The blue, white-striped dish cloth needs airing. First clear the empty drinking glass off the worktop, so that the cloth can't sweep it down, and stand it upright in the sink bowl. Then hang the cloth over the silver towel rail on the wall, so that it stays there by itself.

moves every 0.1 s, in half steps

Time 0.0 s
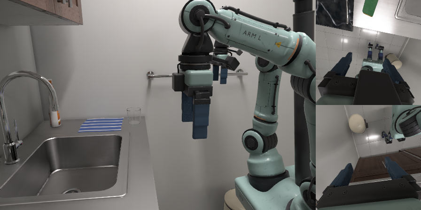C515 R579548524500600500510500400094e609517462 L522547367500600500490500600094e590521367

hold
R500494500e513496506 L500494500e500496492
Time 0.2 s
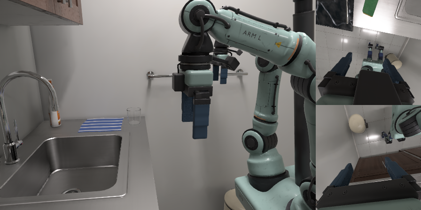C515 R579548524500600500510500400094e609517462 L522547367500600500490500600094e590521367

R499480499e531484517 L497480500e498482479
R497460500e544468526 L497460500e495464466
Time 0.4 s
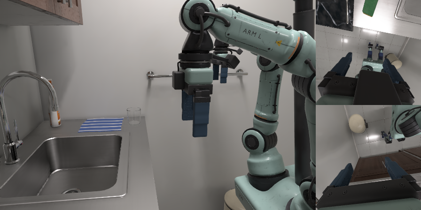C515 R579546524500600500510500400094e611516463 L522546367500600500490500600094e589520366

R497444500e544454532 L496440499e494450465
R496434502e537450534 L496430499e493442466
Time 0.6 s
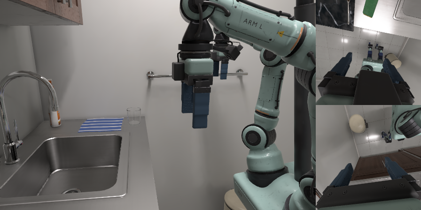C515 R578541524500600500510500400094e615512465 L522540367500600500490500600094e589517363

R497436500499500501500e530450527 L497434500500500500500e494438468
R499442501e524452521 L500442500e500438465
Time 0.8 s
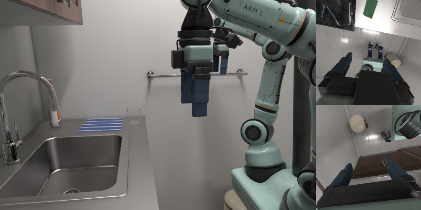C515 R578536524500600500510500400094e617508468 L521536367500600500490500600094e588511361

R501452499500500500500e522454514 L500454500e505438462
R503468500e523464513 L503470500e509446460
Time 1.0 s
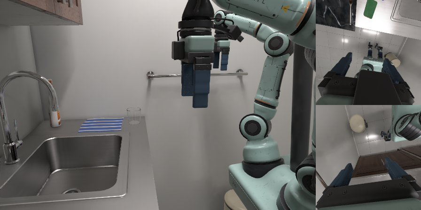C515 R578531524499600500510500400094e619504470 L522530367499600500490500600094e588506358

R503484500e520480510 L503488500e507466471
Re513494509
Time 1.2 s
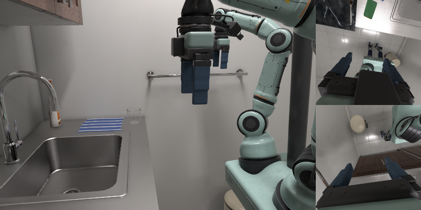C515 R578530524500600500510500400094e621502471 L521529367499600500490500600094e589502354

hold
hold
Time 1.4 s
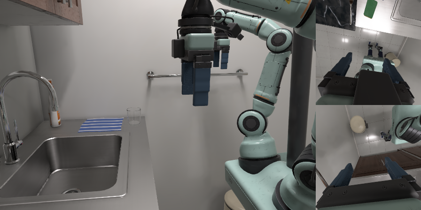C515 R579530524500600500510500400094e622502471 L522530366500600500490500600094e589502354

hold
hold
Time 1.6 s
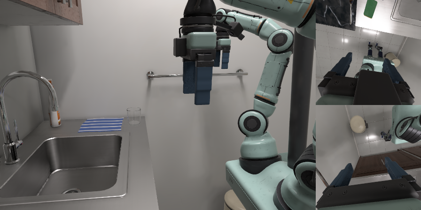C515 R579530524500600500510500400094e622502471 L522530367499600500490500600094e589502354

R483504501501494499500
R473510506504488498500
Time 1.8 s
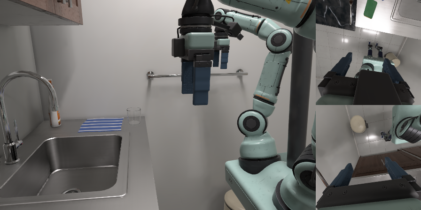C515 R578530524500600500511500401094e622502471 L522530366500600500490500600094e589502354

R452520511506476497500
R431528516508466497500
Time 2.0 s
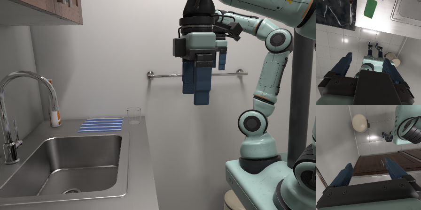C515 R575531525501600502515501401094e621502473 L522530367500600500490500600094e589502354

R413534519510458495500
R403538520512454495500
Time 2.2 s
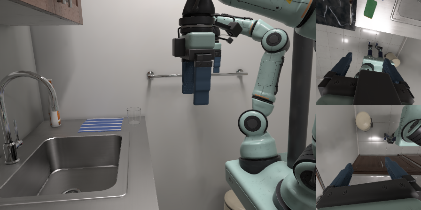C515 R566535527502600505530504405094e618501475 L522530367500600500490500600094e589502354

R405538522513454495500
R408536522514454496500
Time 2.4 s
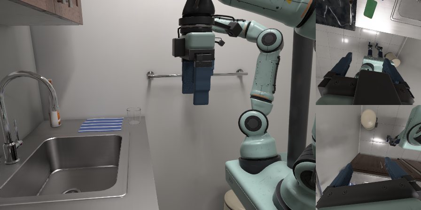C515 R558538529503600509543507410094e614501479 L522530367500600500490500600094e589502354

R409534520513454498500
R410534519511452497500
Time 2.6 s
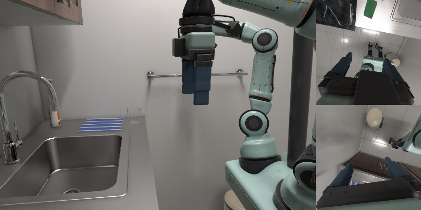C515 R550541530502599513555510417094e610501481 L522530367500600500490500600094e589502354

R413534518513452495500
R413534518513452495500
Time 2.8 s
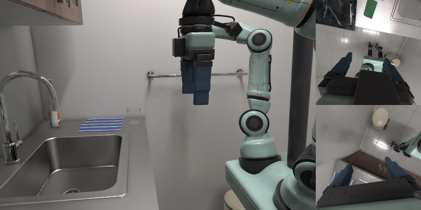C515 R545543531502599515564511424094e606501484 L522530367500600500490500600094e589502354

R413532518514452496500
R413532518514452496500
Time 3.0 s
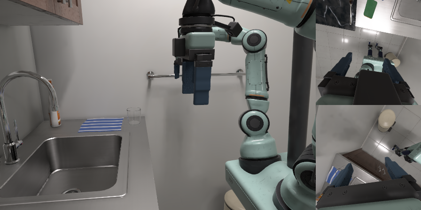C515 R536547533500598520576513437094e602501486 L522530367499600500490500600094e589502354

R415532520513452495500
R415534520513454495500
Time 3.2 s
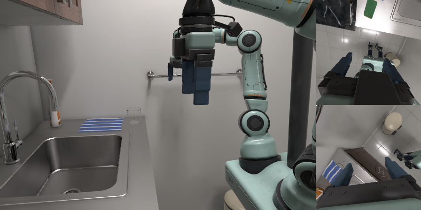C515 R530549535499597523583514445094e597502487 L522530367499600500490500600094e589502354

R415534520511454497500
R413532518511454497500
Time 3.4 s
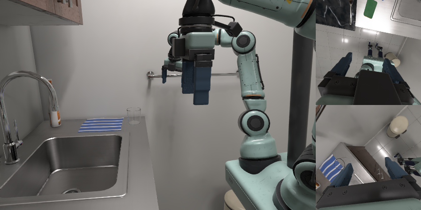C515 R521553537497596527591514461094e592502489 L522530367500600500490500600094e589502354

R413532518511452497500
R412532517513452495500
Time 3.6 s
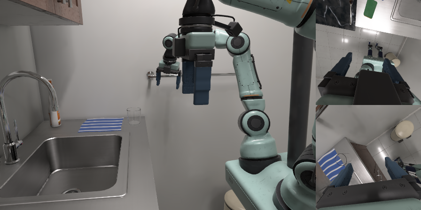C515 R514555538494596529596514474094e587503490 L522530367499600500490500600094e589502354

R412534517514452496500
R412534517514452496500
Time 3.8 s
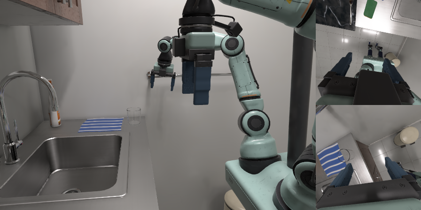C515 R506558539491594532598513488094e581505491 L522530367499600500490500600094e589502354

R410534519514454496500
R407534519513454495500
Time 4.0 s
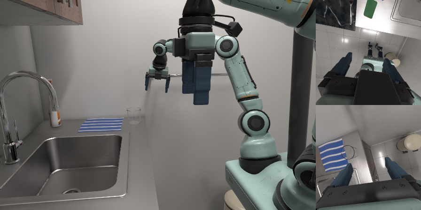C515 R499561541488593534599512503094e576506491 L522530367499600500490500600094e589502354

R406538520513454495500
R405540522511452497500
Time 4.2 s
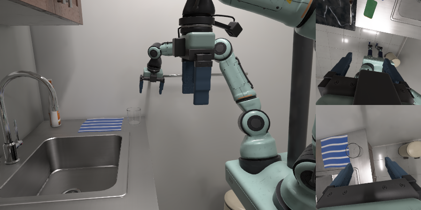C515 R491564543485592535598510516094e570509492 L522530367499600500490500600094e589502354

R408546524511452497500
R411550527513452498500
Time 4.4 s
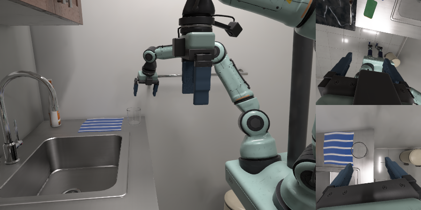C515 R485567544482592535596509527094e564512493 L522530367499600500490500600094e589502354

R417558532514452496500
R423562538514452496500
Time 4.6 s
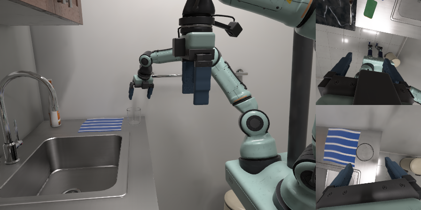C515 R478572547478591536591506541094e559516494 L522530367499600500490500600094e589502354

R431566540511456497500
R441566541511458497500
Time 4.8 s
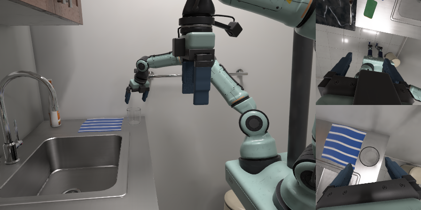C515 R470578551473589536583503555094e554520496 L522530367499600500490500600094e589502354

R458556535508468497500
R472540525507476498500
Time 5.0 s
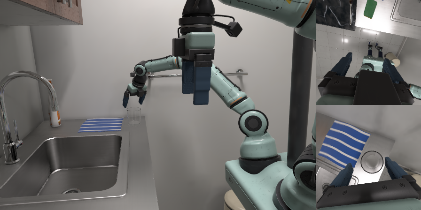C515 R467583553471589535578501562094e550524499 L522530367499600500490500600094e589502354

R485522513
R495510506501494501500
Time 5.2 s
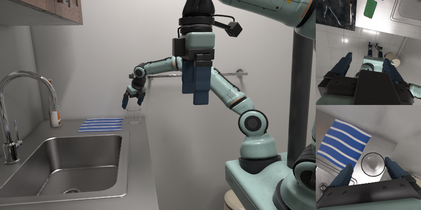C515 R465585555470589535575499566094e549526500 L522530367499600500490500600094e589502354

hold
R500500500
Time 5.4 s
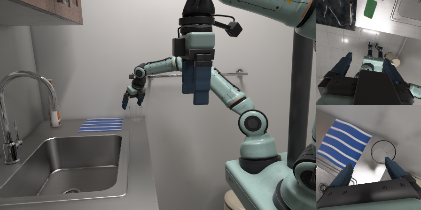C515 R465585555469588535575499567094e549526500 L522530367500600500490500600094e589502354

hold
R499498501
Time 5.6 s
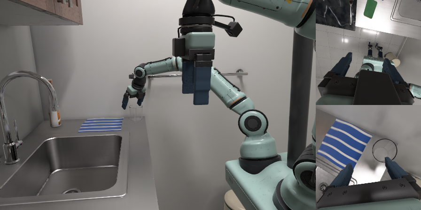C515 R465585555469588535575500567094e549526500 L522530367500600500490500600094e589502354

R502498510
R502498521
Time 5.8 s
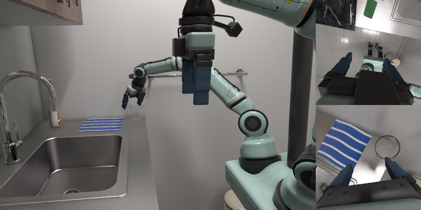C515 R465585556469588535575500566094e549526500 L522530367500600500490500600094e589502354

R508498542
R510498560
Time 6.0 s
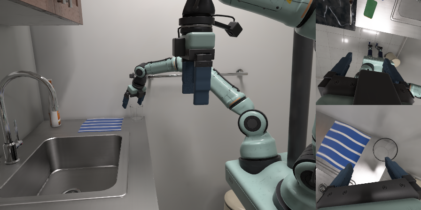C515 R466585559469588535575500567094e549527501 L522530366500600500490500600094e589502354

R512498573
R514498574
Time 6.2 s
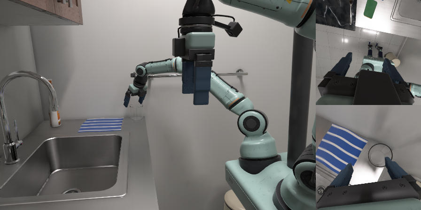C515 R467585565469588535575500566094e548530504 L522530367500600500490500600094e589502354

R510498560
R508498545
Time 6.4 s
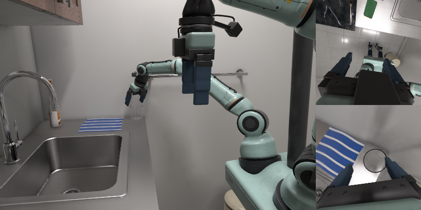C515 R468585571469589535575500567094e547534506 L522530367500600500490500600094e589502354

hold
hold
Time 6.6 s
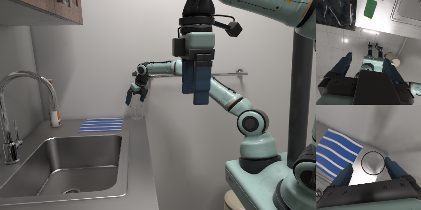C515 R468585573469588535575500567094e546536508 L522530367500600500490500600094e589502354

R500500503
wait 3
R500504503
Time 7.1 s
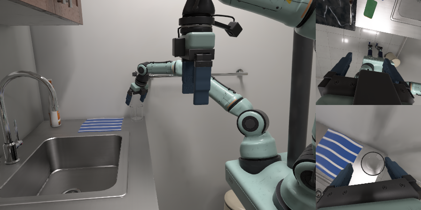C515 R468585573469588535575500567094e546537508 L522530367500600500490500600094e589502354

R500508506
R502512507
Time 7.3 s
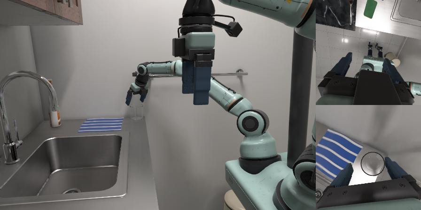C515 R468585573469588535575500566094e546537508 L522530367500600500490500600094e589502354

R502512507
R500512506
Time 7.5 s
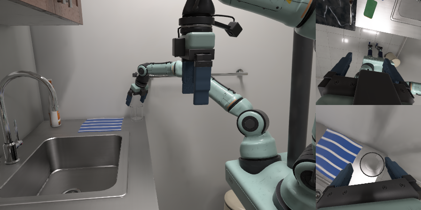C515 R468586574469588535575500566094e546537508 L522530367500600500490500600094e589502354

R499512507
R499512507
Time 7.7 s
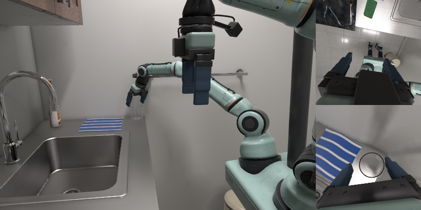C515 R468587574469588535575500566094e546538509 L522530367500600500490500600094e589502354

R500512508
R500512508
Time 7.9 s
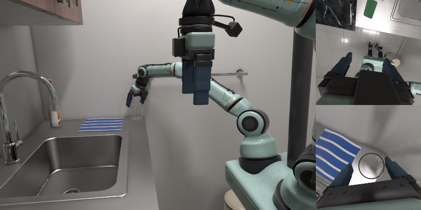C515 R468588575469588535575500566094e546539509 L522530367500600500490500600094e589502354

R502514507
R500514508
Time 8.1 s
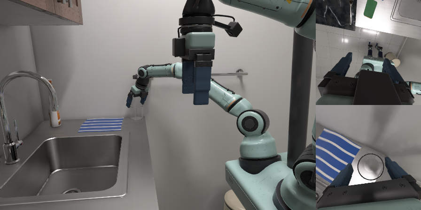C515 R468589576469588535575500566094e546539510 L522530367500600500490500600094e589502354

R502514507
R500512508
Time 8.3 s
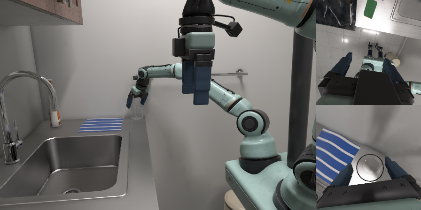C515 R468591576469588535575500566094e546540510 L522530367500600500490500600094e589502354

R502512507
R500512506
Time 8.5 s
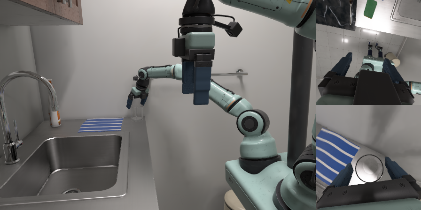C515 R468592577469588535575500567094e546541510 L522530367500600500490500600094e589502354

R499512504
R500514503
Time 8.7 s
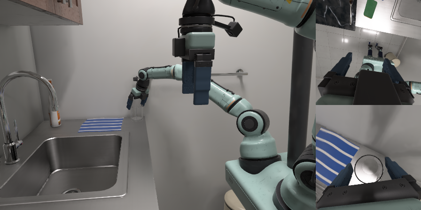C515 R468593577469588535575500567094e546541511 L522530367500600500490500600094e589502354

R499514501
R500516500
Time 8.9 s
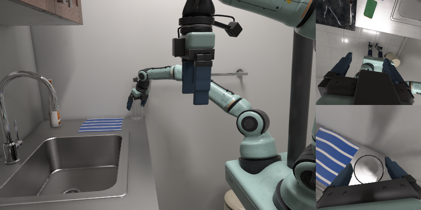C515 R468593577469588535575500567094e546541511 L522530367500600500490500600094e589502354

R500514500
R500516500
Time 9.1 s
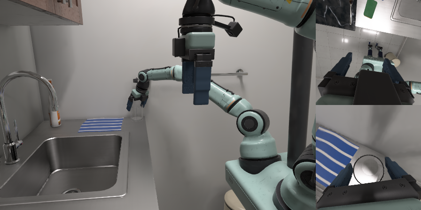C515 R468595577469588535575500567094e545541511 L522530367500600500490500600094e589502354

R501514501
R500514500
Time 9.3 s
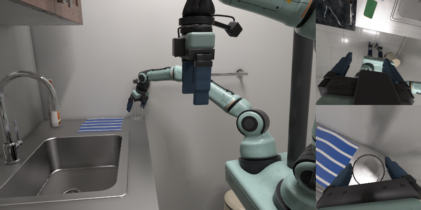C515 R468596577469588535575500566094e545541511 L522530367500600500490500600094e589502354

R500514500
R500514500
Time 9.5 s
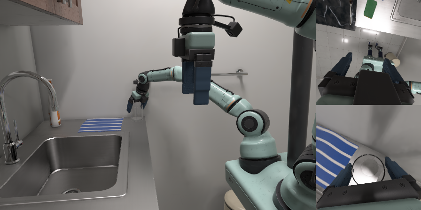C515 R468597577469588535575500566094e546541511 L522530367500600500490500600094e589502354

R500516500
R500516500
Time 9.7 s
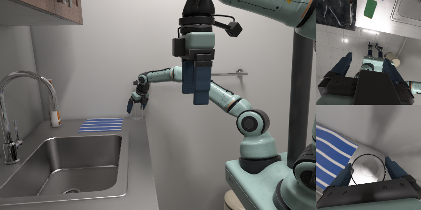C515 R468599577469588535575500566094e545542511 L522530367500600500490500600094e589502354

R500516500
R500516500
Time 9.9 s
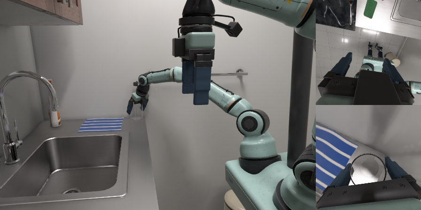C515 R468600577469588535575500566094e545542511 L522530367500600500490500600094e589502354

R500514500
R500514500
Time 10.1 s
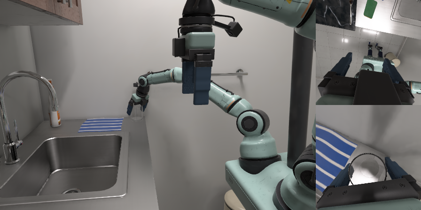C515 R468601577469588535575500567094e545542511 L522530367500600500490500600094e589502354

R500512500
hold
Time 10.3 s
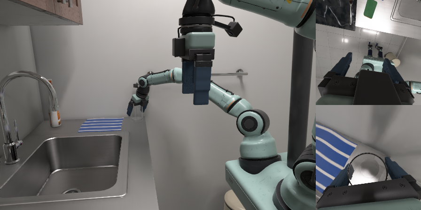C515 R468602577469588535575500567094e545542511 L522530367500600500490500600094e589502354

hold
hold
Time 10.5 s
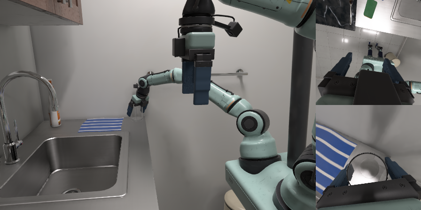C515 R468603577469588535575500566094e545542511 L522530367500600500490500600094e589502354

hold
R500500500500500500492
hold
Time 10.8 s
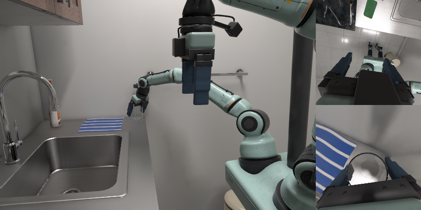C515 R468603577469588535575500566086e545542511 L522530367500600500490500600094e589502354

R500500500500500500492
hold
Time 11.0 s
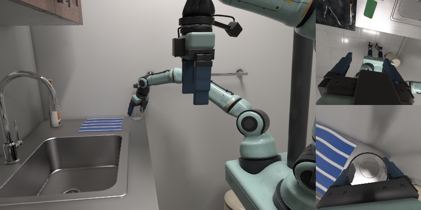C515 R468603577469588535575500567083e545542511 L522530367500600500490500600094e589502354

hold
hold
R500500500500500500492
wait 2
R500488497
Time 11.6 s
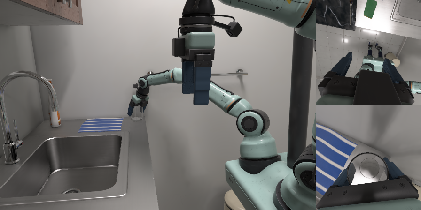C515 R468603577469588535575499566083e545542511 L522530367500600500490500600094e589502354

R498476493
R492450482
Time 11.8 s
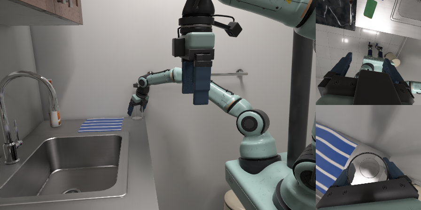C515 R468601577469589535575499566083e545542511 L522530367500600500490500600094e589502354

R487432467500496500500
R477426444500492500500
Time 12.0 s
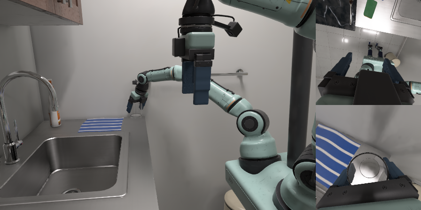C515 R467595574469589535574500567083e545540510 L522530367500600500490500600094e589502354

R469434424500488500500
R461456400500484500500
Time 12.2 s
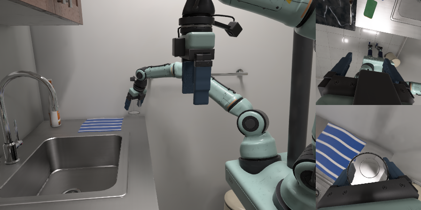C515 R464590568468588534572499570083e546537507 L522530367500600500490500600094e589502354

R455472386500482500500
R450488376500478500500
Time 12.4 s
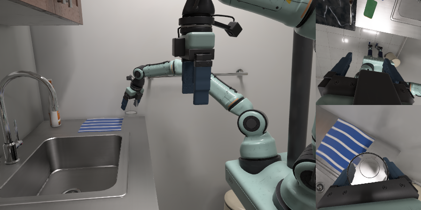C515 R461588560466588532569499573083e546533504 L522530367500600500490500600094e589502354

R448496372500478500500
R450500371500476500500
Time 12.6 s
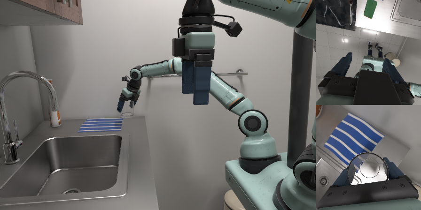C515 R456588547464588530563499578083e546530500 L522530367500600500490500600094e589502354

R448500369499476501500
R450500371499476501500
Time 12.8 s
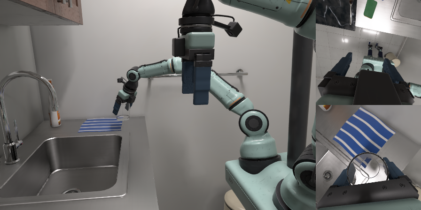C515 R452588536462588527557500582083e545528497 L522530367500600500490500600094e589502354

R448500369499478501500
R450502371500478500500
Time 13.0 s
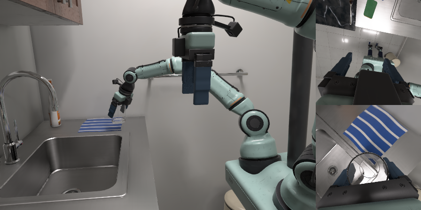C515 R447588525460588524551500586083e544527494 L522530367500600500490500600094e589502354

R450502371500478500500
R450502371500476500500
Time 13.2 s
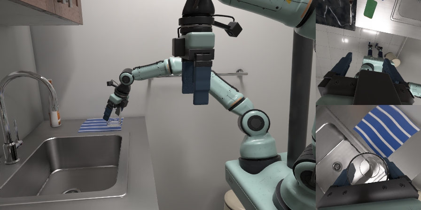C515 R443588514458588522546500589083e542527490 L522530367500600500490500600094e589502354

R448502372500476500500
R448510375500478500500
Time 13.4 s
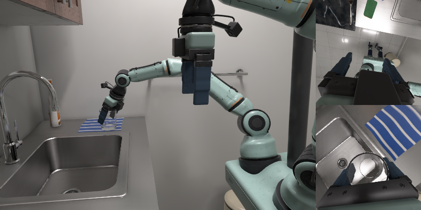C515 R439589503457588519539500592083e539529487 L522530367500600500490500600094e589502354

R449522381500480500500
R454544393500482500500
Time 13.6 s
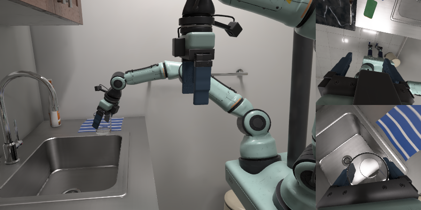C515 R435591493456588516534500594083e536531483 L522530367500600500490500600094e589502354

R456564412500484500500
R464586438500488500500
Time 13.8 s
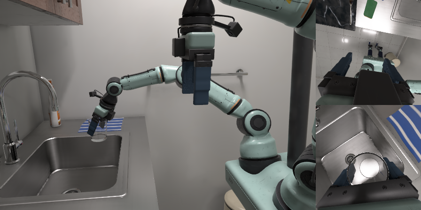C515 R431597486456588514530499596083e532534480 L522530367500600500490500600094e589502354

R471602460
R476610479
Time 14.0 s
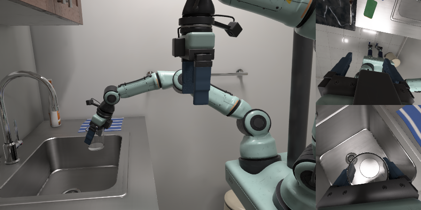C515 R429603483456589513528499596083e529539478 L522530367500600500490500600094e589502354

R481614491
R481614497
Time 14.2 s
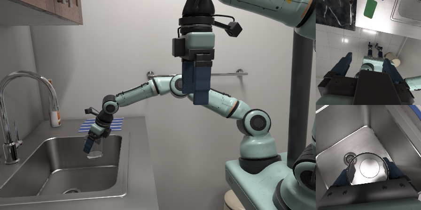C515 R427615482455589513528499596083e526544477 L522530367500600500490500600094e589502354

R484614499
R484612499
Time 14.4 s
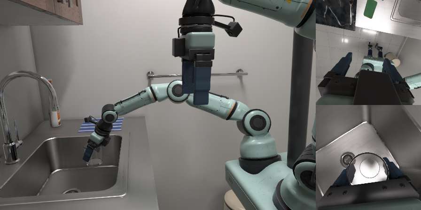C515 R425625482456589513528499596083e524549477 L522530367499600500490500600094e589502354

R486604498
R487582499
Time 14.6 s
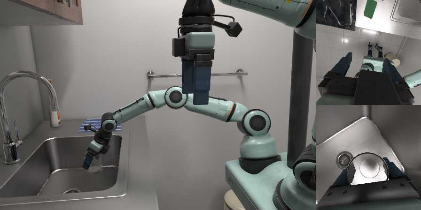C515 R424634482455589513528499596083e521555476 L522530367499600500490500600094e589502354

R491558498
R496528499
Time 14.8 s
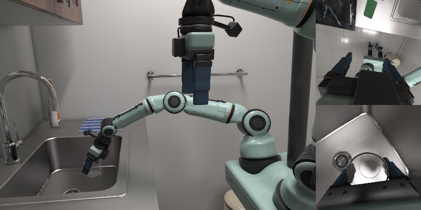C515 R423639482455589513528499596083e520560476 L522530367500600500490500600094e589502354

hold
R500500500
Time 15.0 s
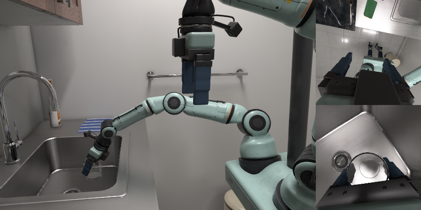C515 R423640482455588513528499596083e520561475 L522530367500600500490500600094e589502354

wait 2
R500502500
R500506500
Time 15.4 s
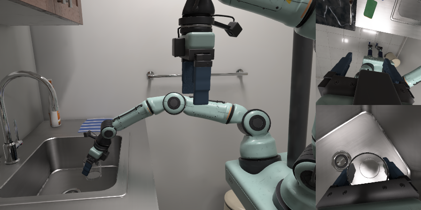C515 R423640482455588513528499596083e520562475 L522530367500600500490500600094e589502354

R500510500
R500512500
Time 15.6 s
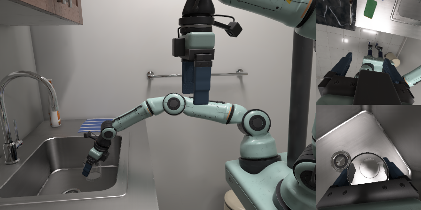C515 R423641482455588513528499596083e519562475 L522530367500600500490500600094e589502354

R500512500
R501512501
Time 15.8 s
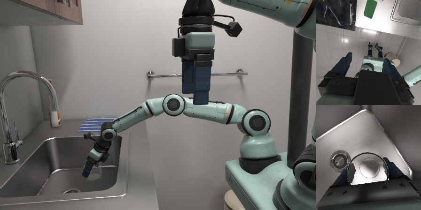C515 R423642482455588513528499596083e519563475 L522530367500600500490500600094e589502354

R501512501
R501514501
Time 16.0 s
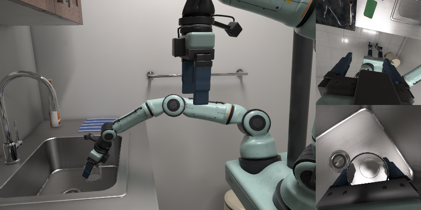C515 R423644482455588513528499596083e519564475 L522530367500600500490500600094e589502354

R501514499
R500514500
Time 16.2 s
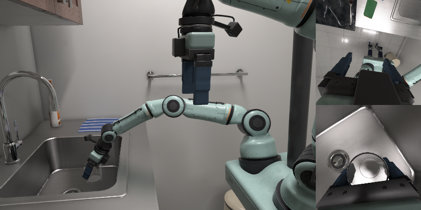C515 R423645482455588513528499596083e519565475 L522530367500600500490500600094e589502354

R500512500
R500514500
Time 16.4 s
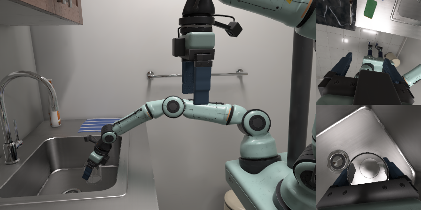C515 R423645482455588514528499596083e519565475 L522530366499600500490500600094e589502354

R500498500
hold
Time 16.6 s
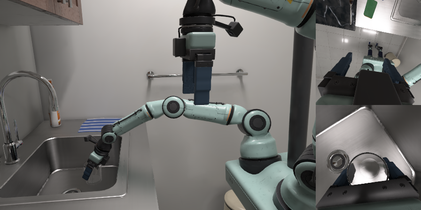C515 R423645482455588514528499596083e519565475 L522530366499600500490500600094e589502354

hold
R500498500
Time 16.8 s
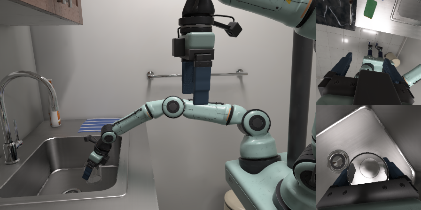C515 R423645482455588513528499596083e519565475 L522530367500600500490500600094e589502354

hold
hold
R500500500500500500510
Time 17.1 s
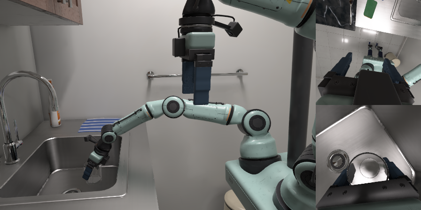C515 R423645482455588513528499596083e519565475 L522530367500600500490500600094e589502354

hold
hold
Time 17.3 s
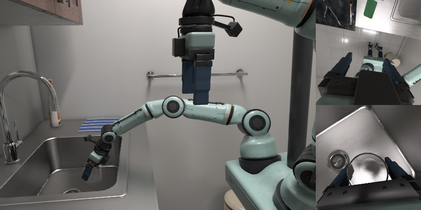C515 R423645482455588513528499596093e519565475 L522530367500600500490500600094e589502354

hold
R501500499
R501492499
R504482498
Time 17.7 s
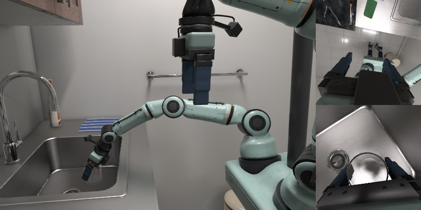C515 R423645482455588513528499596093e519565475 L522530367500600500490500600094e589502354

R507460498
R511442497
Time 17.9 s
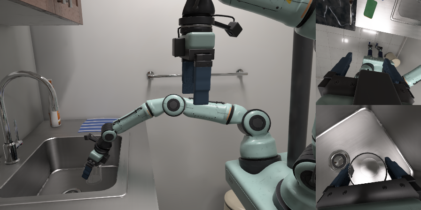C515 R423644482455588513528499596093e519563475 L522530367500600500490500600094e589502354

R514420496
R520410496
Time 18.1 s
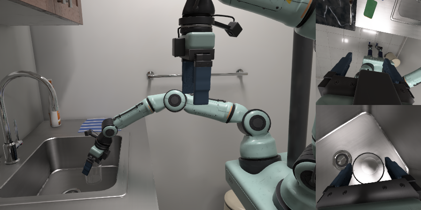C515 R424638481455588513528499596093e521557476 L522530367500600500490500600094e589502354

R524400497
R527392500
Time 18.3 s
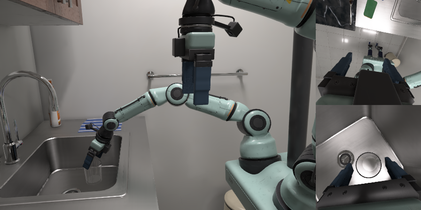C515 R427629481455588514528499596093e523550477 L522530367500600500490500600094e589502354

R531384504
R534380507
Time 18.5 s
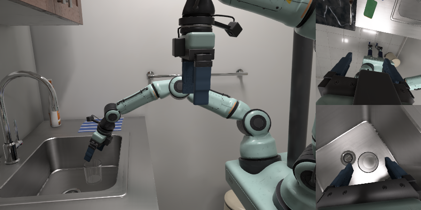C515 R429619481455588514528499596093e526543478 L522530367500600500490500600094e589502354

R536380519500500500500
R536386535500504503494
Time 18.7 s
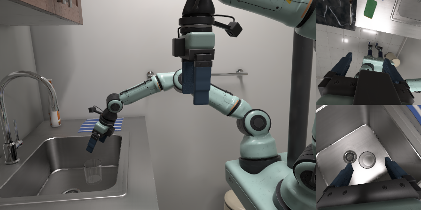C515 R432609482455588513528499596093e531537479 L522530367500600500490500600094e589502354

R531402561502508504500
R525420585503510508492
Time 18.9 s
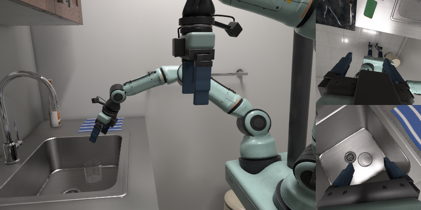C515 R435599486454587514529500596087e535531481 L522530366500600500490500600094e589502354

R517448610505514510500
R509468624506516511494
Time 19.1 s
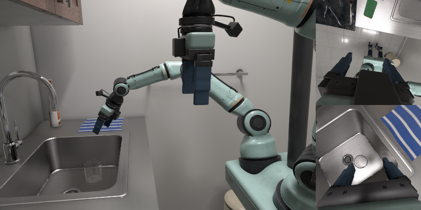C515 R436595492453587516531499595081e538528484 L522530366500600500490500600094e589502354

R504488633506518511500
R501498636505518513495
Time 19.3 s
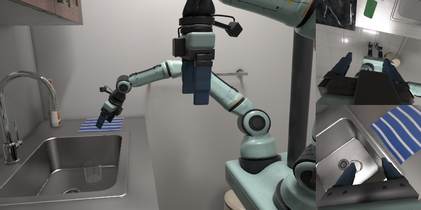C515 R437593503451585520536499593075e539528487 L522530367500600500490500600094e589502354

R500504637505518513500
R500508637506518514494
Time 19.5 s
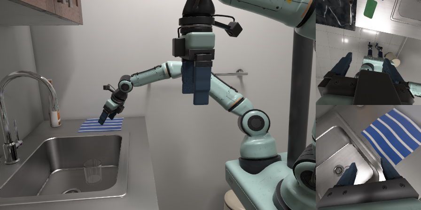C515 R437593517449582525542499591070e540530491 L522530367500600500490500600094e589502354

R498508636506518514500
R500508635506518514496
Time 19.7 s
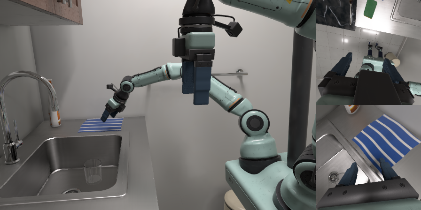C515 R437593526447580528546499589064e540532494 L522530367499600500490500600094e589502354

R501514627505516513500
R503524619505514510500
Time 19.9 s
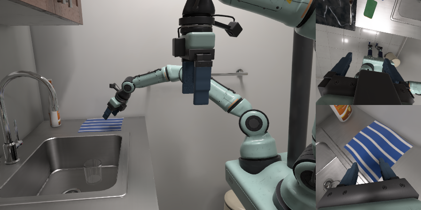C515 R437594540445577533551500586060e539536497 L522530367499600500490500600094e589502354

R505534605505510507500
R507542587503508506500
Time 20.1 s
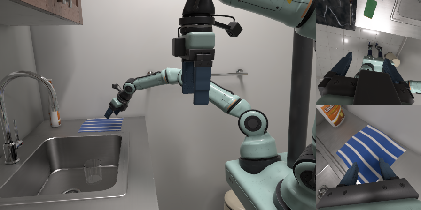C515 R437596547445576535554500584060e538540501 L522530367499600500490500600094e589502354

R506540562
R505532539
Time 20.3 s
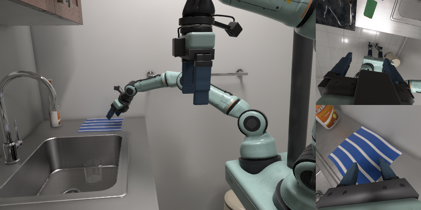C515 R438601556445575537556500583060e538544503 L522530367499600500490500600094e589502354

R504518520
R502510510
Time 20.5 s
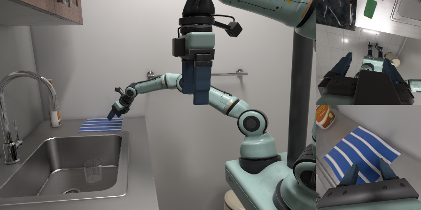C515 R438603558445575537556500583060e537546504 L522530367500600500490500600094e589502354

hold
hold
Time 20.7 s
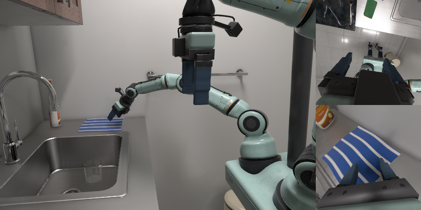C515 R438603558444574537556500583060e537546505 L522530367499600500490500600094e589502354

R500500500
hold
R501502499
R504506498
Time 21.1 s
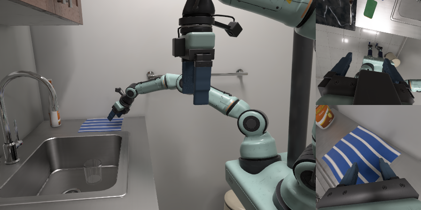C515 R438603558444574537556500583060e537546505 L522530367500600500490500600094e589502354

R506512497
R508514497
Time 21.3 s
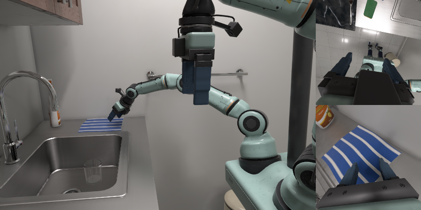C515 R438604558444574537556500583060e538546505 L522530367500600500490500600094e589502354

R507514495
R506512497
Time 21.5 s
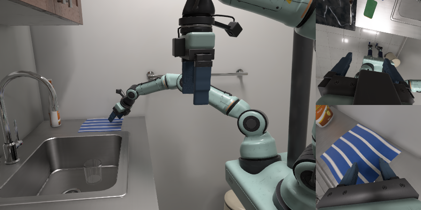C515 R439605558444574537556500583060e538545505 L522530367500600500490500600094e589502354

R506512497
R506512497
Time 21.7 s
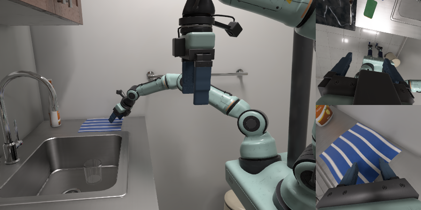C515 R440606557444574537556500583060e538545505 L522530367500600500490500600094e589502354

R508512497
R506514497
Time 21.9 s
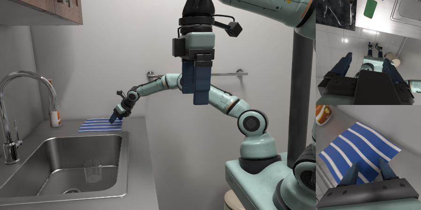C515 R440607557444574537556500583060e538544505 L522530367500600500490500600094e589502354

R504514498
R501514499
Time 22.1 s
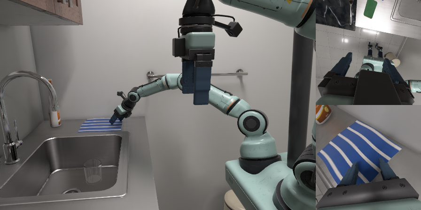C515 R441608557444574537556500583060e539544505 L522530367500600500490500600094e589502354

R500516500
R500516500
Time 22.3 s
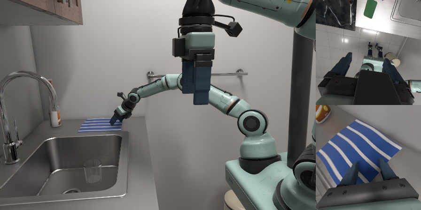C515 R441609557444574537556500583060e538544505 L522530367500600500490500600094e589502354

R500516500
R500516500500500500497
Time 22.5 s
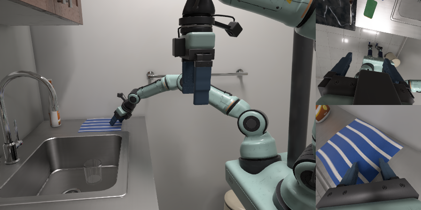C515 R441610557444574538556500583060e538545505 L522530366499600500490500600094e589502354

R500500500500500500496
hold
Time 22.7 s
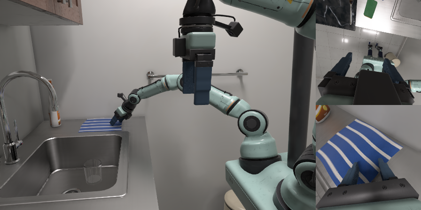C515 R441610557444574538556500583057e538545505 L522530366499600500490500600094e589502354

hold
hold
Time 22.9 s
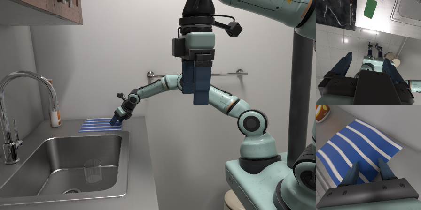C515 R441610557444574538556500583056e538544505 L522530367500600500490500600094e589502354

hold
hold
R500502500500500500503
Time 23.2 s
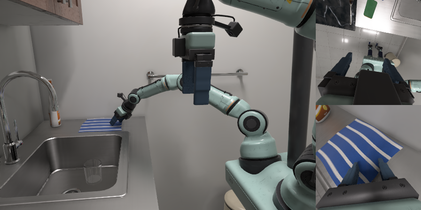C515 R441610557444574538556500583056e538545505 L522530366500600500490500600094e589502354

hold
R501504499
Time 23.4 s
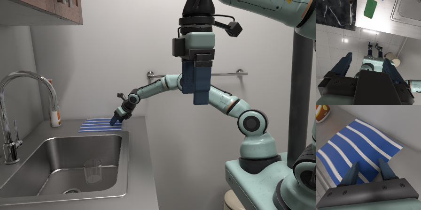C515 R441610557444574538556500583059e538544505 L522530367500600500490500600094e589502354

hold
R500506500499500499490
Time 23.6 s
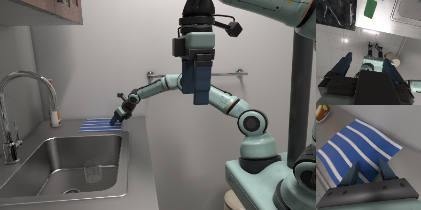C515 R441610557444574538556500583059e538544504 L522530366500600500490500600094e589502354

R500506500
R501508499499500499490
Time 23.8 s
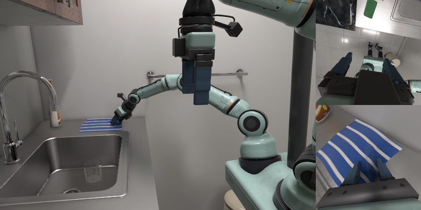C515 R441610557444574538556500583049e538545505 L522530366499600500490500600094e589502354

R501508499500500500490
R500508500500500500490
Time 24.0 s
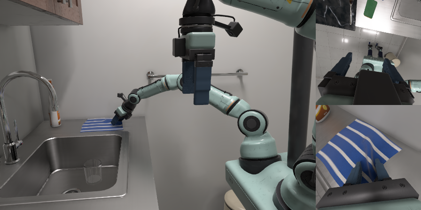C515 R441610557444574538556500583040e538544504 L522530366499600500490500600094e589502354

R499508499499500499490
R501508499499500499490
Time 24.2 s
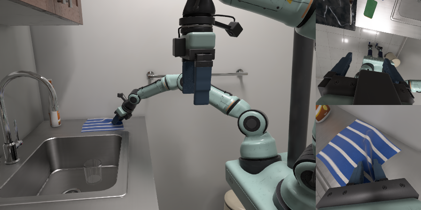C515 R441610557444574538556500583030e538544504 L522530366499600500490500600094e589502354

R501508499497500500490
R500508500499500499490
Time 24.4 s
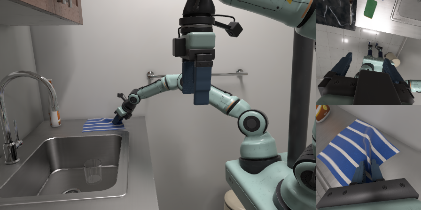C515 R441610557444574538556500583020e538544504 L522530366499600500490500600094e589502354

R499508499499500499492
R499508499499500499490
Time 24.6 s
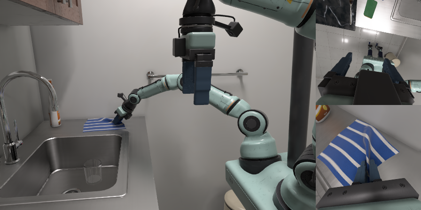C515 R441610557444574538556500583012e538544505 L522530366499600500490500600094e589502354

R499508499499500499494
hold
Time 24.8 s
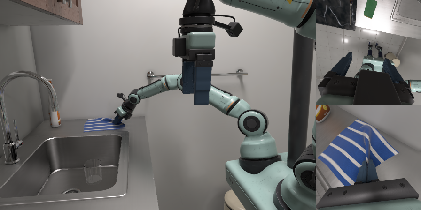C515 R441610557444574538556500583005e538544505 L522530366499600500490500600094e589502354

hold
hold
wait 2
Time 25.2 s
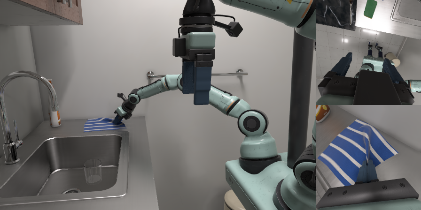C515 R441610557444574538556500583004e538544505 L522530366499600500490500600094e589502354

R500500500500500500495
R500492500500502500500
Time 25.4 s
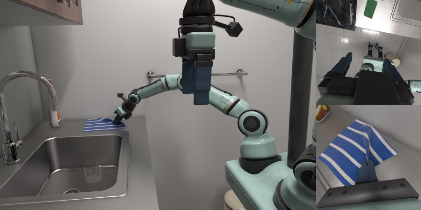C515 R441610557444574538556500583002e538544505 L522530366500600500490500600094e589502354

R501478499501506501500
R504448496504510504500
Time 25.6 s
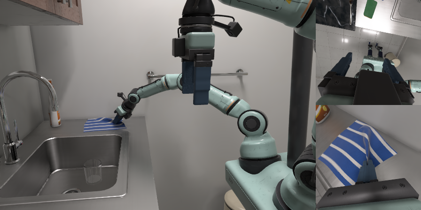C515 R441609557445574538557500582002e538544504 L522530367500600500490500600094e589502354

R508416494509514505500
R511392494510518507500
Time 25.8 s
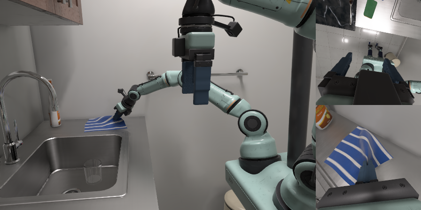C515 R442601556445572543561499579002e539540502 L522530367500600500490500600094e589502354

R514384494513520506500
R519380493513522506500
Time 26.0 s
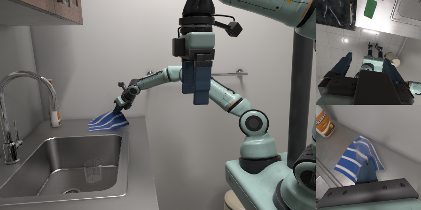C515 R443591556446569549565497576002e540535498 L522530367500600500490500600094e589502354

R522376490513520506500
R529374489512520508500
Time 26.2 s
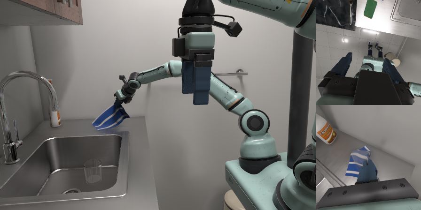C515 R445581555448566554570496571002e542529494 L522530367500600500490500600094e589502354

R535374488512520508500
R542372487512522508500
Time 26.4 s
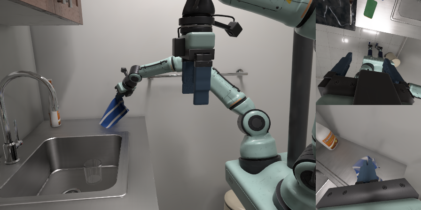C515 R448570554450563559574496567002e545524491 L522530367500600500490500600094e589502354

R547372483512520505500
R553370480512520505500
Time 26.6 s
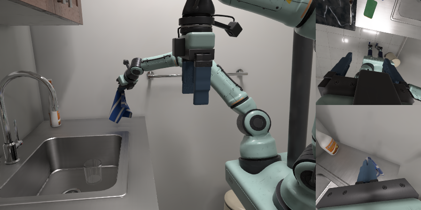C515 R452559553452560564578495563002e549520489 L522530367500600500490500600094e589502354

R558372480512520505500
R563372481510520507500
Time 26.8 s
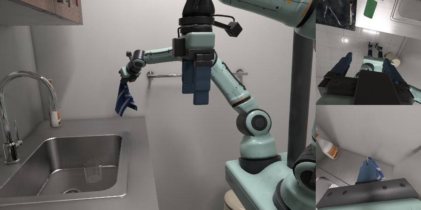C515 R457548551455557569581494558002e553516487 L522530367500600500490500600094e589502354

R566374484510520507500
R573378488513520506500
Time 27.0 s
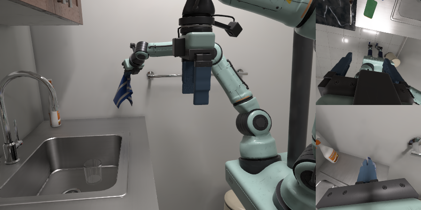C515 R462537549458554573584494553002e558512485 L522530367500600500490500600094e589502354

R580382492513520506500
R589388497513522506500
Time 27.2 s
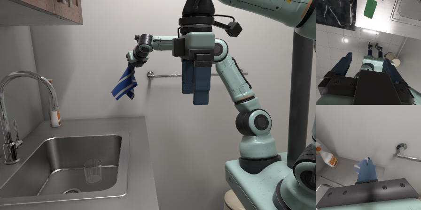C515 R469527549461550577588494548002e563509485 L522530367500600500490500600094e589502354

R598394502513522506500
R605404509513522506500
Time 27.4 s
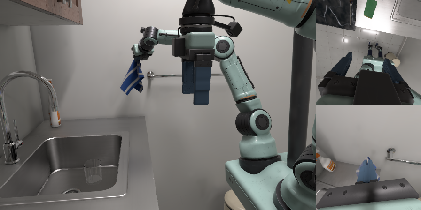C515 R478518549465546582591494542002e568507485 L522530367500600500490500600094e589502354

R613412516513522506500
R620422520512522508500
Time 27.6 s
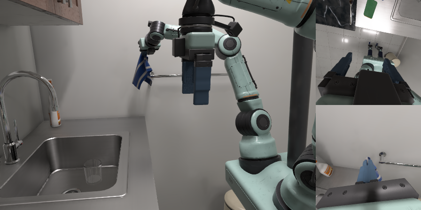C515 R485513550468543584592494538002e575505487 L522530367500600500490500600094e589502354

R624430524512522508500
R629436528513520506500
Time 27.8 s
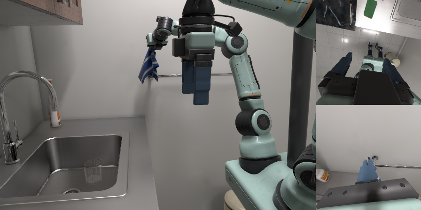C515 R498505552474539588595496530002e582504489 L522530367500600500490500600094e589502354

R629442530512520505500
R630444532512520505500
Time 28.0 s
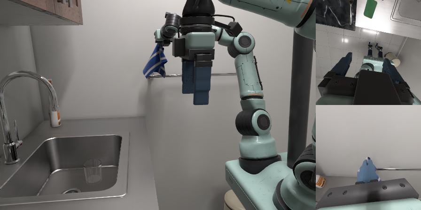C515 R509500555478535591597497525002e590504492 L522530367500600500490500600094e589502354

R630444532510520507500
R629446530510520507500
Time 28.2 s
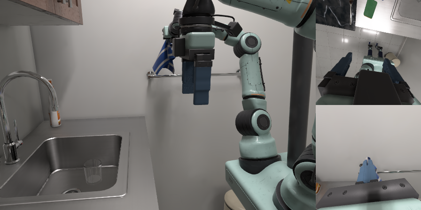C515 R520495558482532593598498519002e597504494 L522530367500600500490500600094e589502354

R620450528510520507500e570512518
R596460522510516504500
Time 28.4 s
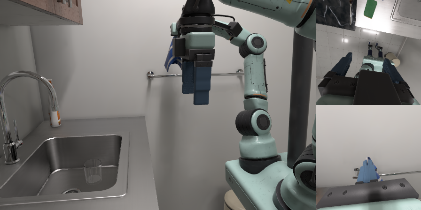C515 R530491560487529595599500514002e604505495 L522530367500600500490500600094e589502354

R567472515507512504500
R536484508504506501500
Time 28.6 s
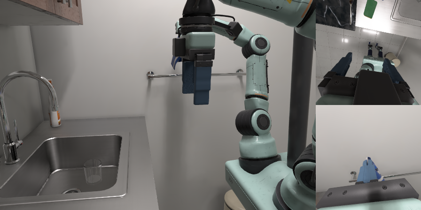C515 R535489561489527596599500511002e608506496 L522530367500600500490500600094e589502354

hold
hold
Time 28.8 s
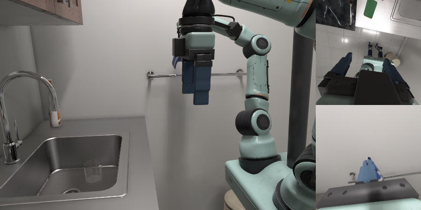C515 R537488562490526596599500510002e609506497 L522530367500600500490500600094e589502354

hold
hold
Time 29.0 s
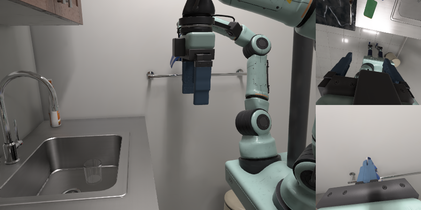C515 R537488562490526596600500510002e609506497 L522530367500600500490500600094e589502354

R500500500
hold
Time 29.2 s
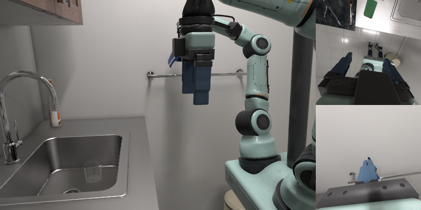C515 R537488562490526596600500510002e609506497 L522530367500600500490500600094e589502354

hold
hold
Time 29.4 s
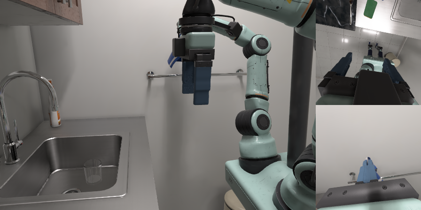C515 R537488562490526596599500510002e609506497 L522530367500600500490500600094e589502354

hold
hold
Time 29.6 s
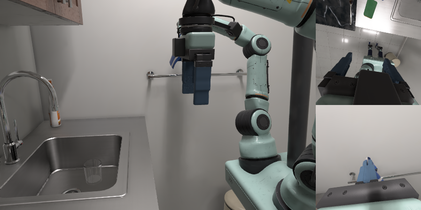C515 R537488562490526596599500510002e609506497 L522530367500600500490500600094e589502354

hold
hold
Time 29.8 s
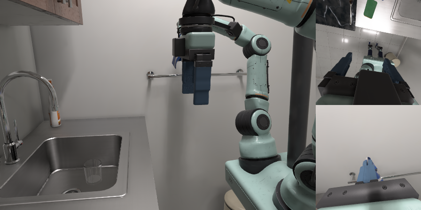C515 R537488562490526596599500510002e609506497 L522530367500600500490500600094e589502354

hold
hold
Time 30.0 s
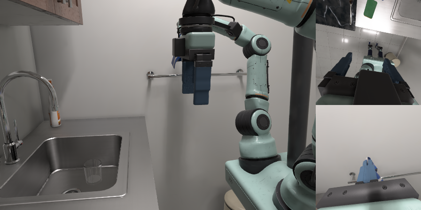C515 R537488562490526596599500510002e609506497 L522530367500600500490500600094e589502354

hold
hold
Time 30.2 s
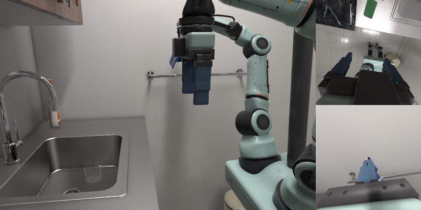C515 R537488562490526596599500510002e609506497 L522530367500600500490500600094e589502354

hold
hold
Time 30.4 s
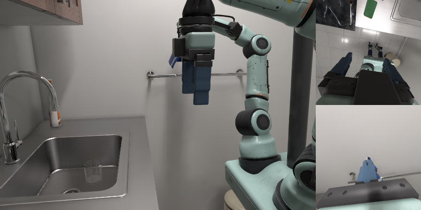C515 R537488562490526596599500510002e609506497 L522530367500600500490500600094e589502354

hold
hold
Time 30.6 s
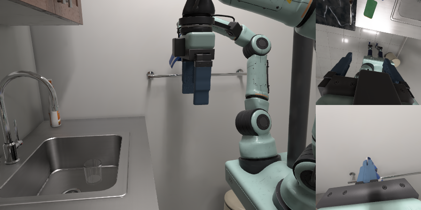C515 R537488562490526596599500510002e609506497 L522530367500600500490500600094e589502354

hold
hold
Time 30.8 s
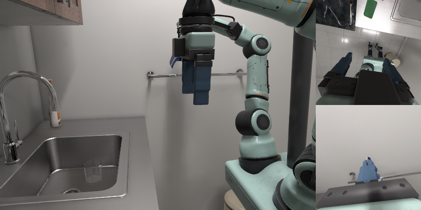C515 R537488562490526596599500510002e609506497 L522530367500600500490500600094e589502354

hold
hold
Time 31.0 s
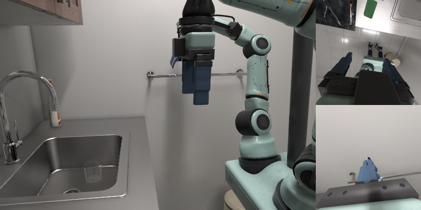C515 R537488562490526596599500510002e609506497 L522530367500600500490500600094e589502354

hold
hold
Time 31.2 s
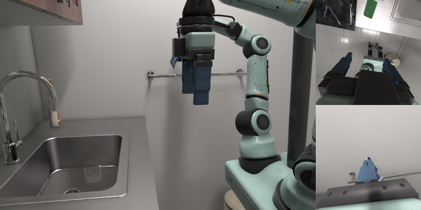C515 R537488562490526596599500510002e609506497 L522530367500600500490500600094e589502354

R499500501
R499500510
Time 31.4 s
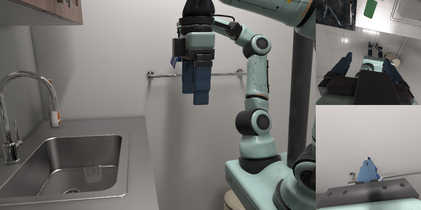C515 R537488562490526596599500510002e609506497 L522530367500600500490500600094e589502354

R497500524
R497498548
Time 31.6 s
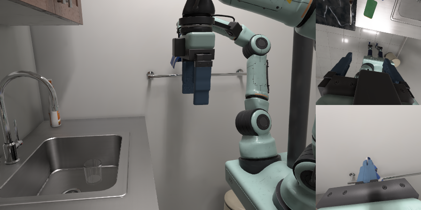C515 R536488564490526596600500510002e609506497 L522530366500600500490500600094e589502354

R495498568
R493498585
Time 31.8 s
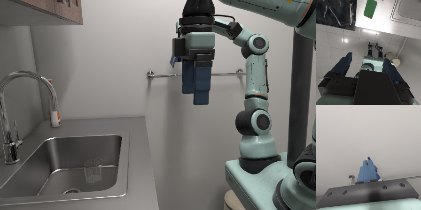C515 R536488570491527596600500510002e607506497 L522530367500600500490500600094e589502354

R490498591
R489498595
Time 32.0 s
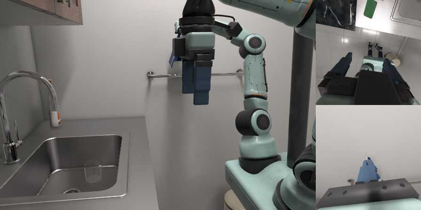C515 R535488578491527596600500510002e604506497 L522530367499600500490500600094e589502354

R491498594
R494506587
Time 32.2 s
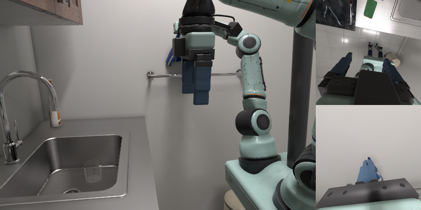C515 R534488584491527596600500510002e599505496 L522530367499600500490500600094e589502354

R494516575
R496536553e483504506
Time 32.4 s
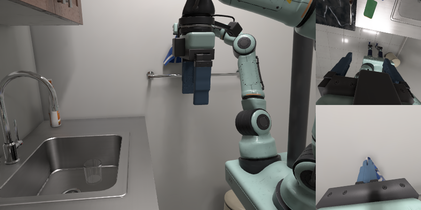C515 R534490592491526596600500510002e596505496 L522530367499600500490500600094e589502354

R496552531e505506510
R498568514
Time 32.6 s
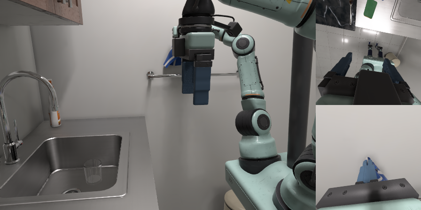C515 R533494595491526596600500510002e595506497 L522530367500600500490500600094e589502354

R500572506
R501574501
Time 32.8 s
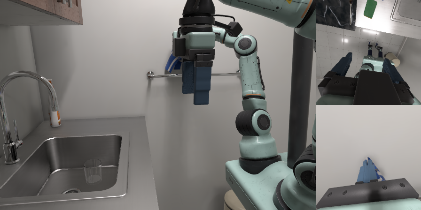C515 R534499595491526596600500510002e598506498 L522530367499600500490500600094e589502354

R499574499
R498574496
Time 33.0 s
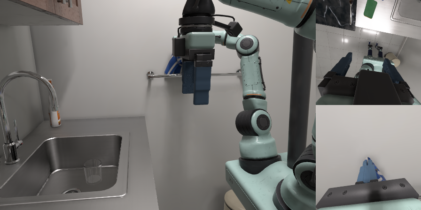C515 R533507595490526596600500510002e600506498 L522530367500600500490500600094e589502354

R502572491
R503566479
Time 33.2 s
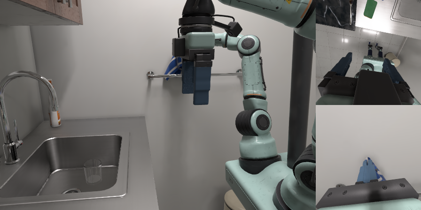C515 R533511595490526596600500510002e601506498 L522530367500600500490500600094e589502354

R504556466
R503542449
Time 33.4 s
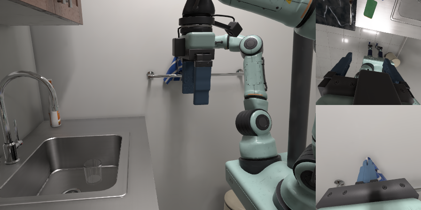C515 R534517591490526596599500510002e604506498 L522530367500600500490500600094e589502354

R504532439e537506504
R507528433
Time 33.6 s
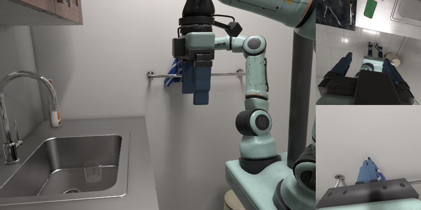C515 R534520586490526596599500510002e607507498 L522530367500600500490500600094e589502354

R506528430
R507532433
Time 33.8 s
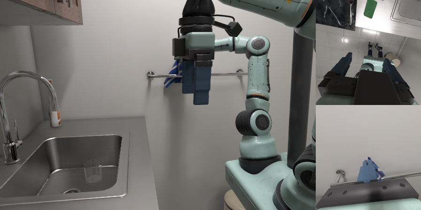C515 R535522580490526596599500510002e610507498 L522530367500600500490500600094e589502354

R507538436
R506548440
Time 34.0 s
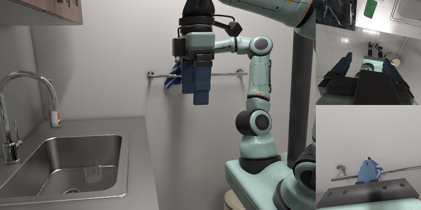C515 R535525576490526596599500510002e613508497 L522530367500600500490500600094e589502354

R504556447
R504564457496502499500
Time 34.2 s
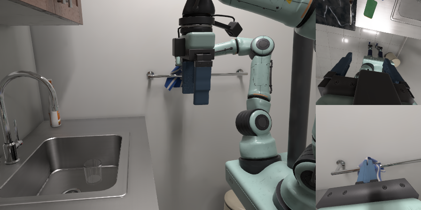C515 R536529571490526596599500510002e614508497 L522530367500600500490500600094e589502354

R503570467494502500500
R502576480492500500500e495502506
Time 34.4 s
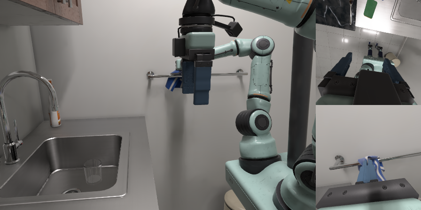C515 R536536567491528596600500510002e614508497 L522530367500600500490500600094e589502354

R502580491490500499500e490502508
R500578503487500499500e488500508
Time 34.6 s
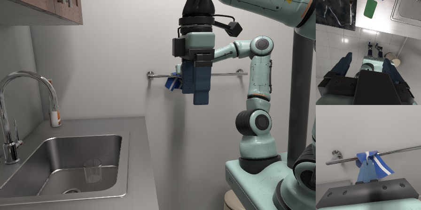C515 R536543567491530595600500510002e614508497 L522530367500600500490500600094e589502354

R499574510486500498500e482498505
R499558513486500498500
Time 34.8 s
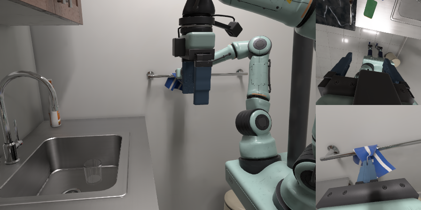C515 R536549568491534594600500510002e612508498 L522530367500600500490500600094e589502354

R498540511
R499522507494500500500
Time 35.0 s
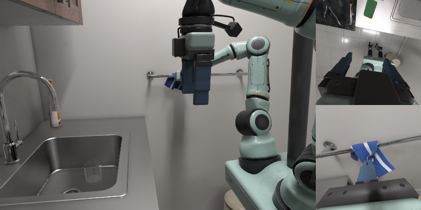C515 R536552569491537593600500510002e611507498 L522530367500600500490500600094e589502354

R499508504497500500500
hold
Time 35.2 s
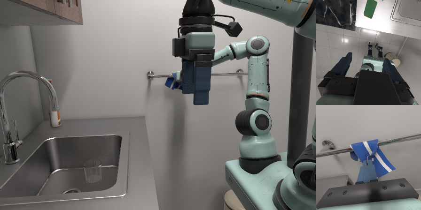C515 R536553569491537592600500510002e610507498 L522530367500600500490500600094e589502354

hold
R500500500
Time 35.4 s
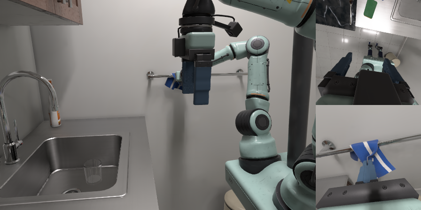C515 R536553569491538592600500510002e610507498 L522530367500600500490500600094e589502354

hold
hold
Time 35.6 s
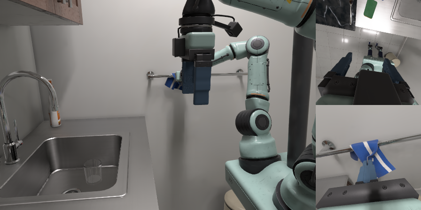C515 R536553569491538592600500510002e610507498 L522530367500600500490500600094e589502354

hold
hold
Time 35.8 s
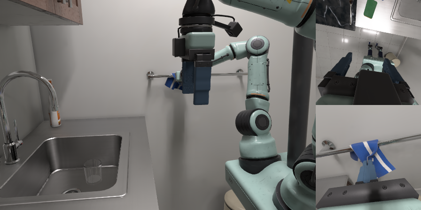C515 R536553569491538592600500510002e610507498 L522530367500600500490500600094e589502354

hold
hold
hold
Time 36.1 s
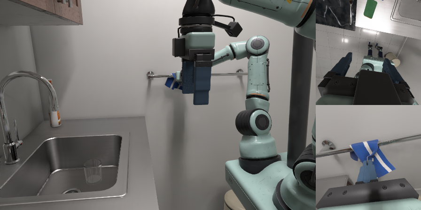C515 R536553569491538592600500510002e610507498 L522530367500600500490500600094e589502354

R500500500500500500538
hold
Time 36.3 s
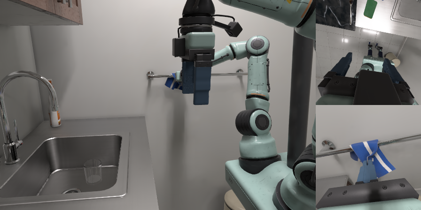C515 R536553569491538592600500510013e610507498 L522530367500600500490500600094e589502354

hold
hold
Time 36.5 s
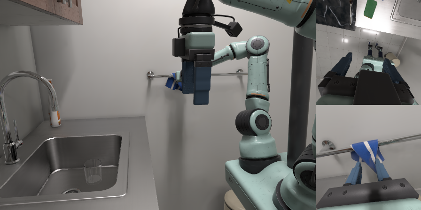C515 R536553569491538592600500510040e610507498 L522530367500600500490500600094e589502354

R500498497500500500506
R501494493
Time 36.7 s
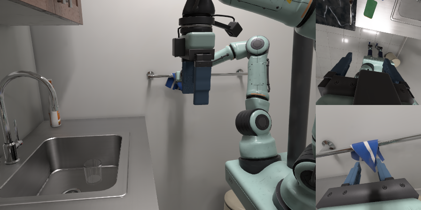C515 R536553569491538592600500510046e610507498 L522530367500600500490500600094e589502354

R502488480500500500516
R504476466
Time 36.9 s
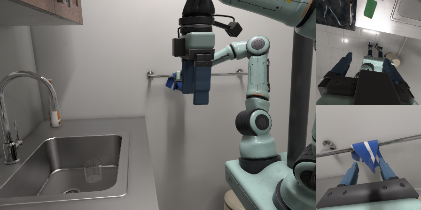C515 R536552568491538592600500510062e611508498 L522530367500600500490500600094e589502354

R506464449500500500516
R507450433
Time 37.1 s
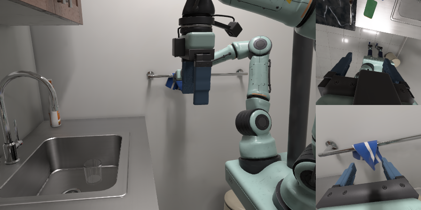C515 R536551565491538592600500510075e613508498 L522530367500600500490500600094e589502354

R506442425500500500512
R506436422
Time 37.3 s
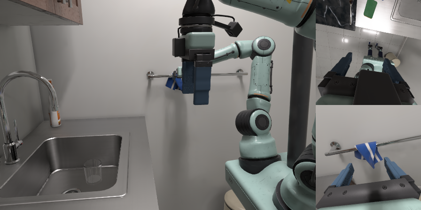C515 R537545558491538592600500510090e616508498 L522530367500600500490500600094e589502354

R506440427500500500504
R506452443
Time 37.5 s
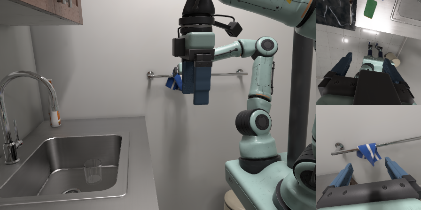C515 R538540551491538592599500510094e618509497 L522530367500600500490500600094e589502354

R504468463
R502484483
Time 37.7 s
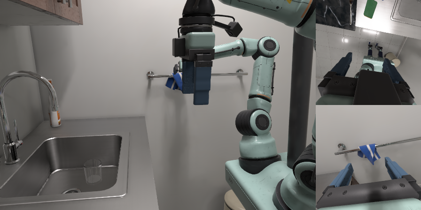C515 R538536547491538592599500510094e618509497 L522530366500600500490500600094e589502354

hold
hold
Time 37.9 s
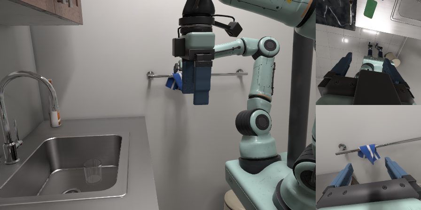C515 R538536547491538592600500510094e618509497 L522530367500600500490500600094e589502354

hold
hold
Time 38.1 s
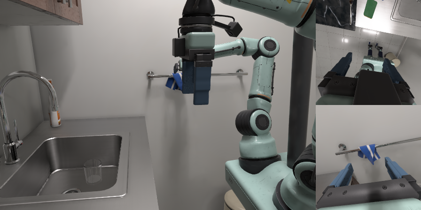C515 R538536547491538592600500510094e618509497 L522530367500600500490500600094e589502354

hold
hold
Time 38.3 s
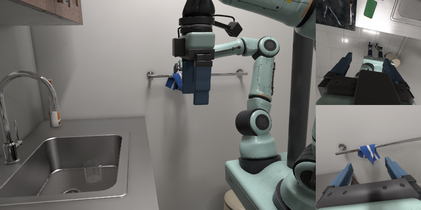C515 R538536547491538592600500510094e618509497 L522530367500600500490500600094e589502354

hold
hold
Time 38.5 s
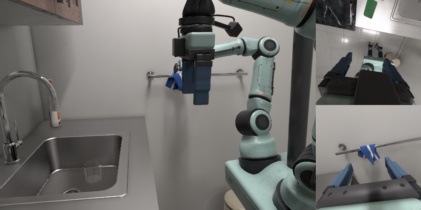C515 R538536547491538592600500510094e618509497 L522530367500600500490500600094e589502354

hold
hold
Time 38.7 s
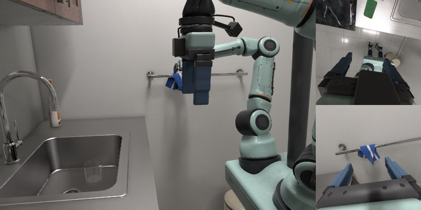C515 R538536547491538592600500510094e618509497 L522530367500600500490500600094e589502354

hold
hold
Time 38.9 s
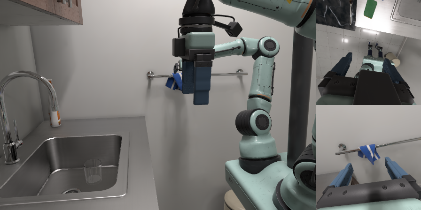C515 R538536547491538592600500510094e618509497 L522530367500600500490500600094e589502354

done
